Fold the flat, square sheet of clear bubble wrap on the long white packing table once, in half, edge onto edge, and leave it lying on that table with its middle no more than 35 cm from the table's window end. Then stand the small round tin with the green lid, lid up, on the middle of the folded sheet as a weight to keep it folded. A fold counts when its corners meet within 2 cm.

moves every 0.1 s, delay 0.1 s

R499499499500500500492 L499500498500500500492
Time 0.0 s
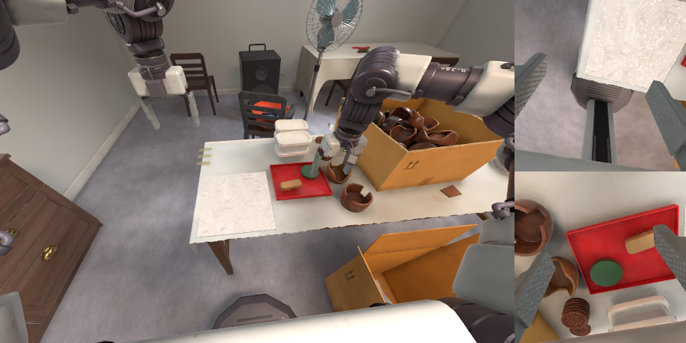C548 R561610343500600500401500489104e604528304 L442572354500600500599500511104e431501294

R493502499502496500500e496498502 L500507496502504501500
R484508498506489500484e494493502 L502518493506511501484e474499492
R477510498509484500500e492489502 L503524492508516501500
R475510497509483500489e491491503 L504525491509517501488
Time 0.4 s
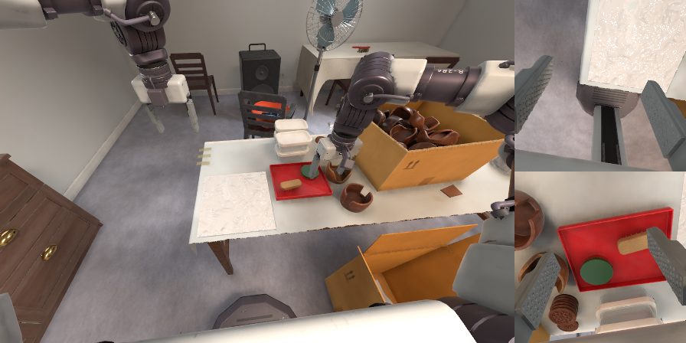C548 R557612343499600504402500482091e602526303 L442576353498600503600502503091e424500292

R477511497509483500500e492498505 L506525492509517501500
R478513497509483500488 L507526492509517501488
R477512498509483500500 L508525492509517502500
R477512498509484500488 L507525492509517502488
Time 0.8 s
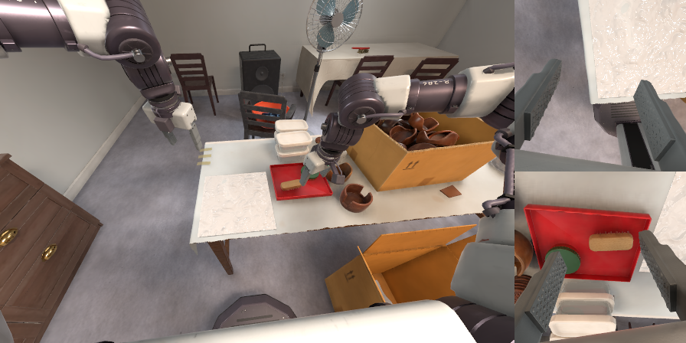C548 R548617343497598517410505457075e600525306 L445588351499599517597505478075e412503289

R476511498509483501500 L507525491509517501500
R475510497509483501488 L506525491509517501488
R476510497509483500500 L507525491509517501500
R477511498509483500489 L507526491508516502489e489515502
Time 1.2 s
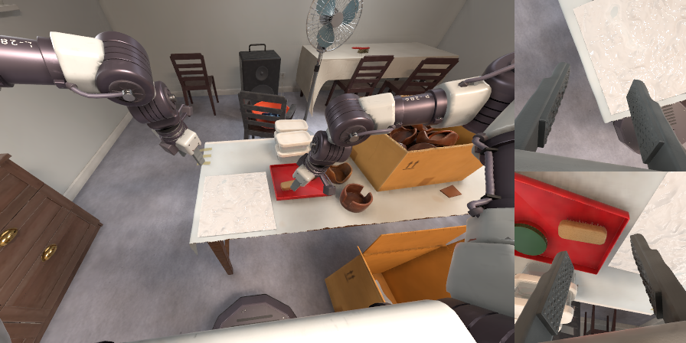C548 R536623342490595530425513435056e597529309 L449600347503595532587514452055e404509288

R476512498509484500500e491512509 L508525492508516502500e490514502
R476511497509484500489e490512509 L508524492509517502488
R476511497509483500500e493516508 L508525492509517501500
R476511496509483501488e496518506 L507525491509517501488
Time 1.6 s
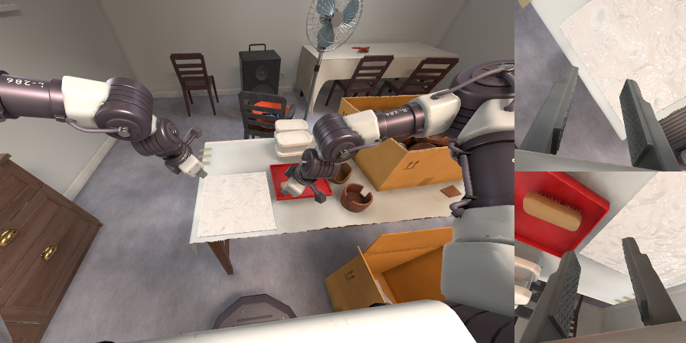C548 R526628341482590539444523420040e592533313 L452612344509590542572524434039e400515288

R475511496509483501500 L508525491509517502500
R476511496509483500488 L509524491509517502488
R476510496509483500500 L509524490508517502500
R475510496509484501488 L508524490508516502488
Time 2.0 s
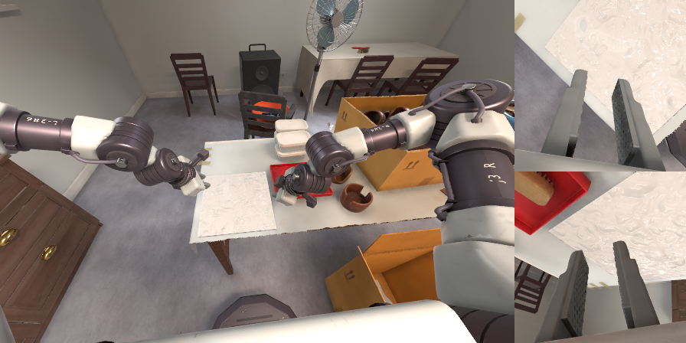C548 R515633340471585544466534412024e590541316 L456623341519584550552535422023e394526289

R475510496509484501500 L509524490509516501500
R476511496509483500490 L509525490509517501491
R476511496509483500500 L509525490509517501500
R477511495509483501490 L509525490509517502490
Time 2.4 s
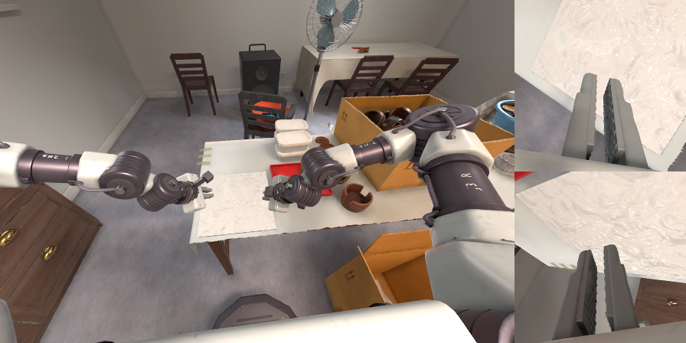C548 R505638338459579546488546412007e590552317 L460634337529578555531546417007e386541287

R479513495509484501500e505529496 L507525491509516502500e483542482
R481517495508485501500 L506527492508515501500
R486525496506490501500 L504531494505510500500
R492533498503495501500 L503536497
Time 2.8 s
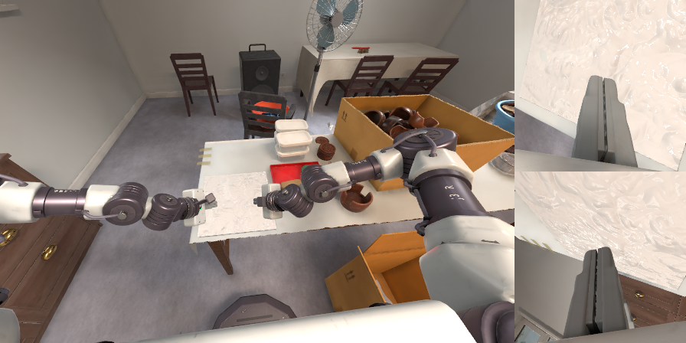C548 R496646337449573545508556418000e591564316 L462646334540573555511556418000e380559281

R497527499 L502528499501501500500
R500512499 L501512499
hold
R501500498
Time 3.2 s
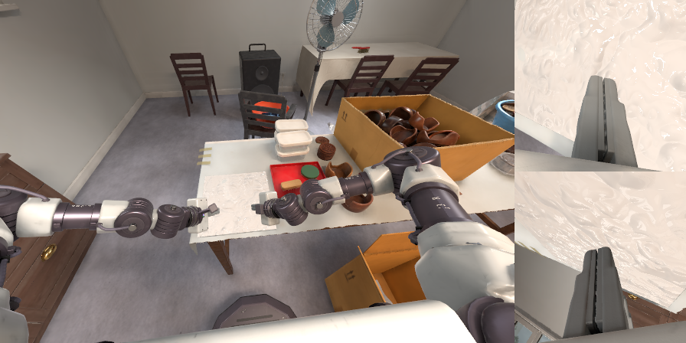C548 R494655336447572545509557419000e591575313 L463655334541572556509557419000e380569279

hold
hold
R500508499e495503501 L501508499
R500517499e495510499 L501516498
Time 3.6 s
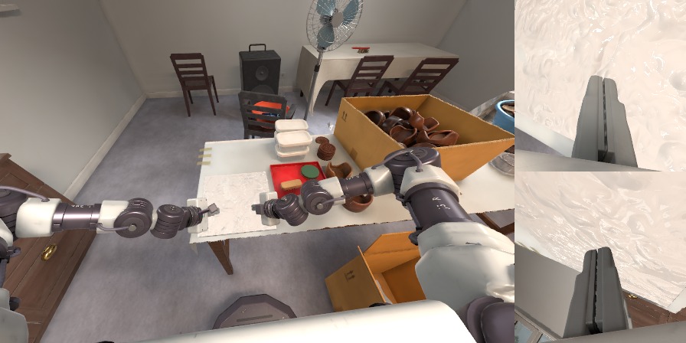C548 R494655336447572545509557419000e591575313 L463656334541572556509557419000e380569280

R500517499e496512498 L501517498
R501512499e498509498 L501512499
R501506499e500506498 L501505499
R501503498 L500502497
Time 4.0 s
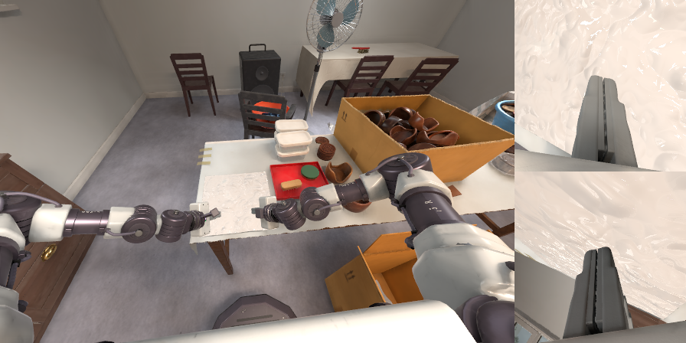C548 R494662336447572545509557419000e590579313 L463662334541572556509557419000e382574280

R502503491 L501502491
R503503483 L502502484e494510489
R503503477499500499500 L502502479
R502503475 L502502477
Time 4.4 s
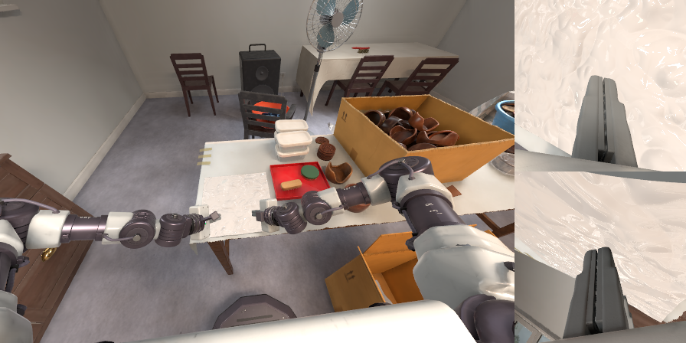C548 R495662333447572545509558419000e591581311 L464662330541572556510558419000e380576277

R503503476 L502502476
R504503477 L502502477
R504503478 L502502478
R503503479 L503502479
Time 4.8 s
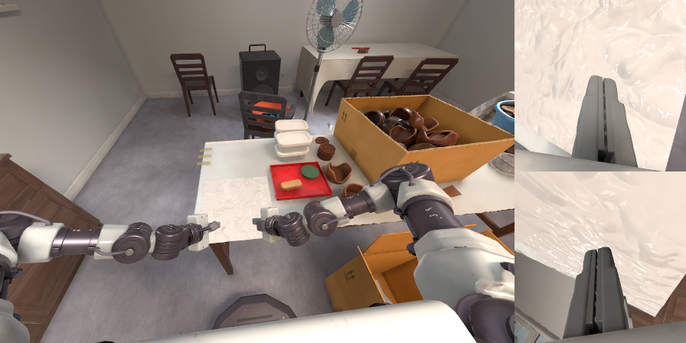C548 R496662324447572545509558419000e593585309 L464662321541572556509558419000e378579273

R502503484 L502502485
R502502491 L501501492
R501494494e501493504 L500493495500501500500
R500485493501499501514e502492503 L501485494502502499514
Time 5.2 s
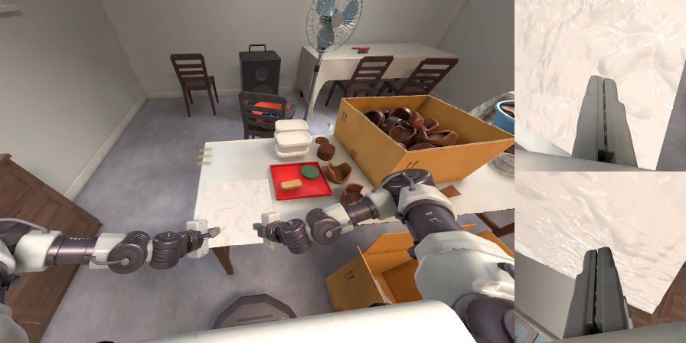C548 R496662320447572545509557419000e594587307 L465662317541572556509558419000e377581270

R499484490506497503508 L503485490507503498508
R499490485511494505511 L504492485512505497511
R500494482514493506500 L505495482515507497500
R502495481516493507510 L505495481517507497510
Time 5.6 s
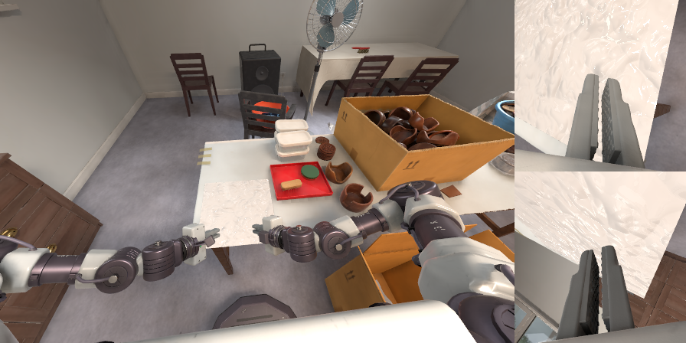C548 R496656314441565548511566425009e599592302 L466657312547564561506567426009e374584263

R502496481517494508500 L504495480517507496500
R501497480518494508505 L504496479517507496506e501518476
R501496479518493507500 L504496479518507497500e502516481
R501495478517493507506 L505496479518507497506
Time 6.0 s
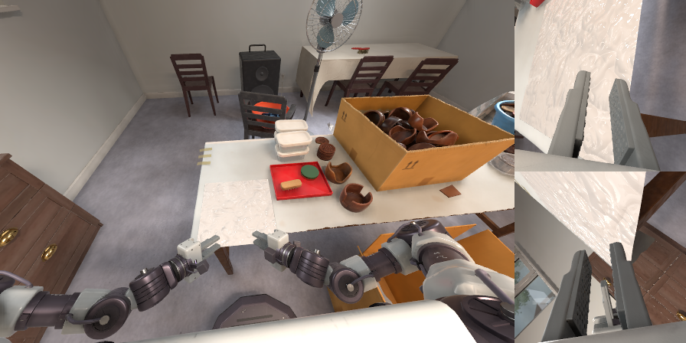C548 R496655306430545555510582444021e605608284 L468655304556545569503583444022e373593251

R501496478516493508500 L504497479517507496500
R500498479516493508506 L505498479517507496505
R500501481516493507500 L504501481517507497500
R500503484516493506503e496507493 L504503484517507497500
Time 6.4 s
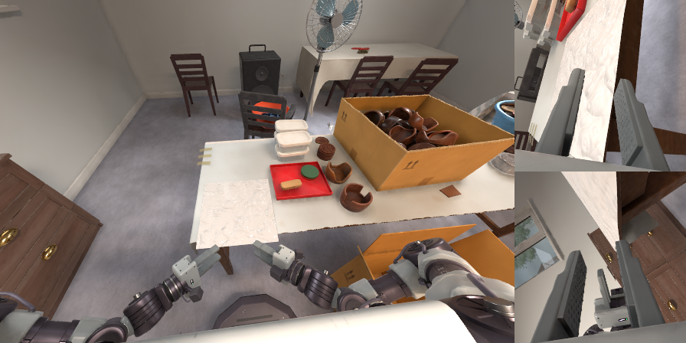C548 R496654299421527555506593464031e607613274 L470654297565527572502593464031e374599244

R500507487517493505500 L503507488518506499500
R500511490518494503500 L503511491518505501505
R500515492518495502500 L503514494518505501500
R499516495517495503500 L502516496517505501500
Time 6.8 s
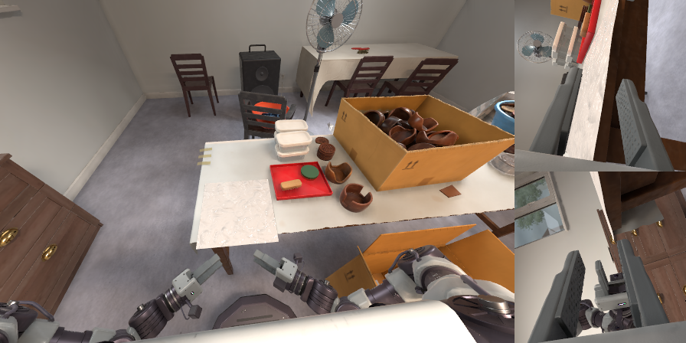C548 R496658293414505551502600492034e605617271 L471658291572505569500600492036e379607241

R500512497512497502500 L501512497512503501500
R500505498505499500505
L501500499501500500500
R500500500500500500500
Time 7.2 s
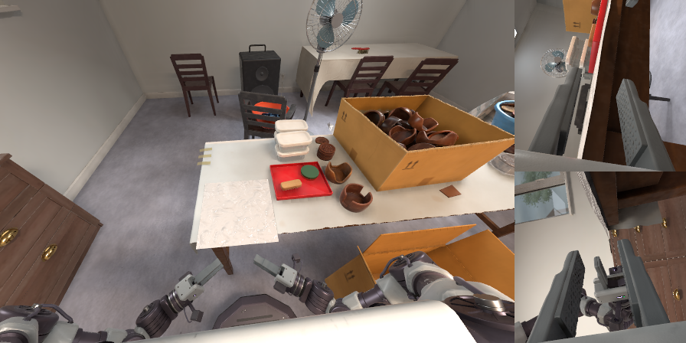C548 R496662292412496547500600507037e600621268 L472662290575496566499600507036e384613240

R500500500500500500497
hold
hold
hold
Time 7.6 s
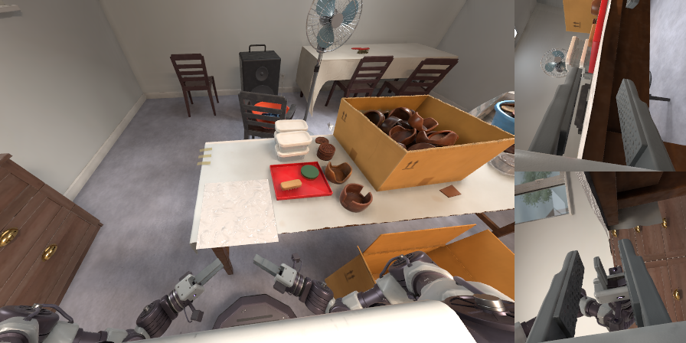C548 R496662292412497547500600506036e600621269 L472662290575496566499600507036e384613240

hold
hold
L500499499
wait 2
R500499511498501500494 L500499510498501500494e499496510
R499498522497501500488 L500498522497501500488e498493516
R498498526497501500500 L500498526497501500500e498493516
R499498523497501500487 L499498524497501500491
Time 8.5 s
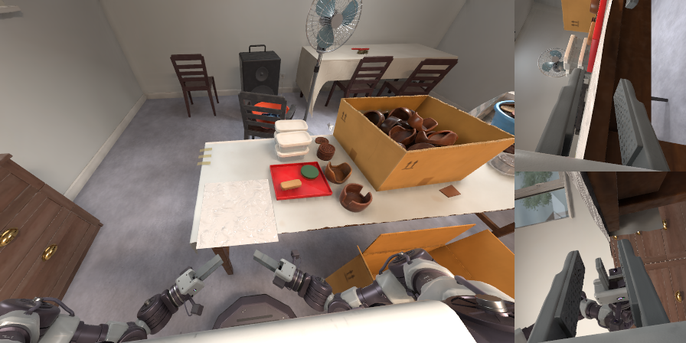C548 R495662297412498548500600504031e600620271 L471661295575497566500600504027e384612244

R499498519 L498498520
R499498515 L498499516
R499499509 L500500509
L500499503
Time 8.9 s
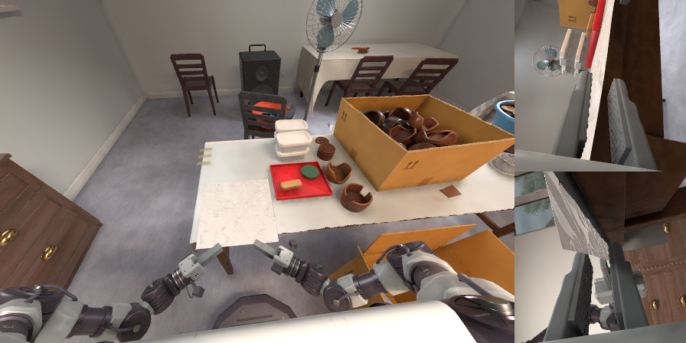C548 R495661306413499549499600502018e600619275 L471661304576499565500600502018e384610248

hold
R501499499500500500482 L500499499500500500482
R501500499
R500500499
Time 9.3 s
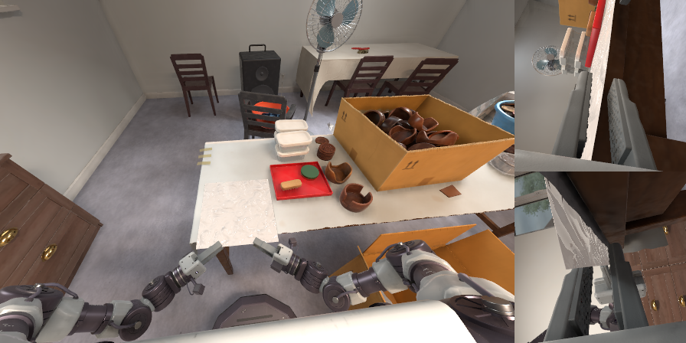C548 R494661306413499549500600501018e600618275 L471661305576499565500600502018e384610249

hold
hold
hold
hold
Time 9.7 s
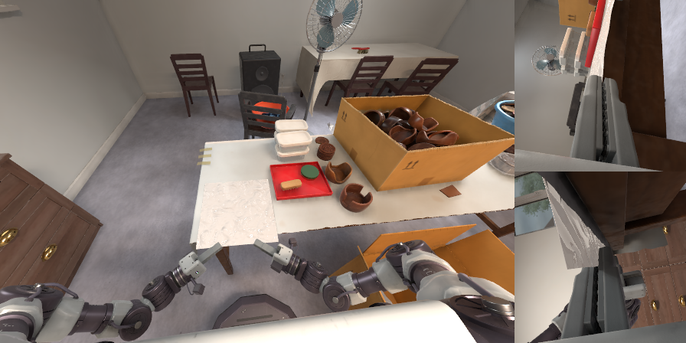C548 R494661306413499549500600501002e600618275 L471661305576499565500600501001e384610249

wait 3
R501499499
hold
hold
R500499499
hold
R500499497 L500499497
R501499489499500500500e501499501 L500498489499500500500
R501498480497500499500 L501497480497500500500
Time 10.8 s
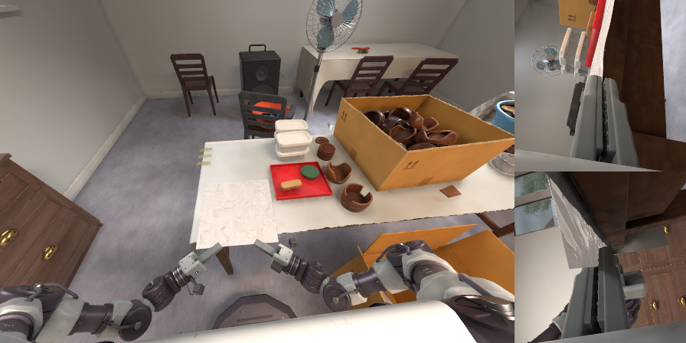C548 R494661306413499549500600501002e600618275 L471661305576499565500600501001e384610248

R500497477497500500500 L500497476497500500500
R501497474497499500500 L500497474497500499500
R502497474497500500500 L500497474497500499500
R501497474497500500500 L501497474497500500500
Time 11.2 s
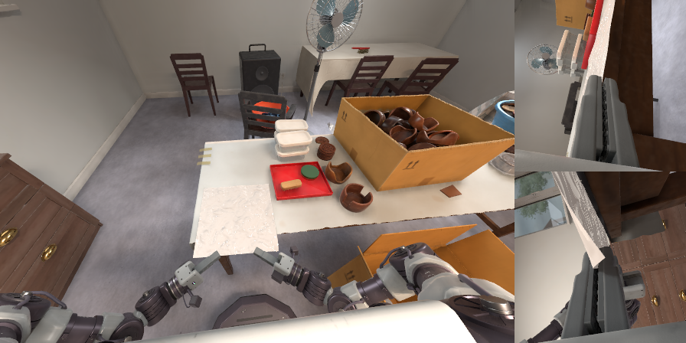C548 R495660297413502549501600497002e602618272 L471660296576502565500600497001e381608244

R501497476497500500500 L501497475497500500500e496497493
R501496477496499500500 L500496477496500499500
R501493480492500499500 L500494480492500499500
R501490485487500499500 L501491485487500499500e486483488
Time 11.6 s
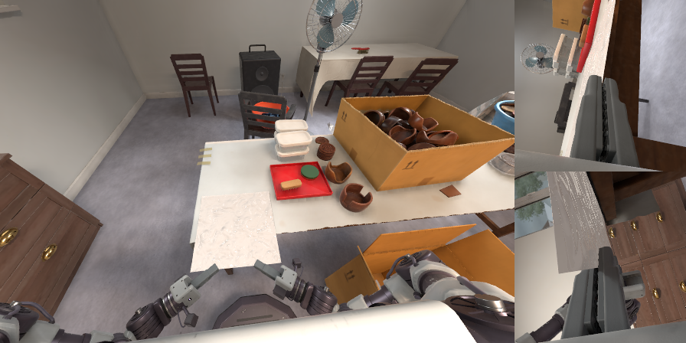C548 R495659287413505548501600491002e604619268 L471658286576505565501600492001e379607240

R501488493484500499500 L501488493484501498500e484478492
R500486500483500499500 L500485499483501498500
R500485504482500498500e510483516 L500484504482500498500
R500483505482500498500 L500484505482500498500
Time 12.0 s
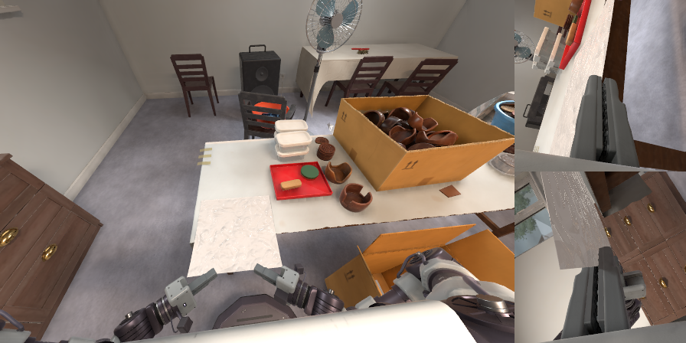C548 R495654284413518546503595469002e608615270 L471654282576517562503595469001e372598238

R500482506482499499500 L500482505482501499500
R500481506482499499500 L500480506482501499500
R500479508482500498500 L500479508482500498500
R499478509482500498500 L499479509482500498500
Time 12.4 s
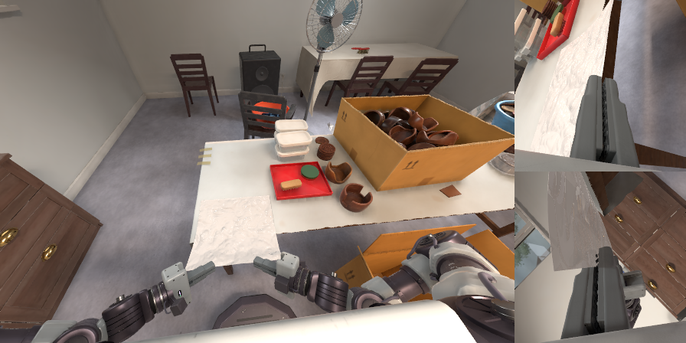C548 R495646286413532539505583444002e612606277 L471646285577532555505583445001e367586238

R499478510482500499500e506468523 L499478510483501498500
R499478511482499499500e505461526 L499478512482501498500
R499480512482499498500 L499480513482500499500
R499482513482500498500 L499482513482500499500
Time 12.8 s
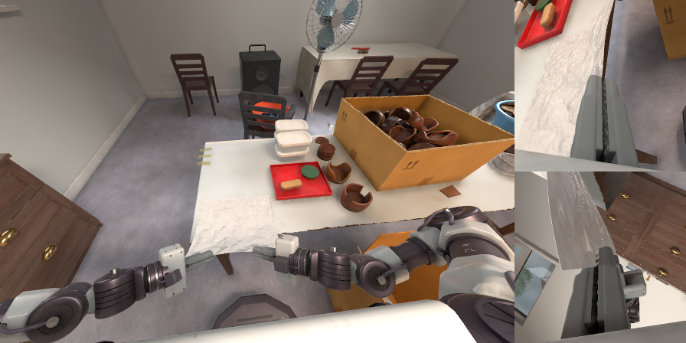C548 R494638290414542530507567426002e615592287 L471639289578542547508568427001e363574240

R499486514482500498500 L499485513482500498500
R499488515482499498500e493457523 L499488514482500498500
R499490515482499498500e493462518 L499491515481501499500
R499492515481500498500 L499492515481501499500
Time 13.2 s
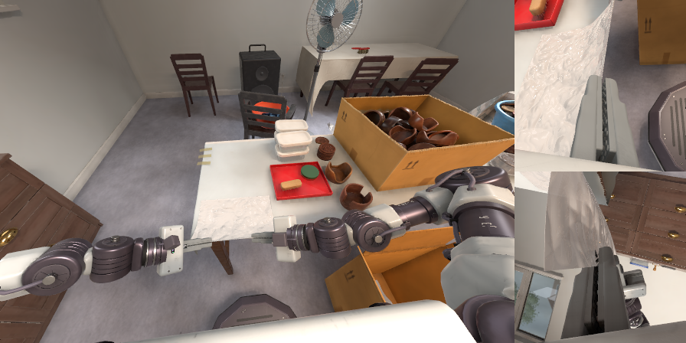C548 R494630297416551516509543410002e613573299 L470631295579551533509543410001e363566245

R499494516481500498500 L499493516482500499500e507488526
R500494517481500498500 L498494517482500499500e508488527
R500495518482500498500 L498495518482500498500e509491526
R499496519482500498500 L498496519482500498500e511494527
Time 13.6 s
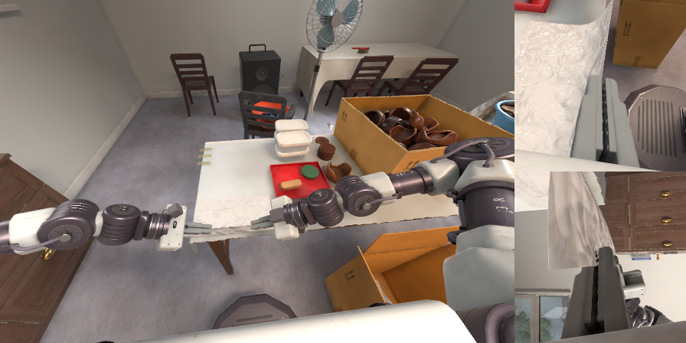C548 R493627304417556501510516402002e610560304 L469628302581556517509516402001e365561255

R499496520482500498500 L498496520482500499500e513494529
R499497519483500498500 L498497520483500499500e513496526
R500498512490500499500 L499498512490499500500e508498517
R500499503496500500500 L500499503
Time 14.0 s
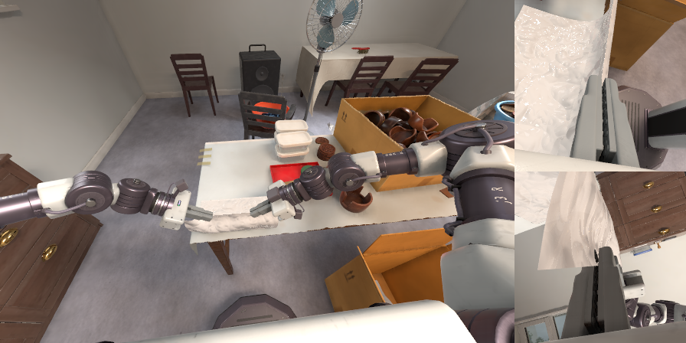C548 R492626313419557486510489401002e604555309 L468627311582557501509489401001e370558266

L500498498500500500500
hold
hold
R501500500
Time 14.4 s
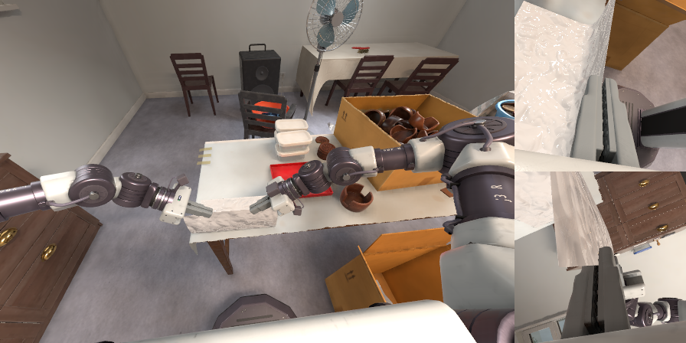C548 R492625314419556484510485402002e604554309 L468626312582557500510486401001e371557268

hold
hold
hold
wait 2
R501500511493500499500 L500499511492500499500
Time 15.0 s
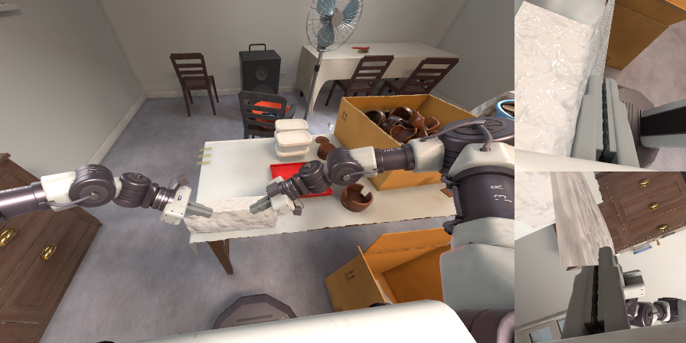C548 R492625314419556484510486402002e604554309 L468626312582557500510486401001e371557268

R500500523485500498500 L499500523485500499500
R499503528481500498500 L499503528482500499500
R499505527481500498500 L498505527481500499500
R498507525481500498500 L498507525481500498500
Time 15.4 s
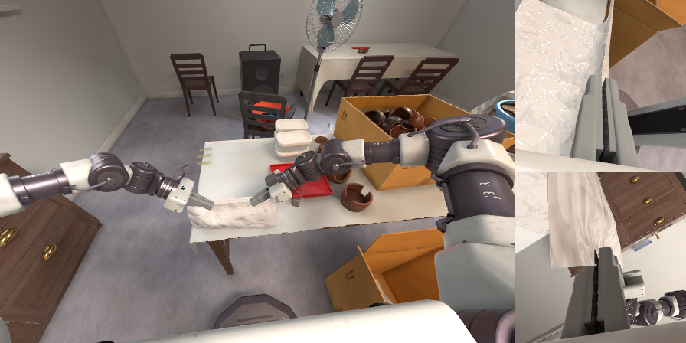C548 R492626322420554474509468406002e598555312 L468627320583554490509468406001e376558277

R498509524482500498500 L498509523482500498500
R499512523483500498500 L498512522482500499500
R499515522484501499500 L498515523483500499500
R499517521485501499500 L498518522486500499500
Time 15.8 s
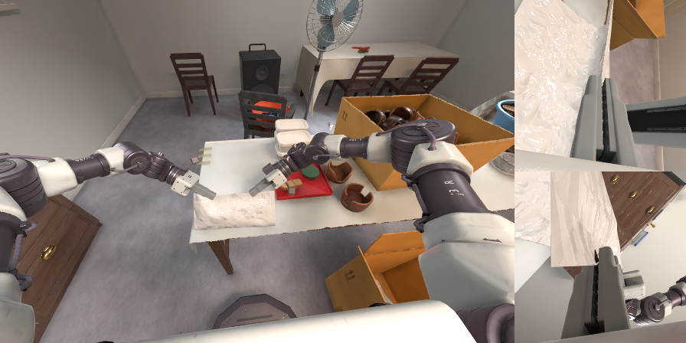C548 R491630333422547459508443418002e587561318 L467631331585547475508443419001e390562290

R499520520487500499500 L498519520488500500500
R499522518490500499500 L498522518490500500500
R499523515493500499500 L498523515492500500500
R499520510495500499500 L499520511495500500500
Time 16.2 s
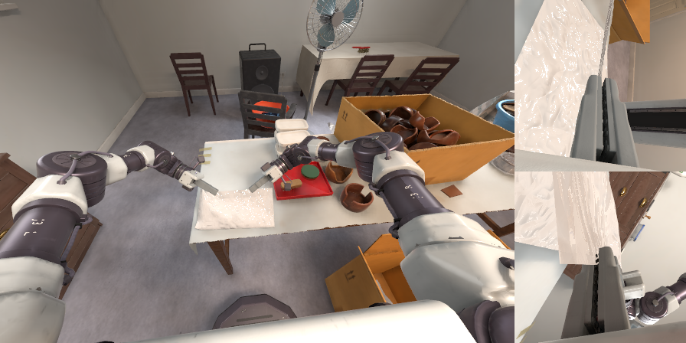C548 R490639342422539451507427432002e571572320 L466640340585539466506427431001e409571302

R500517507 L500517507498499500500
R500516505498501499500 L501515507499499499500e536544493
R500512503 L500511502499499500500e533543491
Le519525493
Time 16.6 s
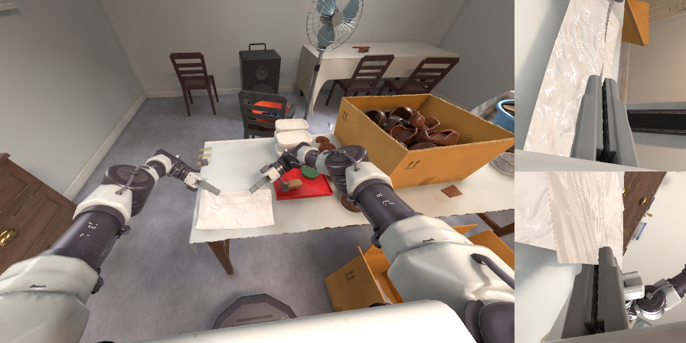C548 R489647347422536449506423436002e558582320 L466648345586537464506424436001e425586303

Re494506499
L501497496500500500500e500503500
L500497496
hold
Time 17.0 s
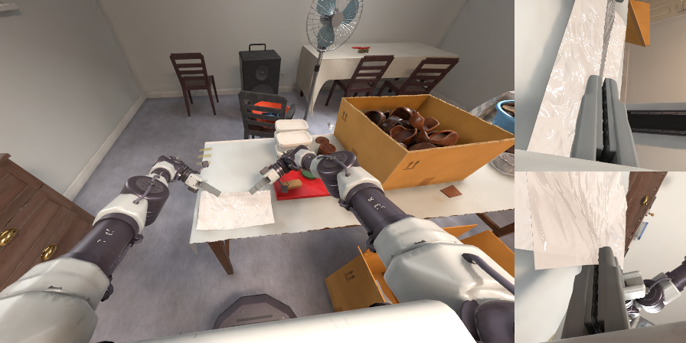C548 R489649347422537449506423436002e555584319 L465650346586537464506423436001e430592302

hold
hold
hold
hold
R501498497500499500532 L501497496500500500532
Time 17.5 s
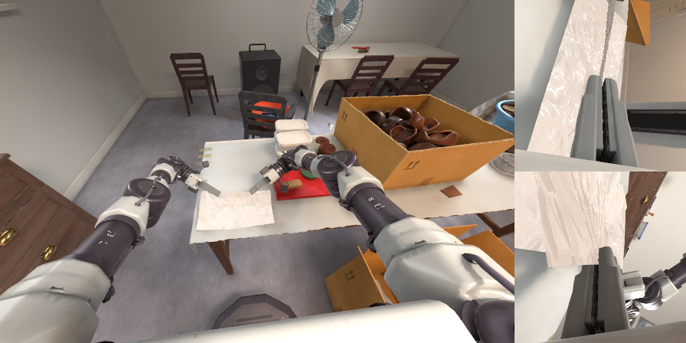C548 R489650347422537449506423436002e555584319 L465651345586537464506423436001e430593302

hold
R500499498500500500500
hold
hold
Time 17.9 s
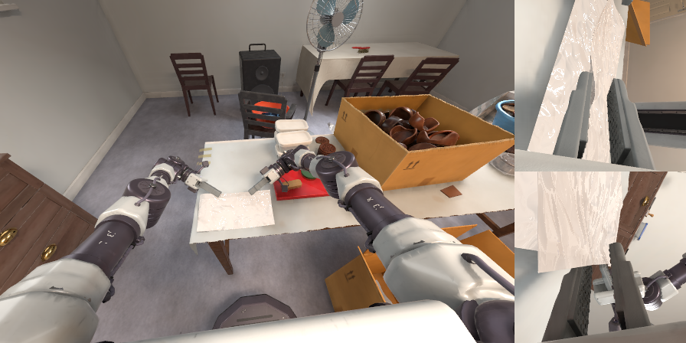C548 R489650348422536448506423436024e554585319 L465651345586537464506423436021e430593302

R501498497
hold
hold
R501498499503500500500 L500497497503500500500
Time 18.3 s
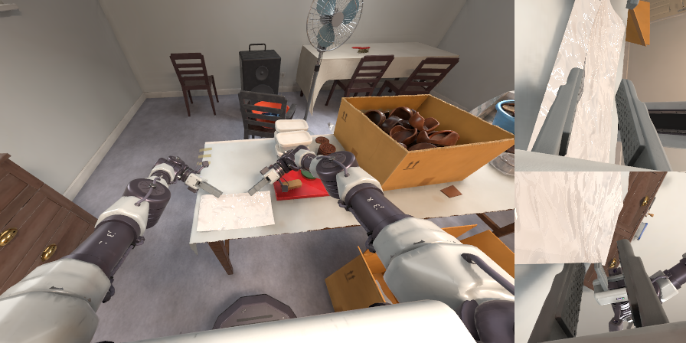C548 R489650347422536448506423436034e555585319 L465651345586537464506423436034e430593302

R503498503509499500500 L496497501509501502500e504489507
R506497507515499500500 L493497504515501503500e504480510
R507497509517498500500 L493496505517501504500e494475509
R508496510518498499500 L493496505517502505500e485473507
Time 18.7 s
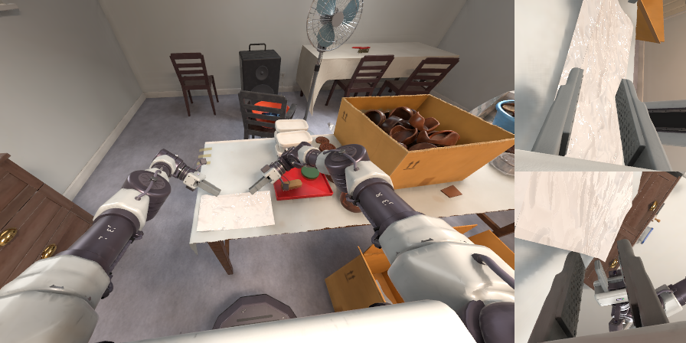C548 R491649350423544454507434425034e559580320 L463651348585544470507434425034e431588304

R508495509517498497500 L490493505517503506500e484472506
R509491507516497495500 L489490503515504508500e485472504
R511485505514495492500 L488485501512505511500
R514481504513495489500 L486482499511506513500
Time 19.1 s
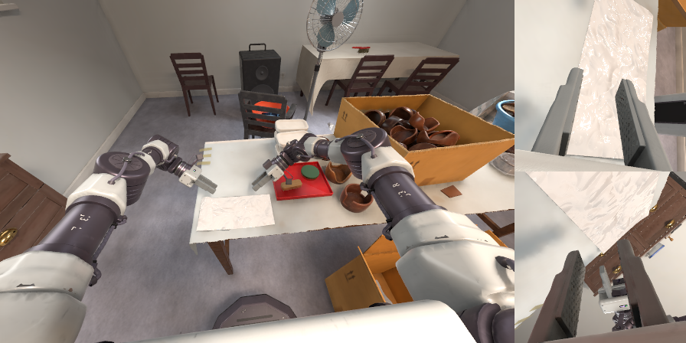C548 R495647354428558463508454412034e567570322 L458648351578558478509454412034e423575306

R515480504513495488500 L485481498511506514500
R514483502511495490500 L487483498509505512500
R508490501506497494500 L493489498505503507500
L499496497
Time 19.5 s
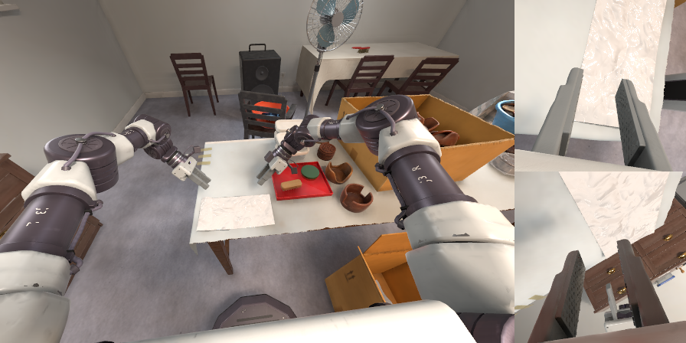C548 R500639356440574470509468406034e569552323 L452641352565574482509469405034e414562306

R501500499
hold
hold
hold
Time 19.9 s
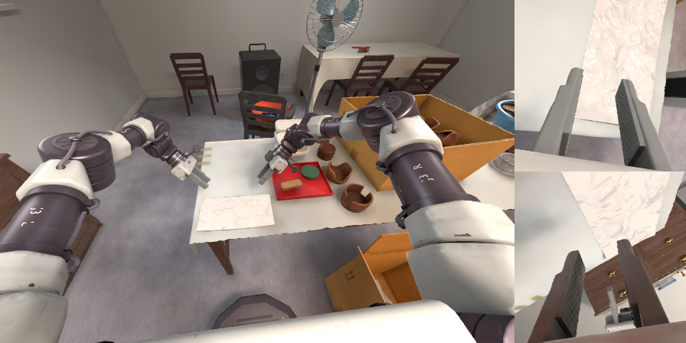C548 R501640356441575470509468406034e569550323 L452640352564575482509469405034e413561305

R499498498 L501499496
R499498498 L502498495
hold
L501499496
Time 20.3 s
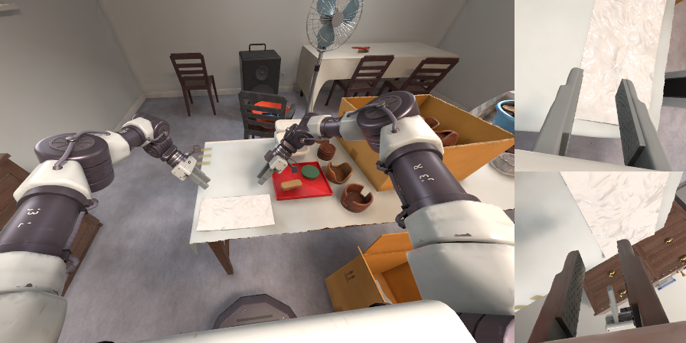C548 R500639356441575470509468405034e569550323 L453640351564575482509469405034e412561305

hold
hold
R516497504505494496511 L486494493503501506500
R530495510509489492521e490490501 L472489489505502512500
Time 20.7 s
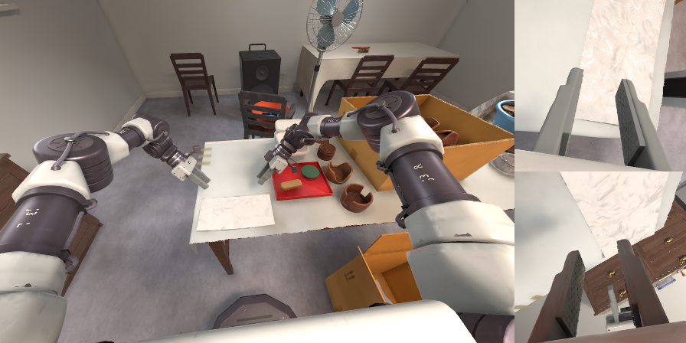C548 R501639356441575470509469405034e569550323 L452640351563575482509469405034e412561304

R534493513510488490500e487489501 L465486487506503514500e473476486
R534494513510487489525e484489502 L465487487506503514500e477473486
R536494514511487489500e484489501 L466487488506503514500e480475486
R536494514510487489517e487492502 L467487490506503514500e483479488
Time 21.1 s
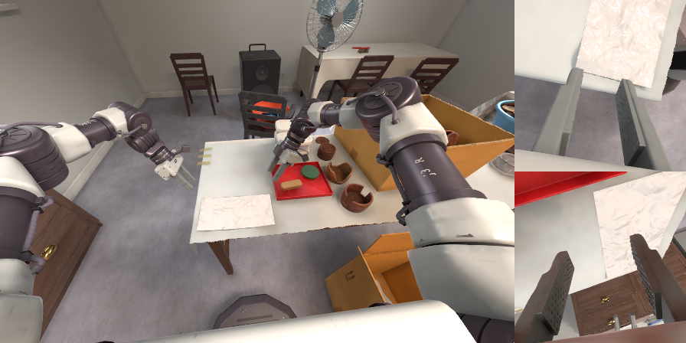C548 R516637362459587473524482405062e566543323 L437635346545588487511481403034e398552298

R537495515510487489500e486494501 L466486490506503513500e486481488
R537495515510487489515e488495501 L467487490505503513500e488481488
R536497514510487489500e491497501 L480492493503501508500e495487494
R536499515511487489512e494501501
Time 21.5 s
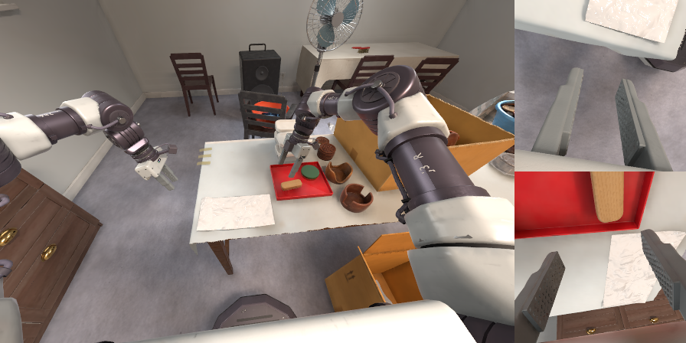C548 R532635369477595481540491409083e563539323 L423629343528596494510491401034e390543290

R537502516511488489500e497504501 L501499499
R539505517510488489508e499506501
R540506517510487489500e502508501
R540506516510487489508e506510501 L501499498
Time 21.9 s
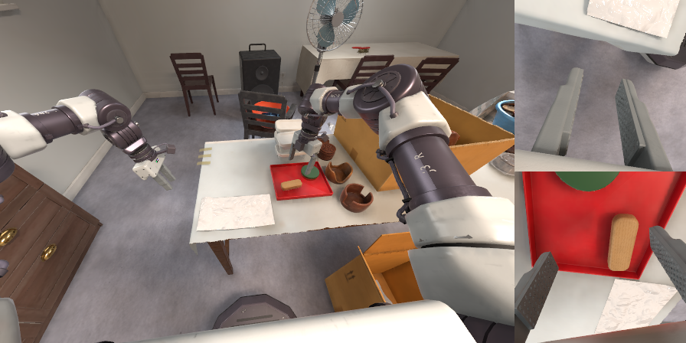C548 R545636376493599492553497415096e563538323 L422629343527596494510491401034e389541289

R539507516511488490500e511511500
R537508515510489490500e511513500
R523505509506493494500
hold
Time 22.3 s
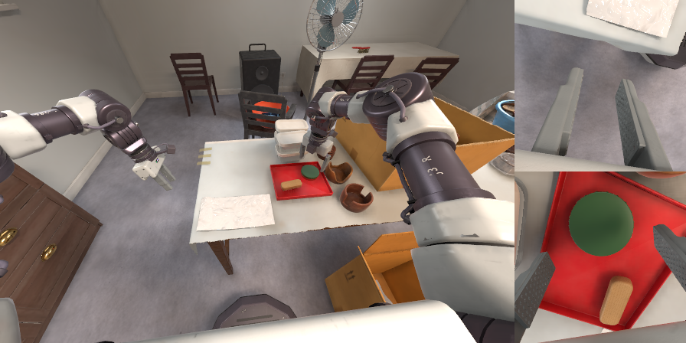C548 R563640384509599508569500427104e568542322 L422629342527596494510491401034e389541289

hold
hold
hold
hold
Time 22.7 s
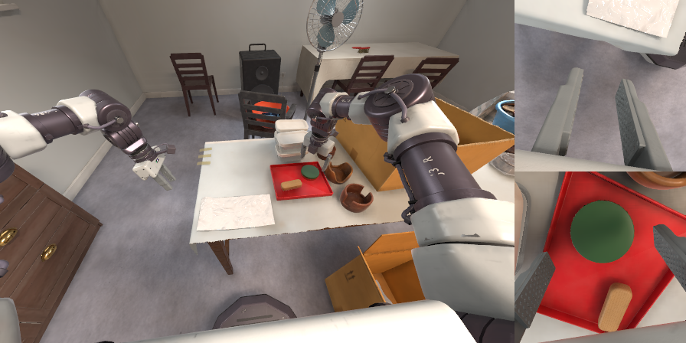C548 R564640385510599509570500428104e570542322 L422629342527596494510491401034e389541289

R501500498 L501499500
hold
hold
L500500499
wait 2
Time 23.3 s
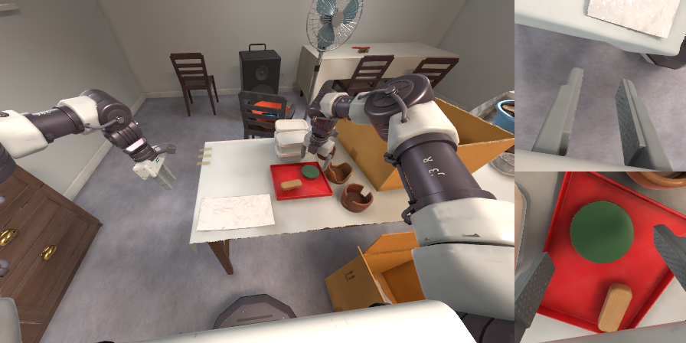C548 R564640385509599509569500428104e569542322 L422629343527596494510491401034e390541290

R501515499
R501530499e493534505
R501534499e492540504
R501529499500500500497e490532501
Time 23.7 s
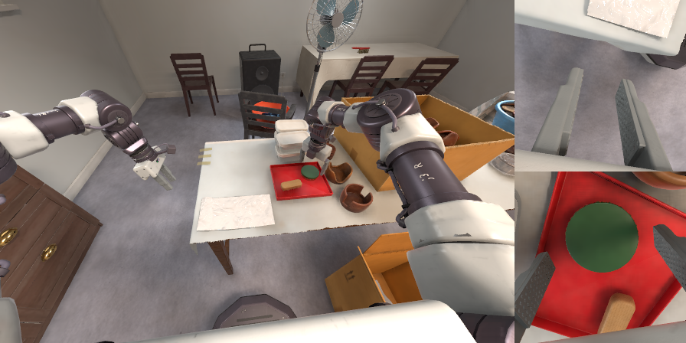C548 R564649385509599509569500428104e569549323 L422630343527596494510491401034e390542290

R500523498e489527501
R499516497e491523500
R500509497
hold
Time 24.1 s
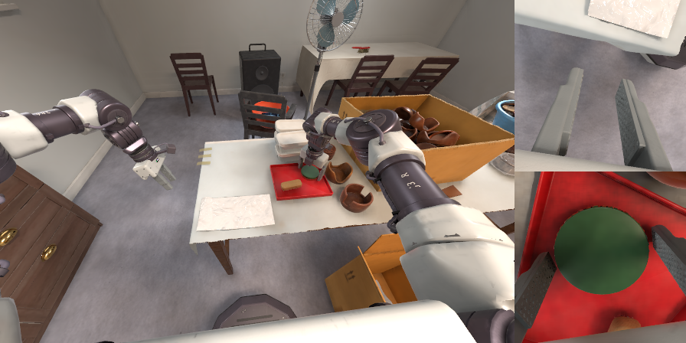C548 R564658385509599508570500428101e567559323 L422629343527596494510491401034e390541290

R501499498
R501499498501500499460
R501499498501500500460
R500499497500500500460
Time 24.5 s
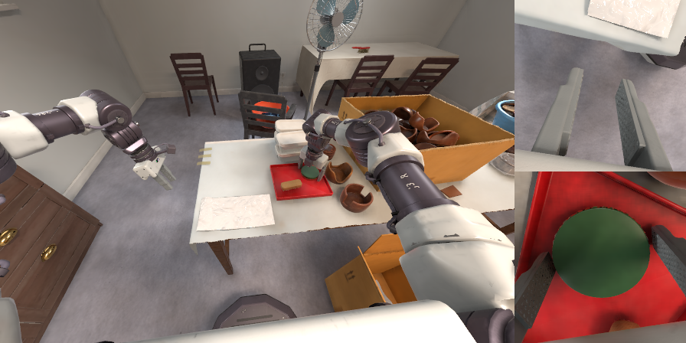C548 R564658385510599509570500428098e567560323 L422630343527596494510491401034e390542290

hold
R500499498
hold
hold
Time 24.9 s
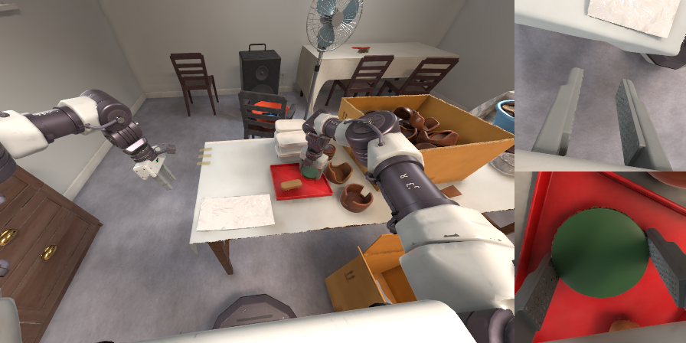C548 R564658385510599509570500428085e567560323 L422630343527596494510491401034e390542290

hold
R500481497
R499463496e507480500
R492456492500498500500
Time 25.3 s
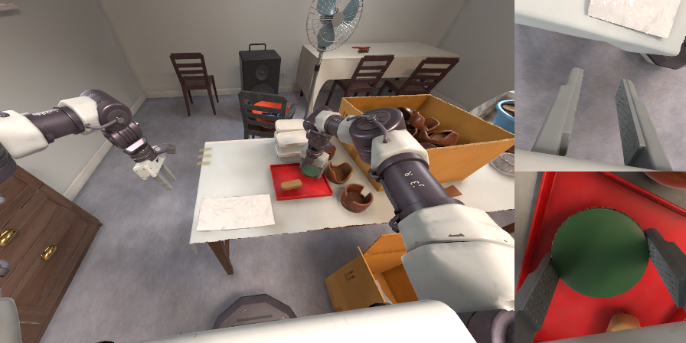C548 R564653385510599509570500428086e568558323 L422630343527596494510491401034e390541289

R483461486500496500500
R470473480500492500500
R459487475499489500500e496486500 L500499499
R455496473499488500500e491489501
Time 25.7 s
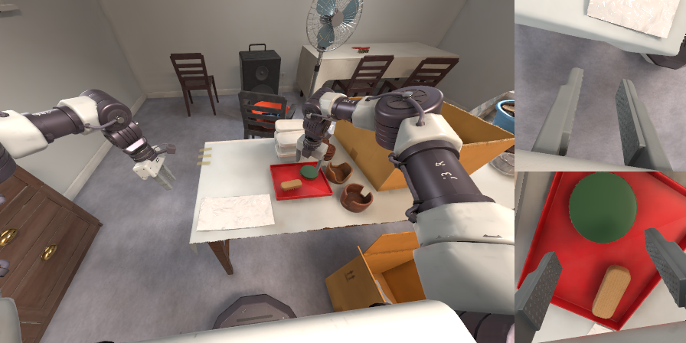C548 R554640379509599511576500435086e574546322 L422629343527596494510491401034e390542290

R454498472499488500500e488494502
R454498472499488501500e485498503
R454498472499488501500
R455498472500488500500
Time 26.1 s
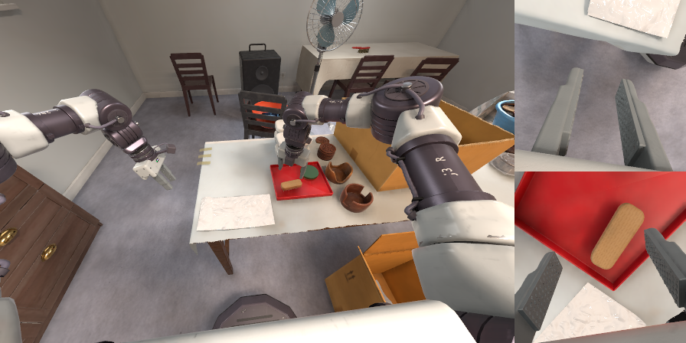C548 R534639367507599512586500450086e570543322 L422629343527596494510491401034e390541290

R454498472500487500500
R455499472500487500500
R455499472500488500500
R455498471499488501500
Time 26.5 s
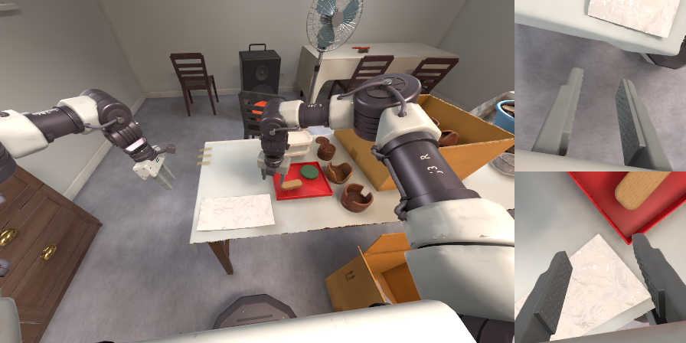C548 R514638356505599513594499467061e561542324 L422629343527596494510491401034e390541290

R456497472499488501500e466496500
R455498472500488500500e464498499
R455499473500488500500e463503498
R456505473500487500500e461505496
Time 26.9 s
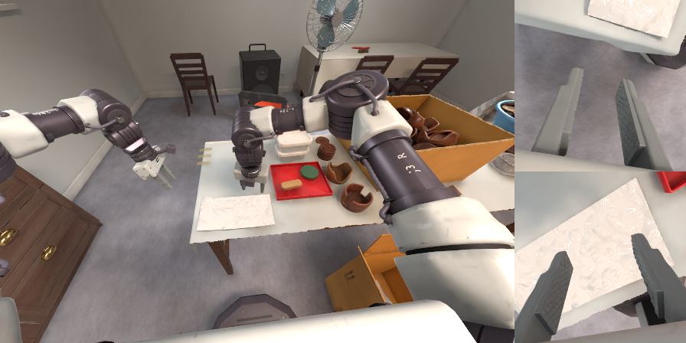C548 R494638344502599513599500485061e547541324 L422629343527596494510491401034e390541290

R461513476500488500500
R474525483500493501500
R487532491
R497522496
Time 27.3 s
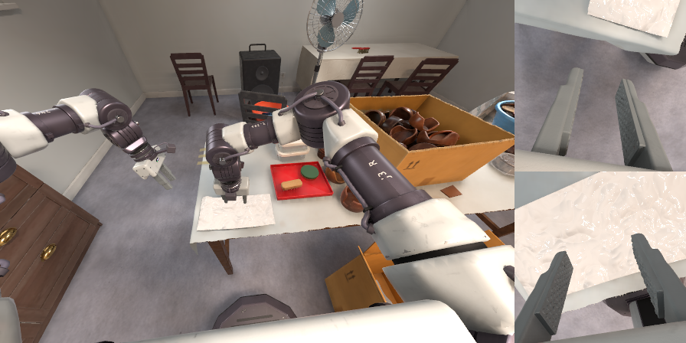C548 R480645335501599513600499498061e533545322 L422629343527596494510491401034e391541290

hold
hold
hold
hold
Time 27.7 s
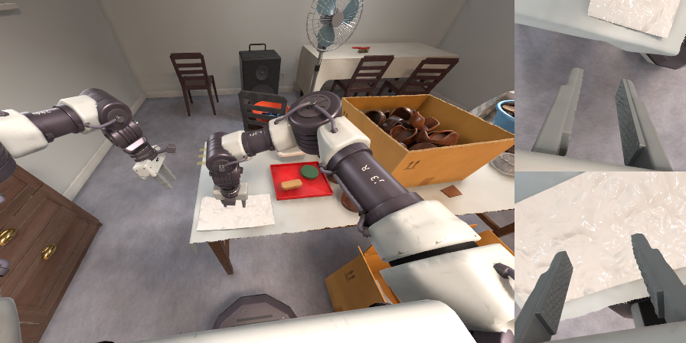C548 R479649335500599513600500498061e531549322 L422629343527596494510491401034e390541290

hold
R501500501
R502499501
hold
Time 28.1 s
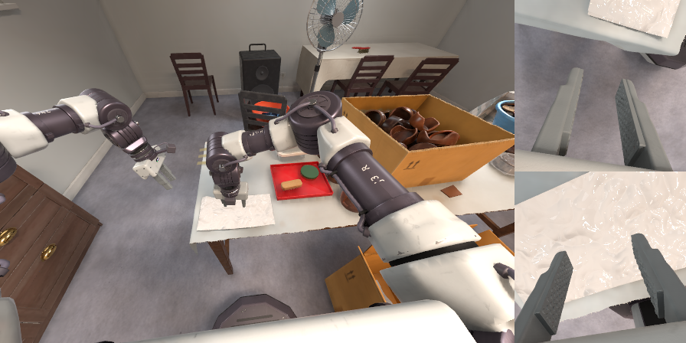C548 R479649335500599513600500498061e531549322 L422629343527596494510491401034e390541290

hold
hold
R516488509500504500506
R532477518500509500513
R541475522500512500500
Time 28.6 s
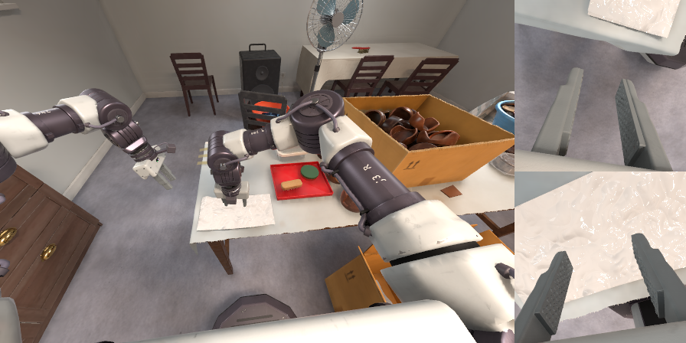C548 R482647337501599514600500496063e534548323 L422629343527596494510491401034e391541290

R543479522500512500508
R544484523500512500500
R543489523500512500505
R545495524500512500500e527497500
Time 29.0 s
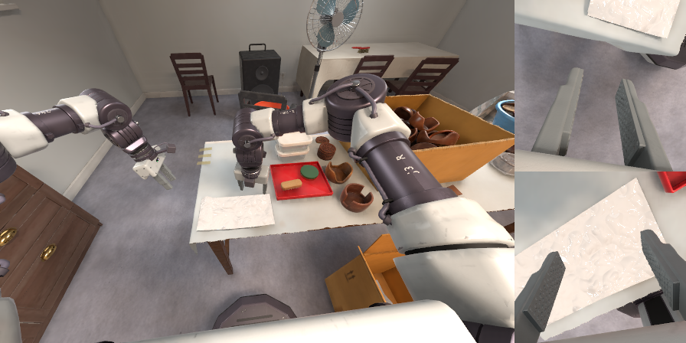C548 R499638347503599513598500478079e549542324 L422629343527596494510491401034e390541290

R545500525500511500505
R545502525500511500500
R545503525500512500504
R544502524500511500500
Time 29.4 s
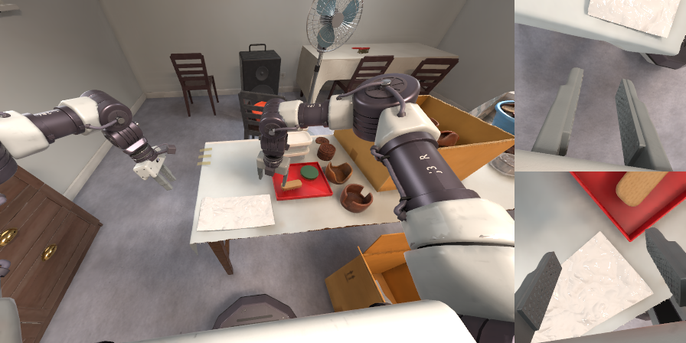C548 R518639358505599512592500461088e562542324 L422630343527596494510491401034e390542290

R544502524500511500505
R544502524501511500500
R545502524501511499504
R545502523500512499500
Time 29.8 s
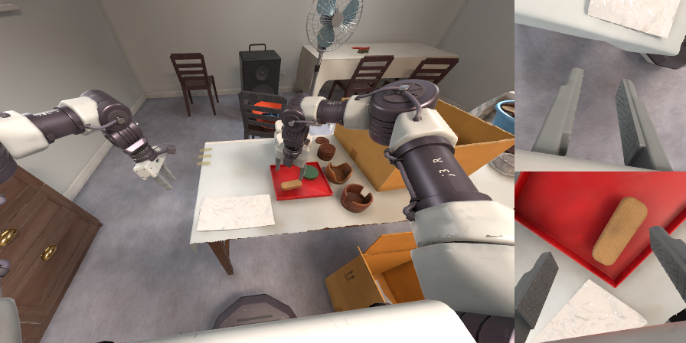C548 R537640369507599511584500446096e571544322 L422630343527596494510491401034e390542290

R546502524500512500505
R545502524501511500500
R541501522501510500500
R526500513501506500500
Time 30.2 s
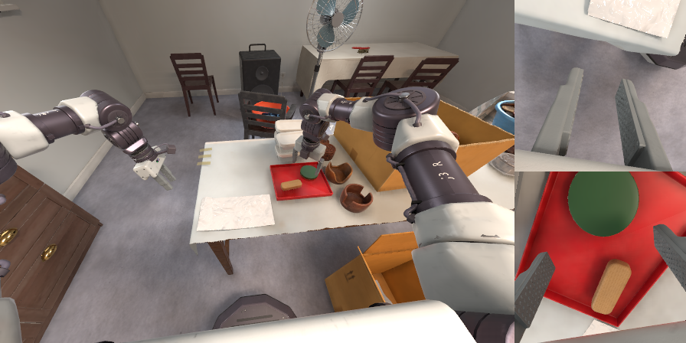C548 R557641380509599509574500432104e573548322 L422630343527596494510491401034e390542290

R508499504
hold
R499499498
hold
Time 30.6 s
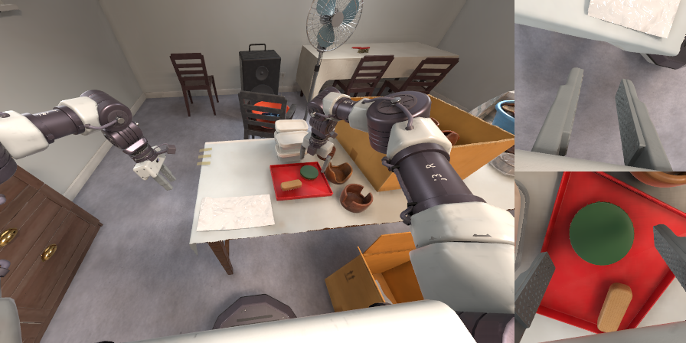C548 R563641384509599509570500429104e572549322 L422630343527596494510491401034e390542290

hold
R500500497
R499500496
hold
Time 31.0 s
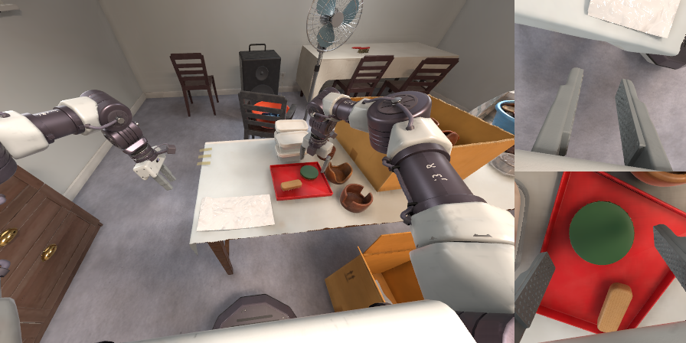C548 R563641384509599510570500429104e572549322 L422630343527596494510491401034e390542290

hold
hold
R501515498
R500530498
R500533498
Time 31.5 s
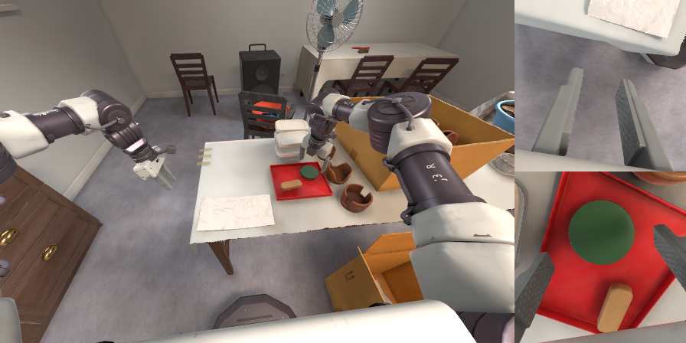C548 R563644384509599510570500429104e572551323 L422630343527596494510491401034e390542290

R501527500500501500497
R501521499
R500516497
R500509497
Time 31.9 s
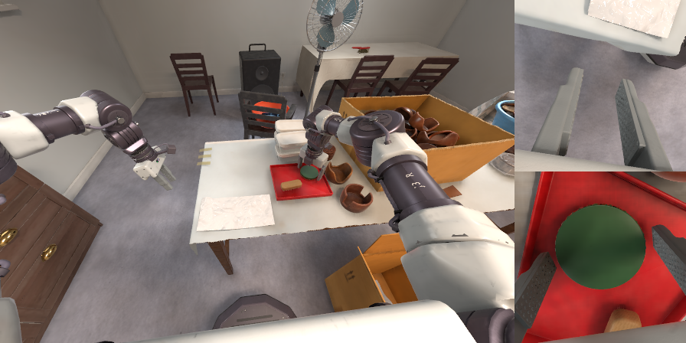C548 R563656384510599509569500428101e568560323 L422630343527596494510491401034e390542290

hold
hold
R500499497500500500460
R501499497500500500460
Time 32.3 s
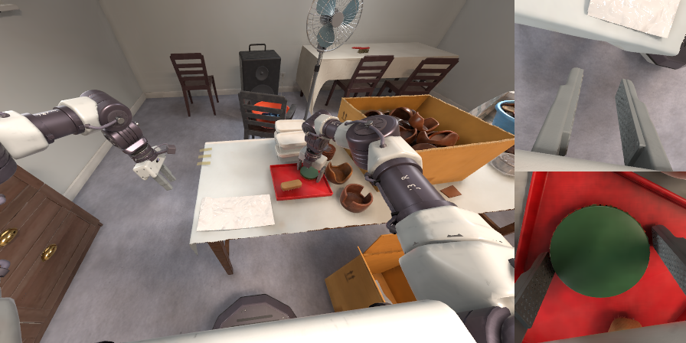C548 R563659384510599509570500428101e567562323 L422630343527596494510491401034e390542290

R501499498500500500461
hold
hold
R500499497
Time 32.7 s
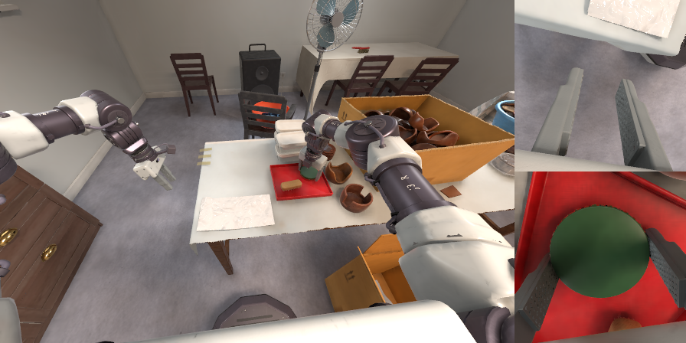C548 R563659384510599509569500428086e567562323 L422630343527596494510491401034e390542290

hold
hold
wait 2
R500498497
hold
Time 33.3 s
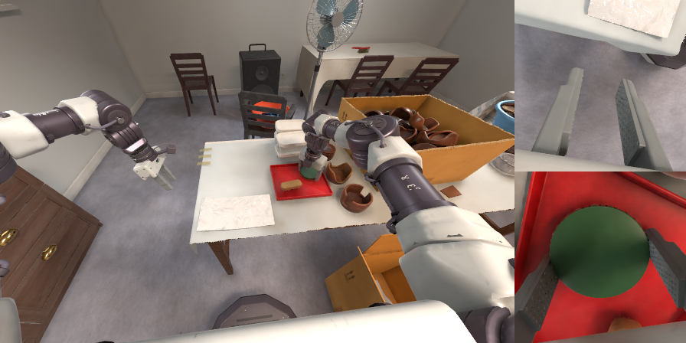C548 R563659384510599509570500428085e567562323 L422630343527596494510491401034e390542290

hold
R501491498
R501483498
R500475498e501482501
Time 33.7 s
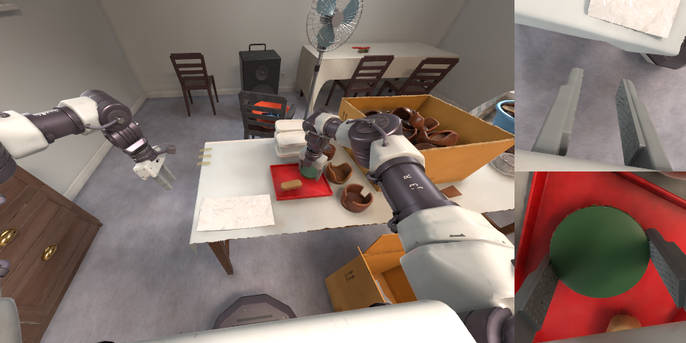C548 R563657384510599509570500428085e568561323 L422630343527596494510491401034e390542290

R501470497
R501466498
R501468498
R500481498
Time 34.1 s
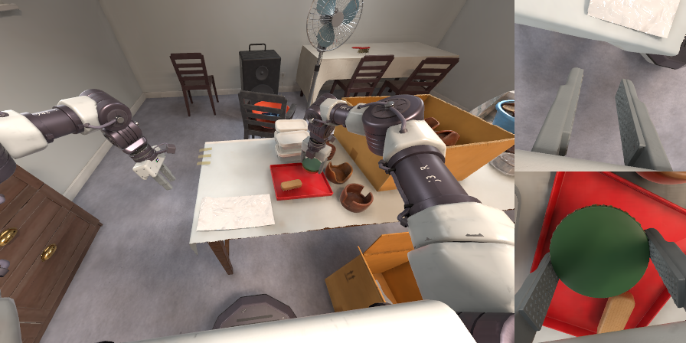C548 R563644384509599509570500428085e571551323 L422629343527596494510491401034e390541290

R500493498
hold
hold
hold
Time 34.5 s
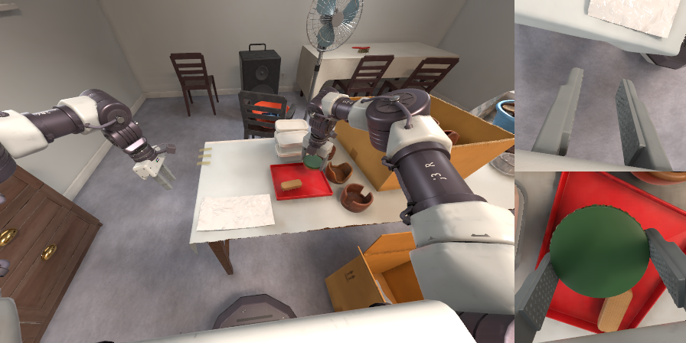C548 R563641384510599509570500428085e571548322 L422629343527596494510491401034e390541290

R482498487500495500500
R463498476500490500500
R456497472501488499500
R455498472500488500500
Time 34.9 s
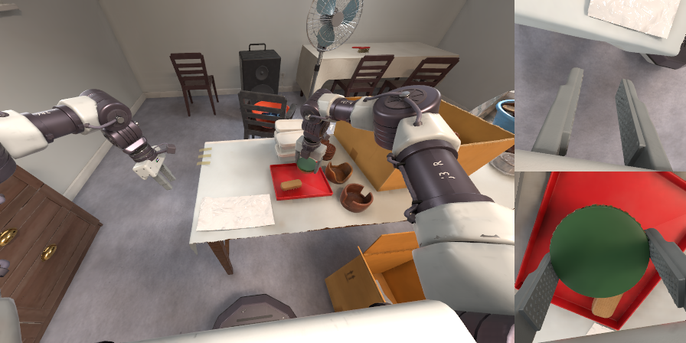C548 R553641378509599510576500435085e573546322 L422629343527596494510491401034e389541290

R456499473499488501500
R457499473499488501500
R457498472500489500500e482495503
R457498472500489500500
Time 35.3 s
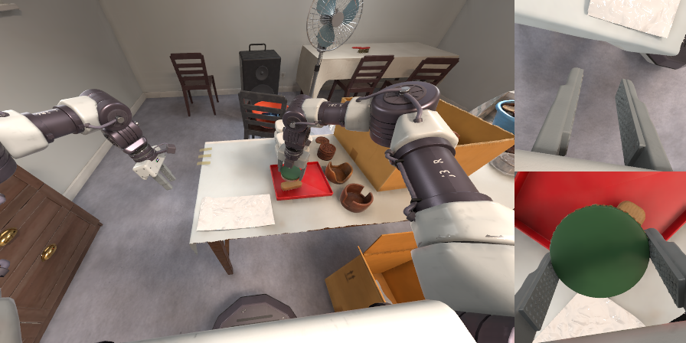C548 R534641366507599512587500450085e571545322 L422629343527596494510491401034e390541290

R457498473500488500500
R457499474500488500500
R458499473499489500500
R457499473499489500500
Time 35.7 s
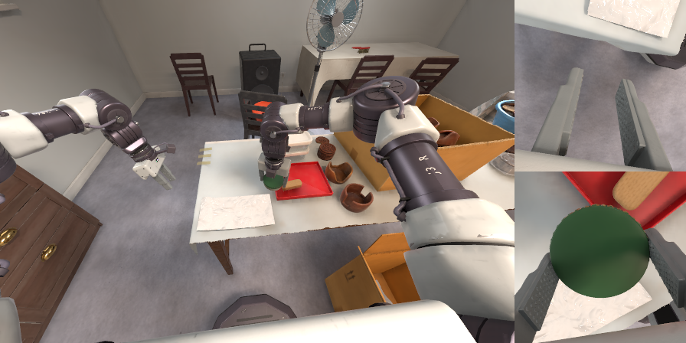C548 R515640355505599513594499466085e562543324 L422629343527596494510491401034e390541290

R458499473500488500500
R458498473500488501500
R457498473500488501500
R459500474500488500500e464501497
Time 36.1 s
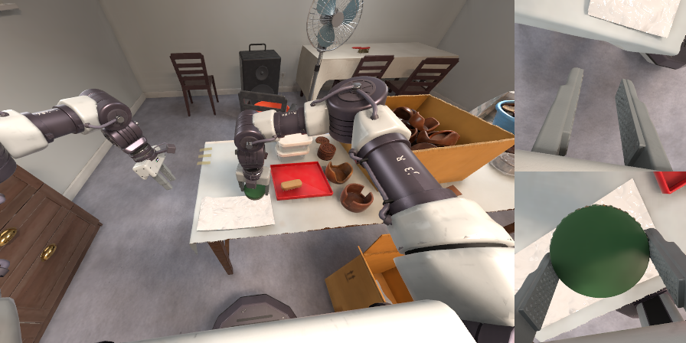C548 R496640344503599513599500483085e549543324 L422629343527596494510491401034e390541290

R463508476500489500500e466505496
R468517480500491501500e470514496
R480526487500495501500e479521497
R492528493e487520498
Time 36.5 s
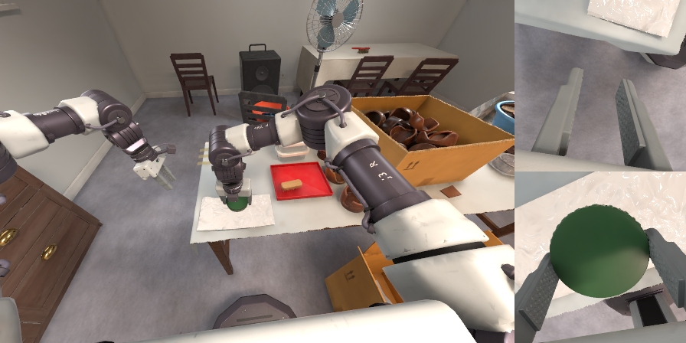C548 R481646335501599513600500498085e534547323 L422630343527596494510491401034e390542290

R499518496e495516499
R501504498e499506500
Re499500500
R501499499
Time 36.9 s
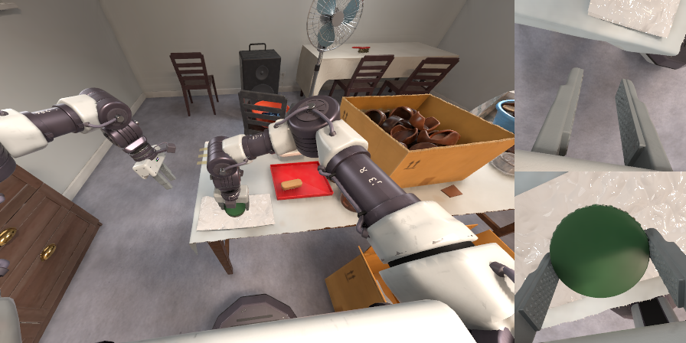C548 R479652333500599513600500498085e531552322 L422629343527596494510491401034e390541290

hold
hold
hold
hold
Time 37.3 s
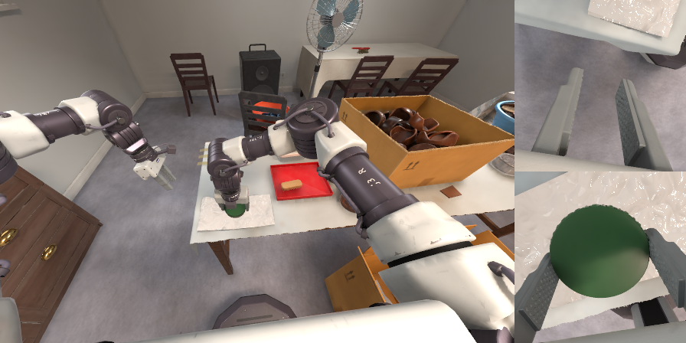C548 R479653334500599513600500498085e531552322 L422630343527596494510491401034e390542290

R501502500
R501507500
R500509500
R500509500
R501509500
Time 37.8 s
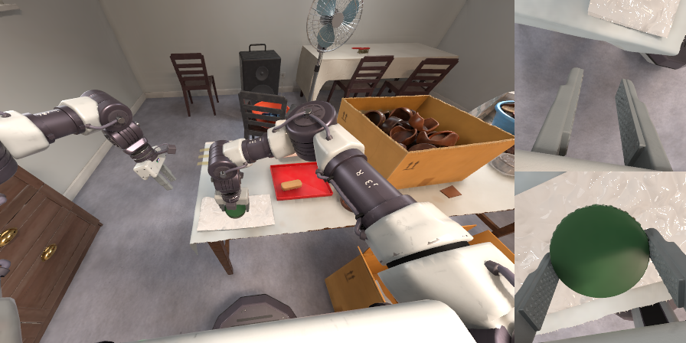C548 R479656334500599513600500498085e530554322 L422630343527596494510491401034e390542290

R502508500
R501504500
hold
hold
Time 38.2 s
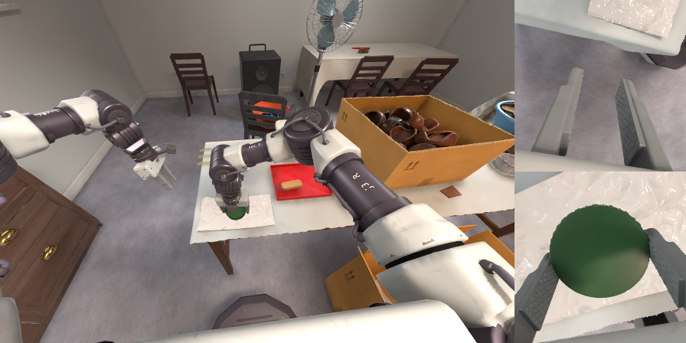C548 R479660334500599513600500498085e530557322 L422630343527596494510491401034e390542290

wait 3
R502499500
R502499501
hold
hold
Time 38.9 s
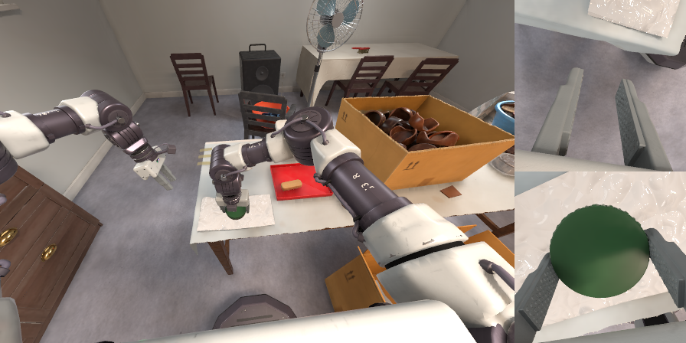C548 R479660335500599513600500498085e530557322 L422630343527596494510491401034e390542290

hold
R501499499500500500517
hold
hold
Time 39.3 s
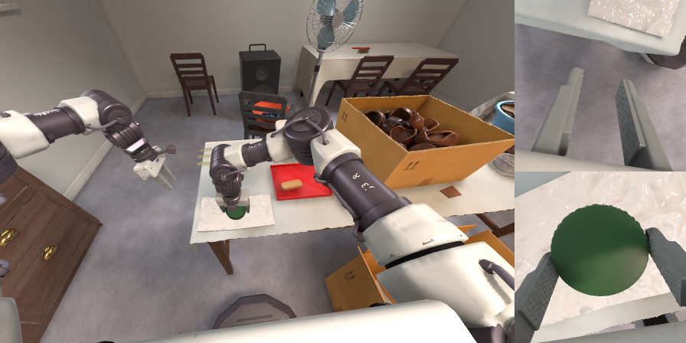C548 R479660335500599513600500498091e530557322 L422630343527596494510491401034e390542290

hold
hold
hold
R501490499
R501476499
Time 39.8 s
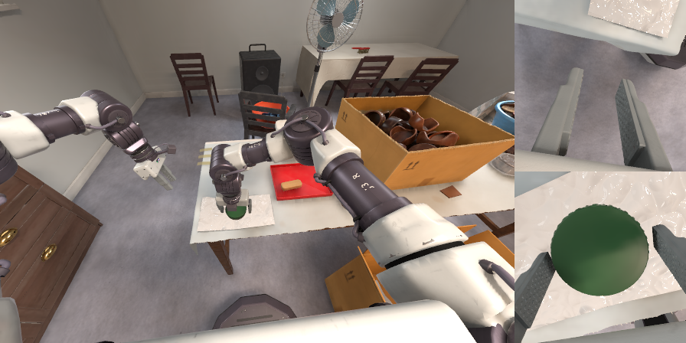C548 R479660335500599513600500498102e530557322 L422630343527596494510491401034e390542290

R503465499
R507462500
R515460501
R525458501e524463500
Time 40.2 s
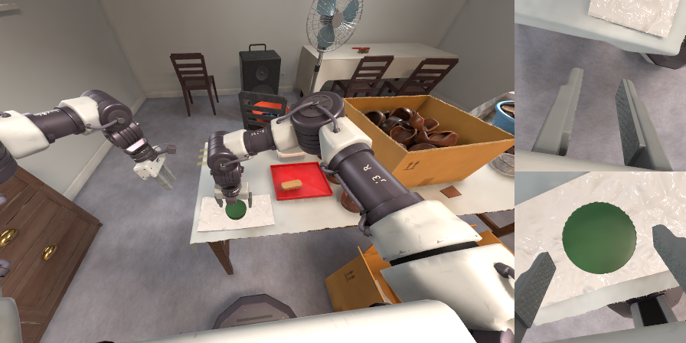C548 R480647335500599513600500498102e533548322 L422630343527596494510491401034e390542290

R533456501e529455497
R537457502
R530467502
R515485500
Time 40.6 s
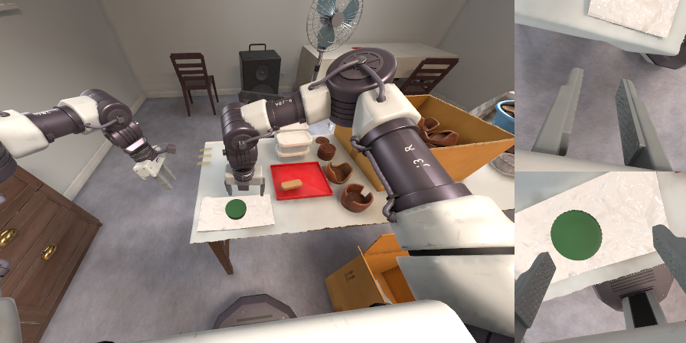C548 R493628336500599514600500498102e546531322 L422629343527596494510491401034e390541290

hold
hold
hold
hold
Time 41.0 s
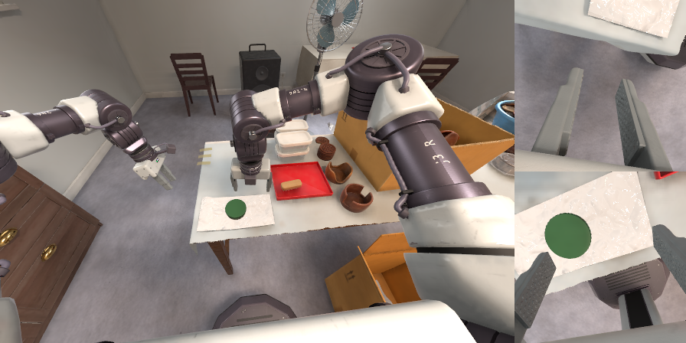C548 R496624337500599513600500498102e550528321 L422630343527596494510491401034e390542290

hold
R503499499
hold
hold
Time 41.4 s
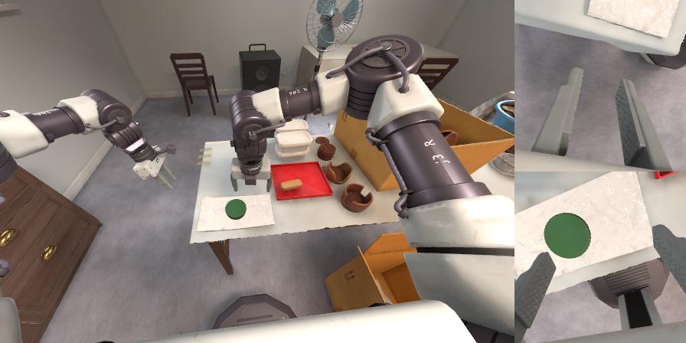C548 R496624337500599513600500498102e550528321 L422629343527596494510491401034e390542290

hold
hold
hold
hold
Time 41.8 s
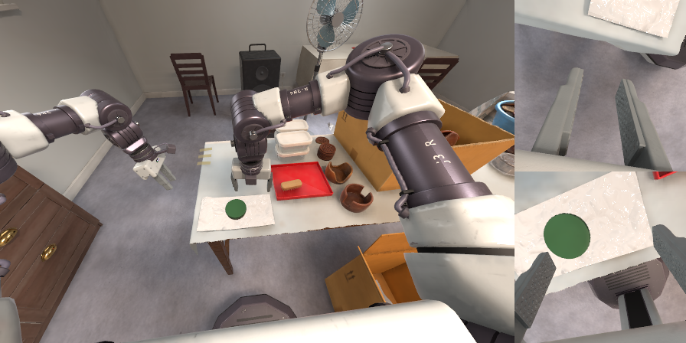C548 R497624337500599513600500498102e550528321 L422630343527596494510491401034e390542290

hold
hold
hold
hold
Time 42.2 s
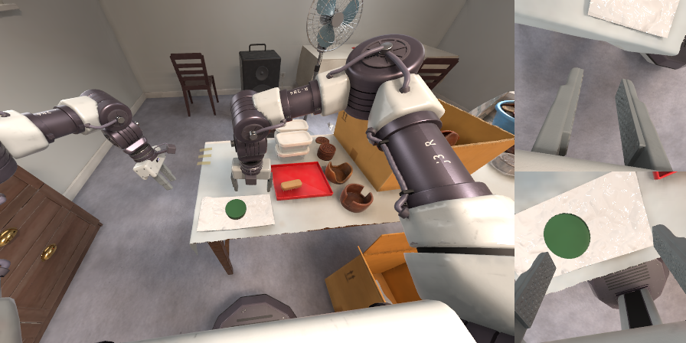C548 R497624337500599513600500498102e550528321 L422630343527596494510491401034e390542290

done
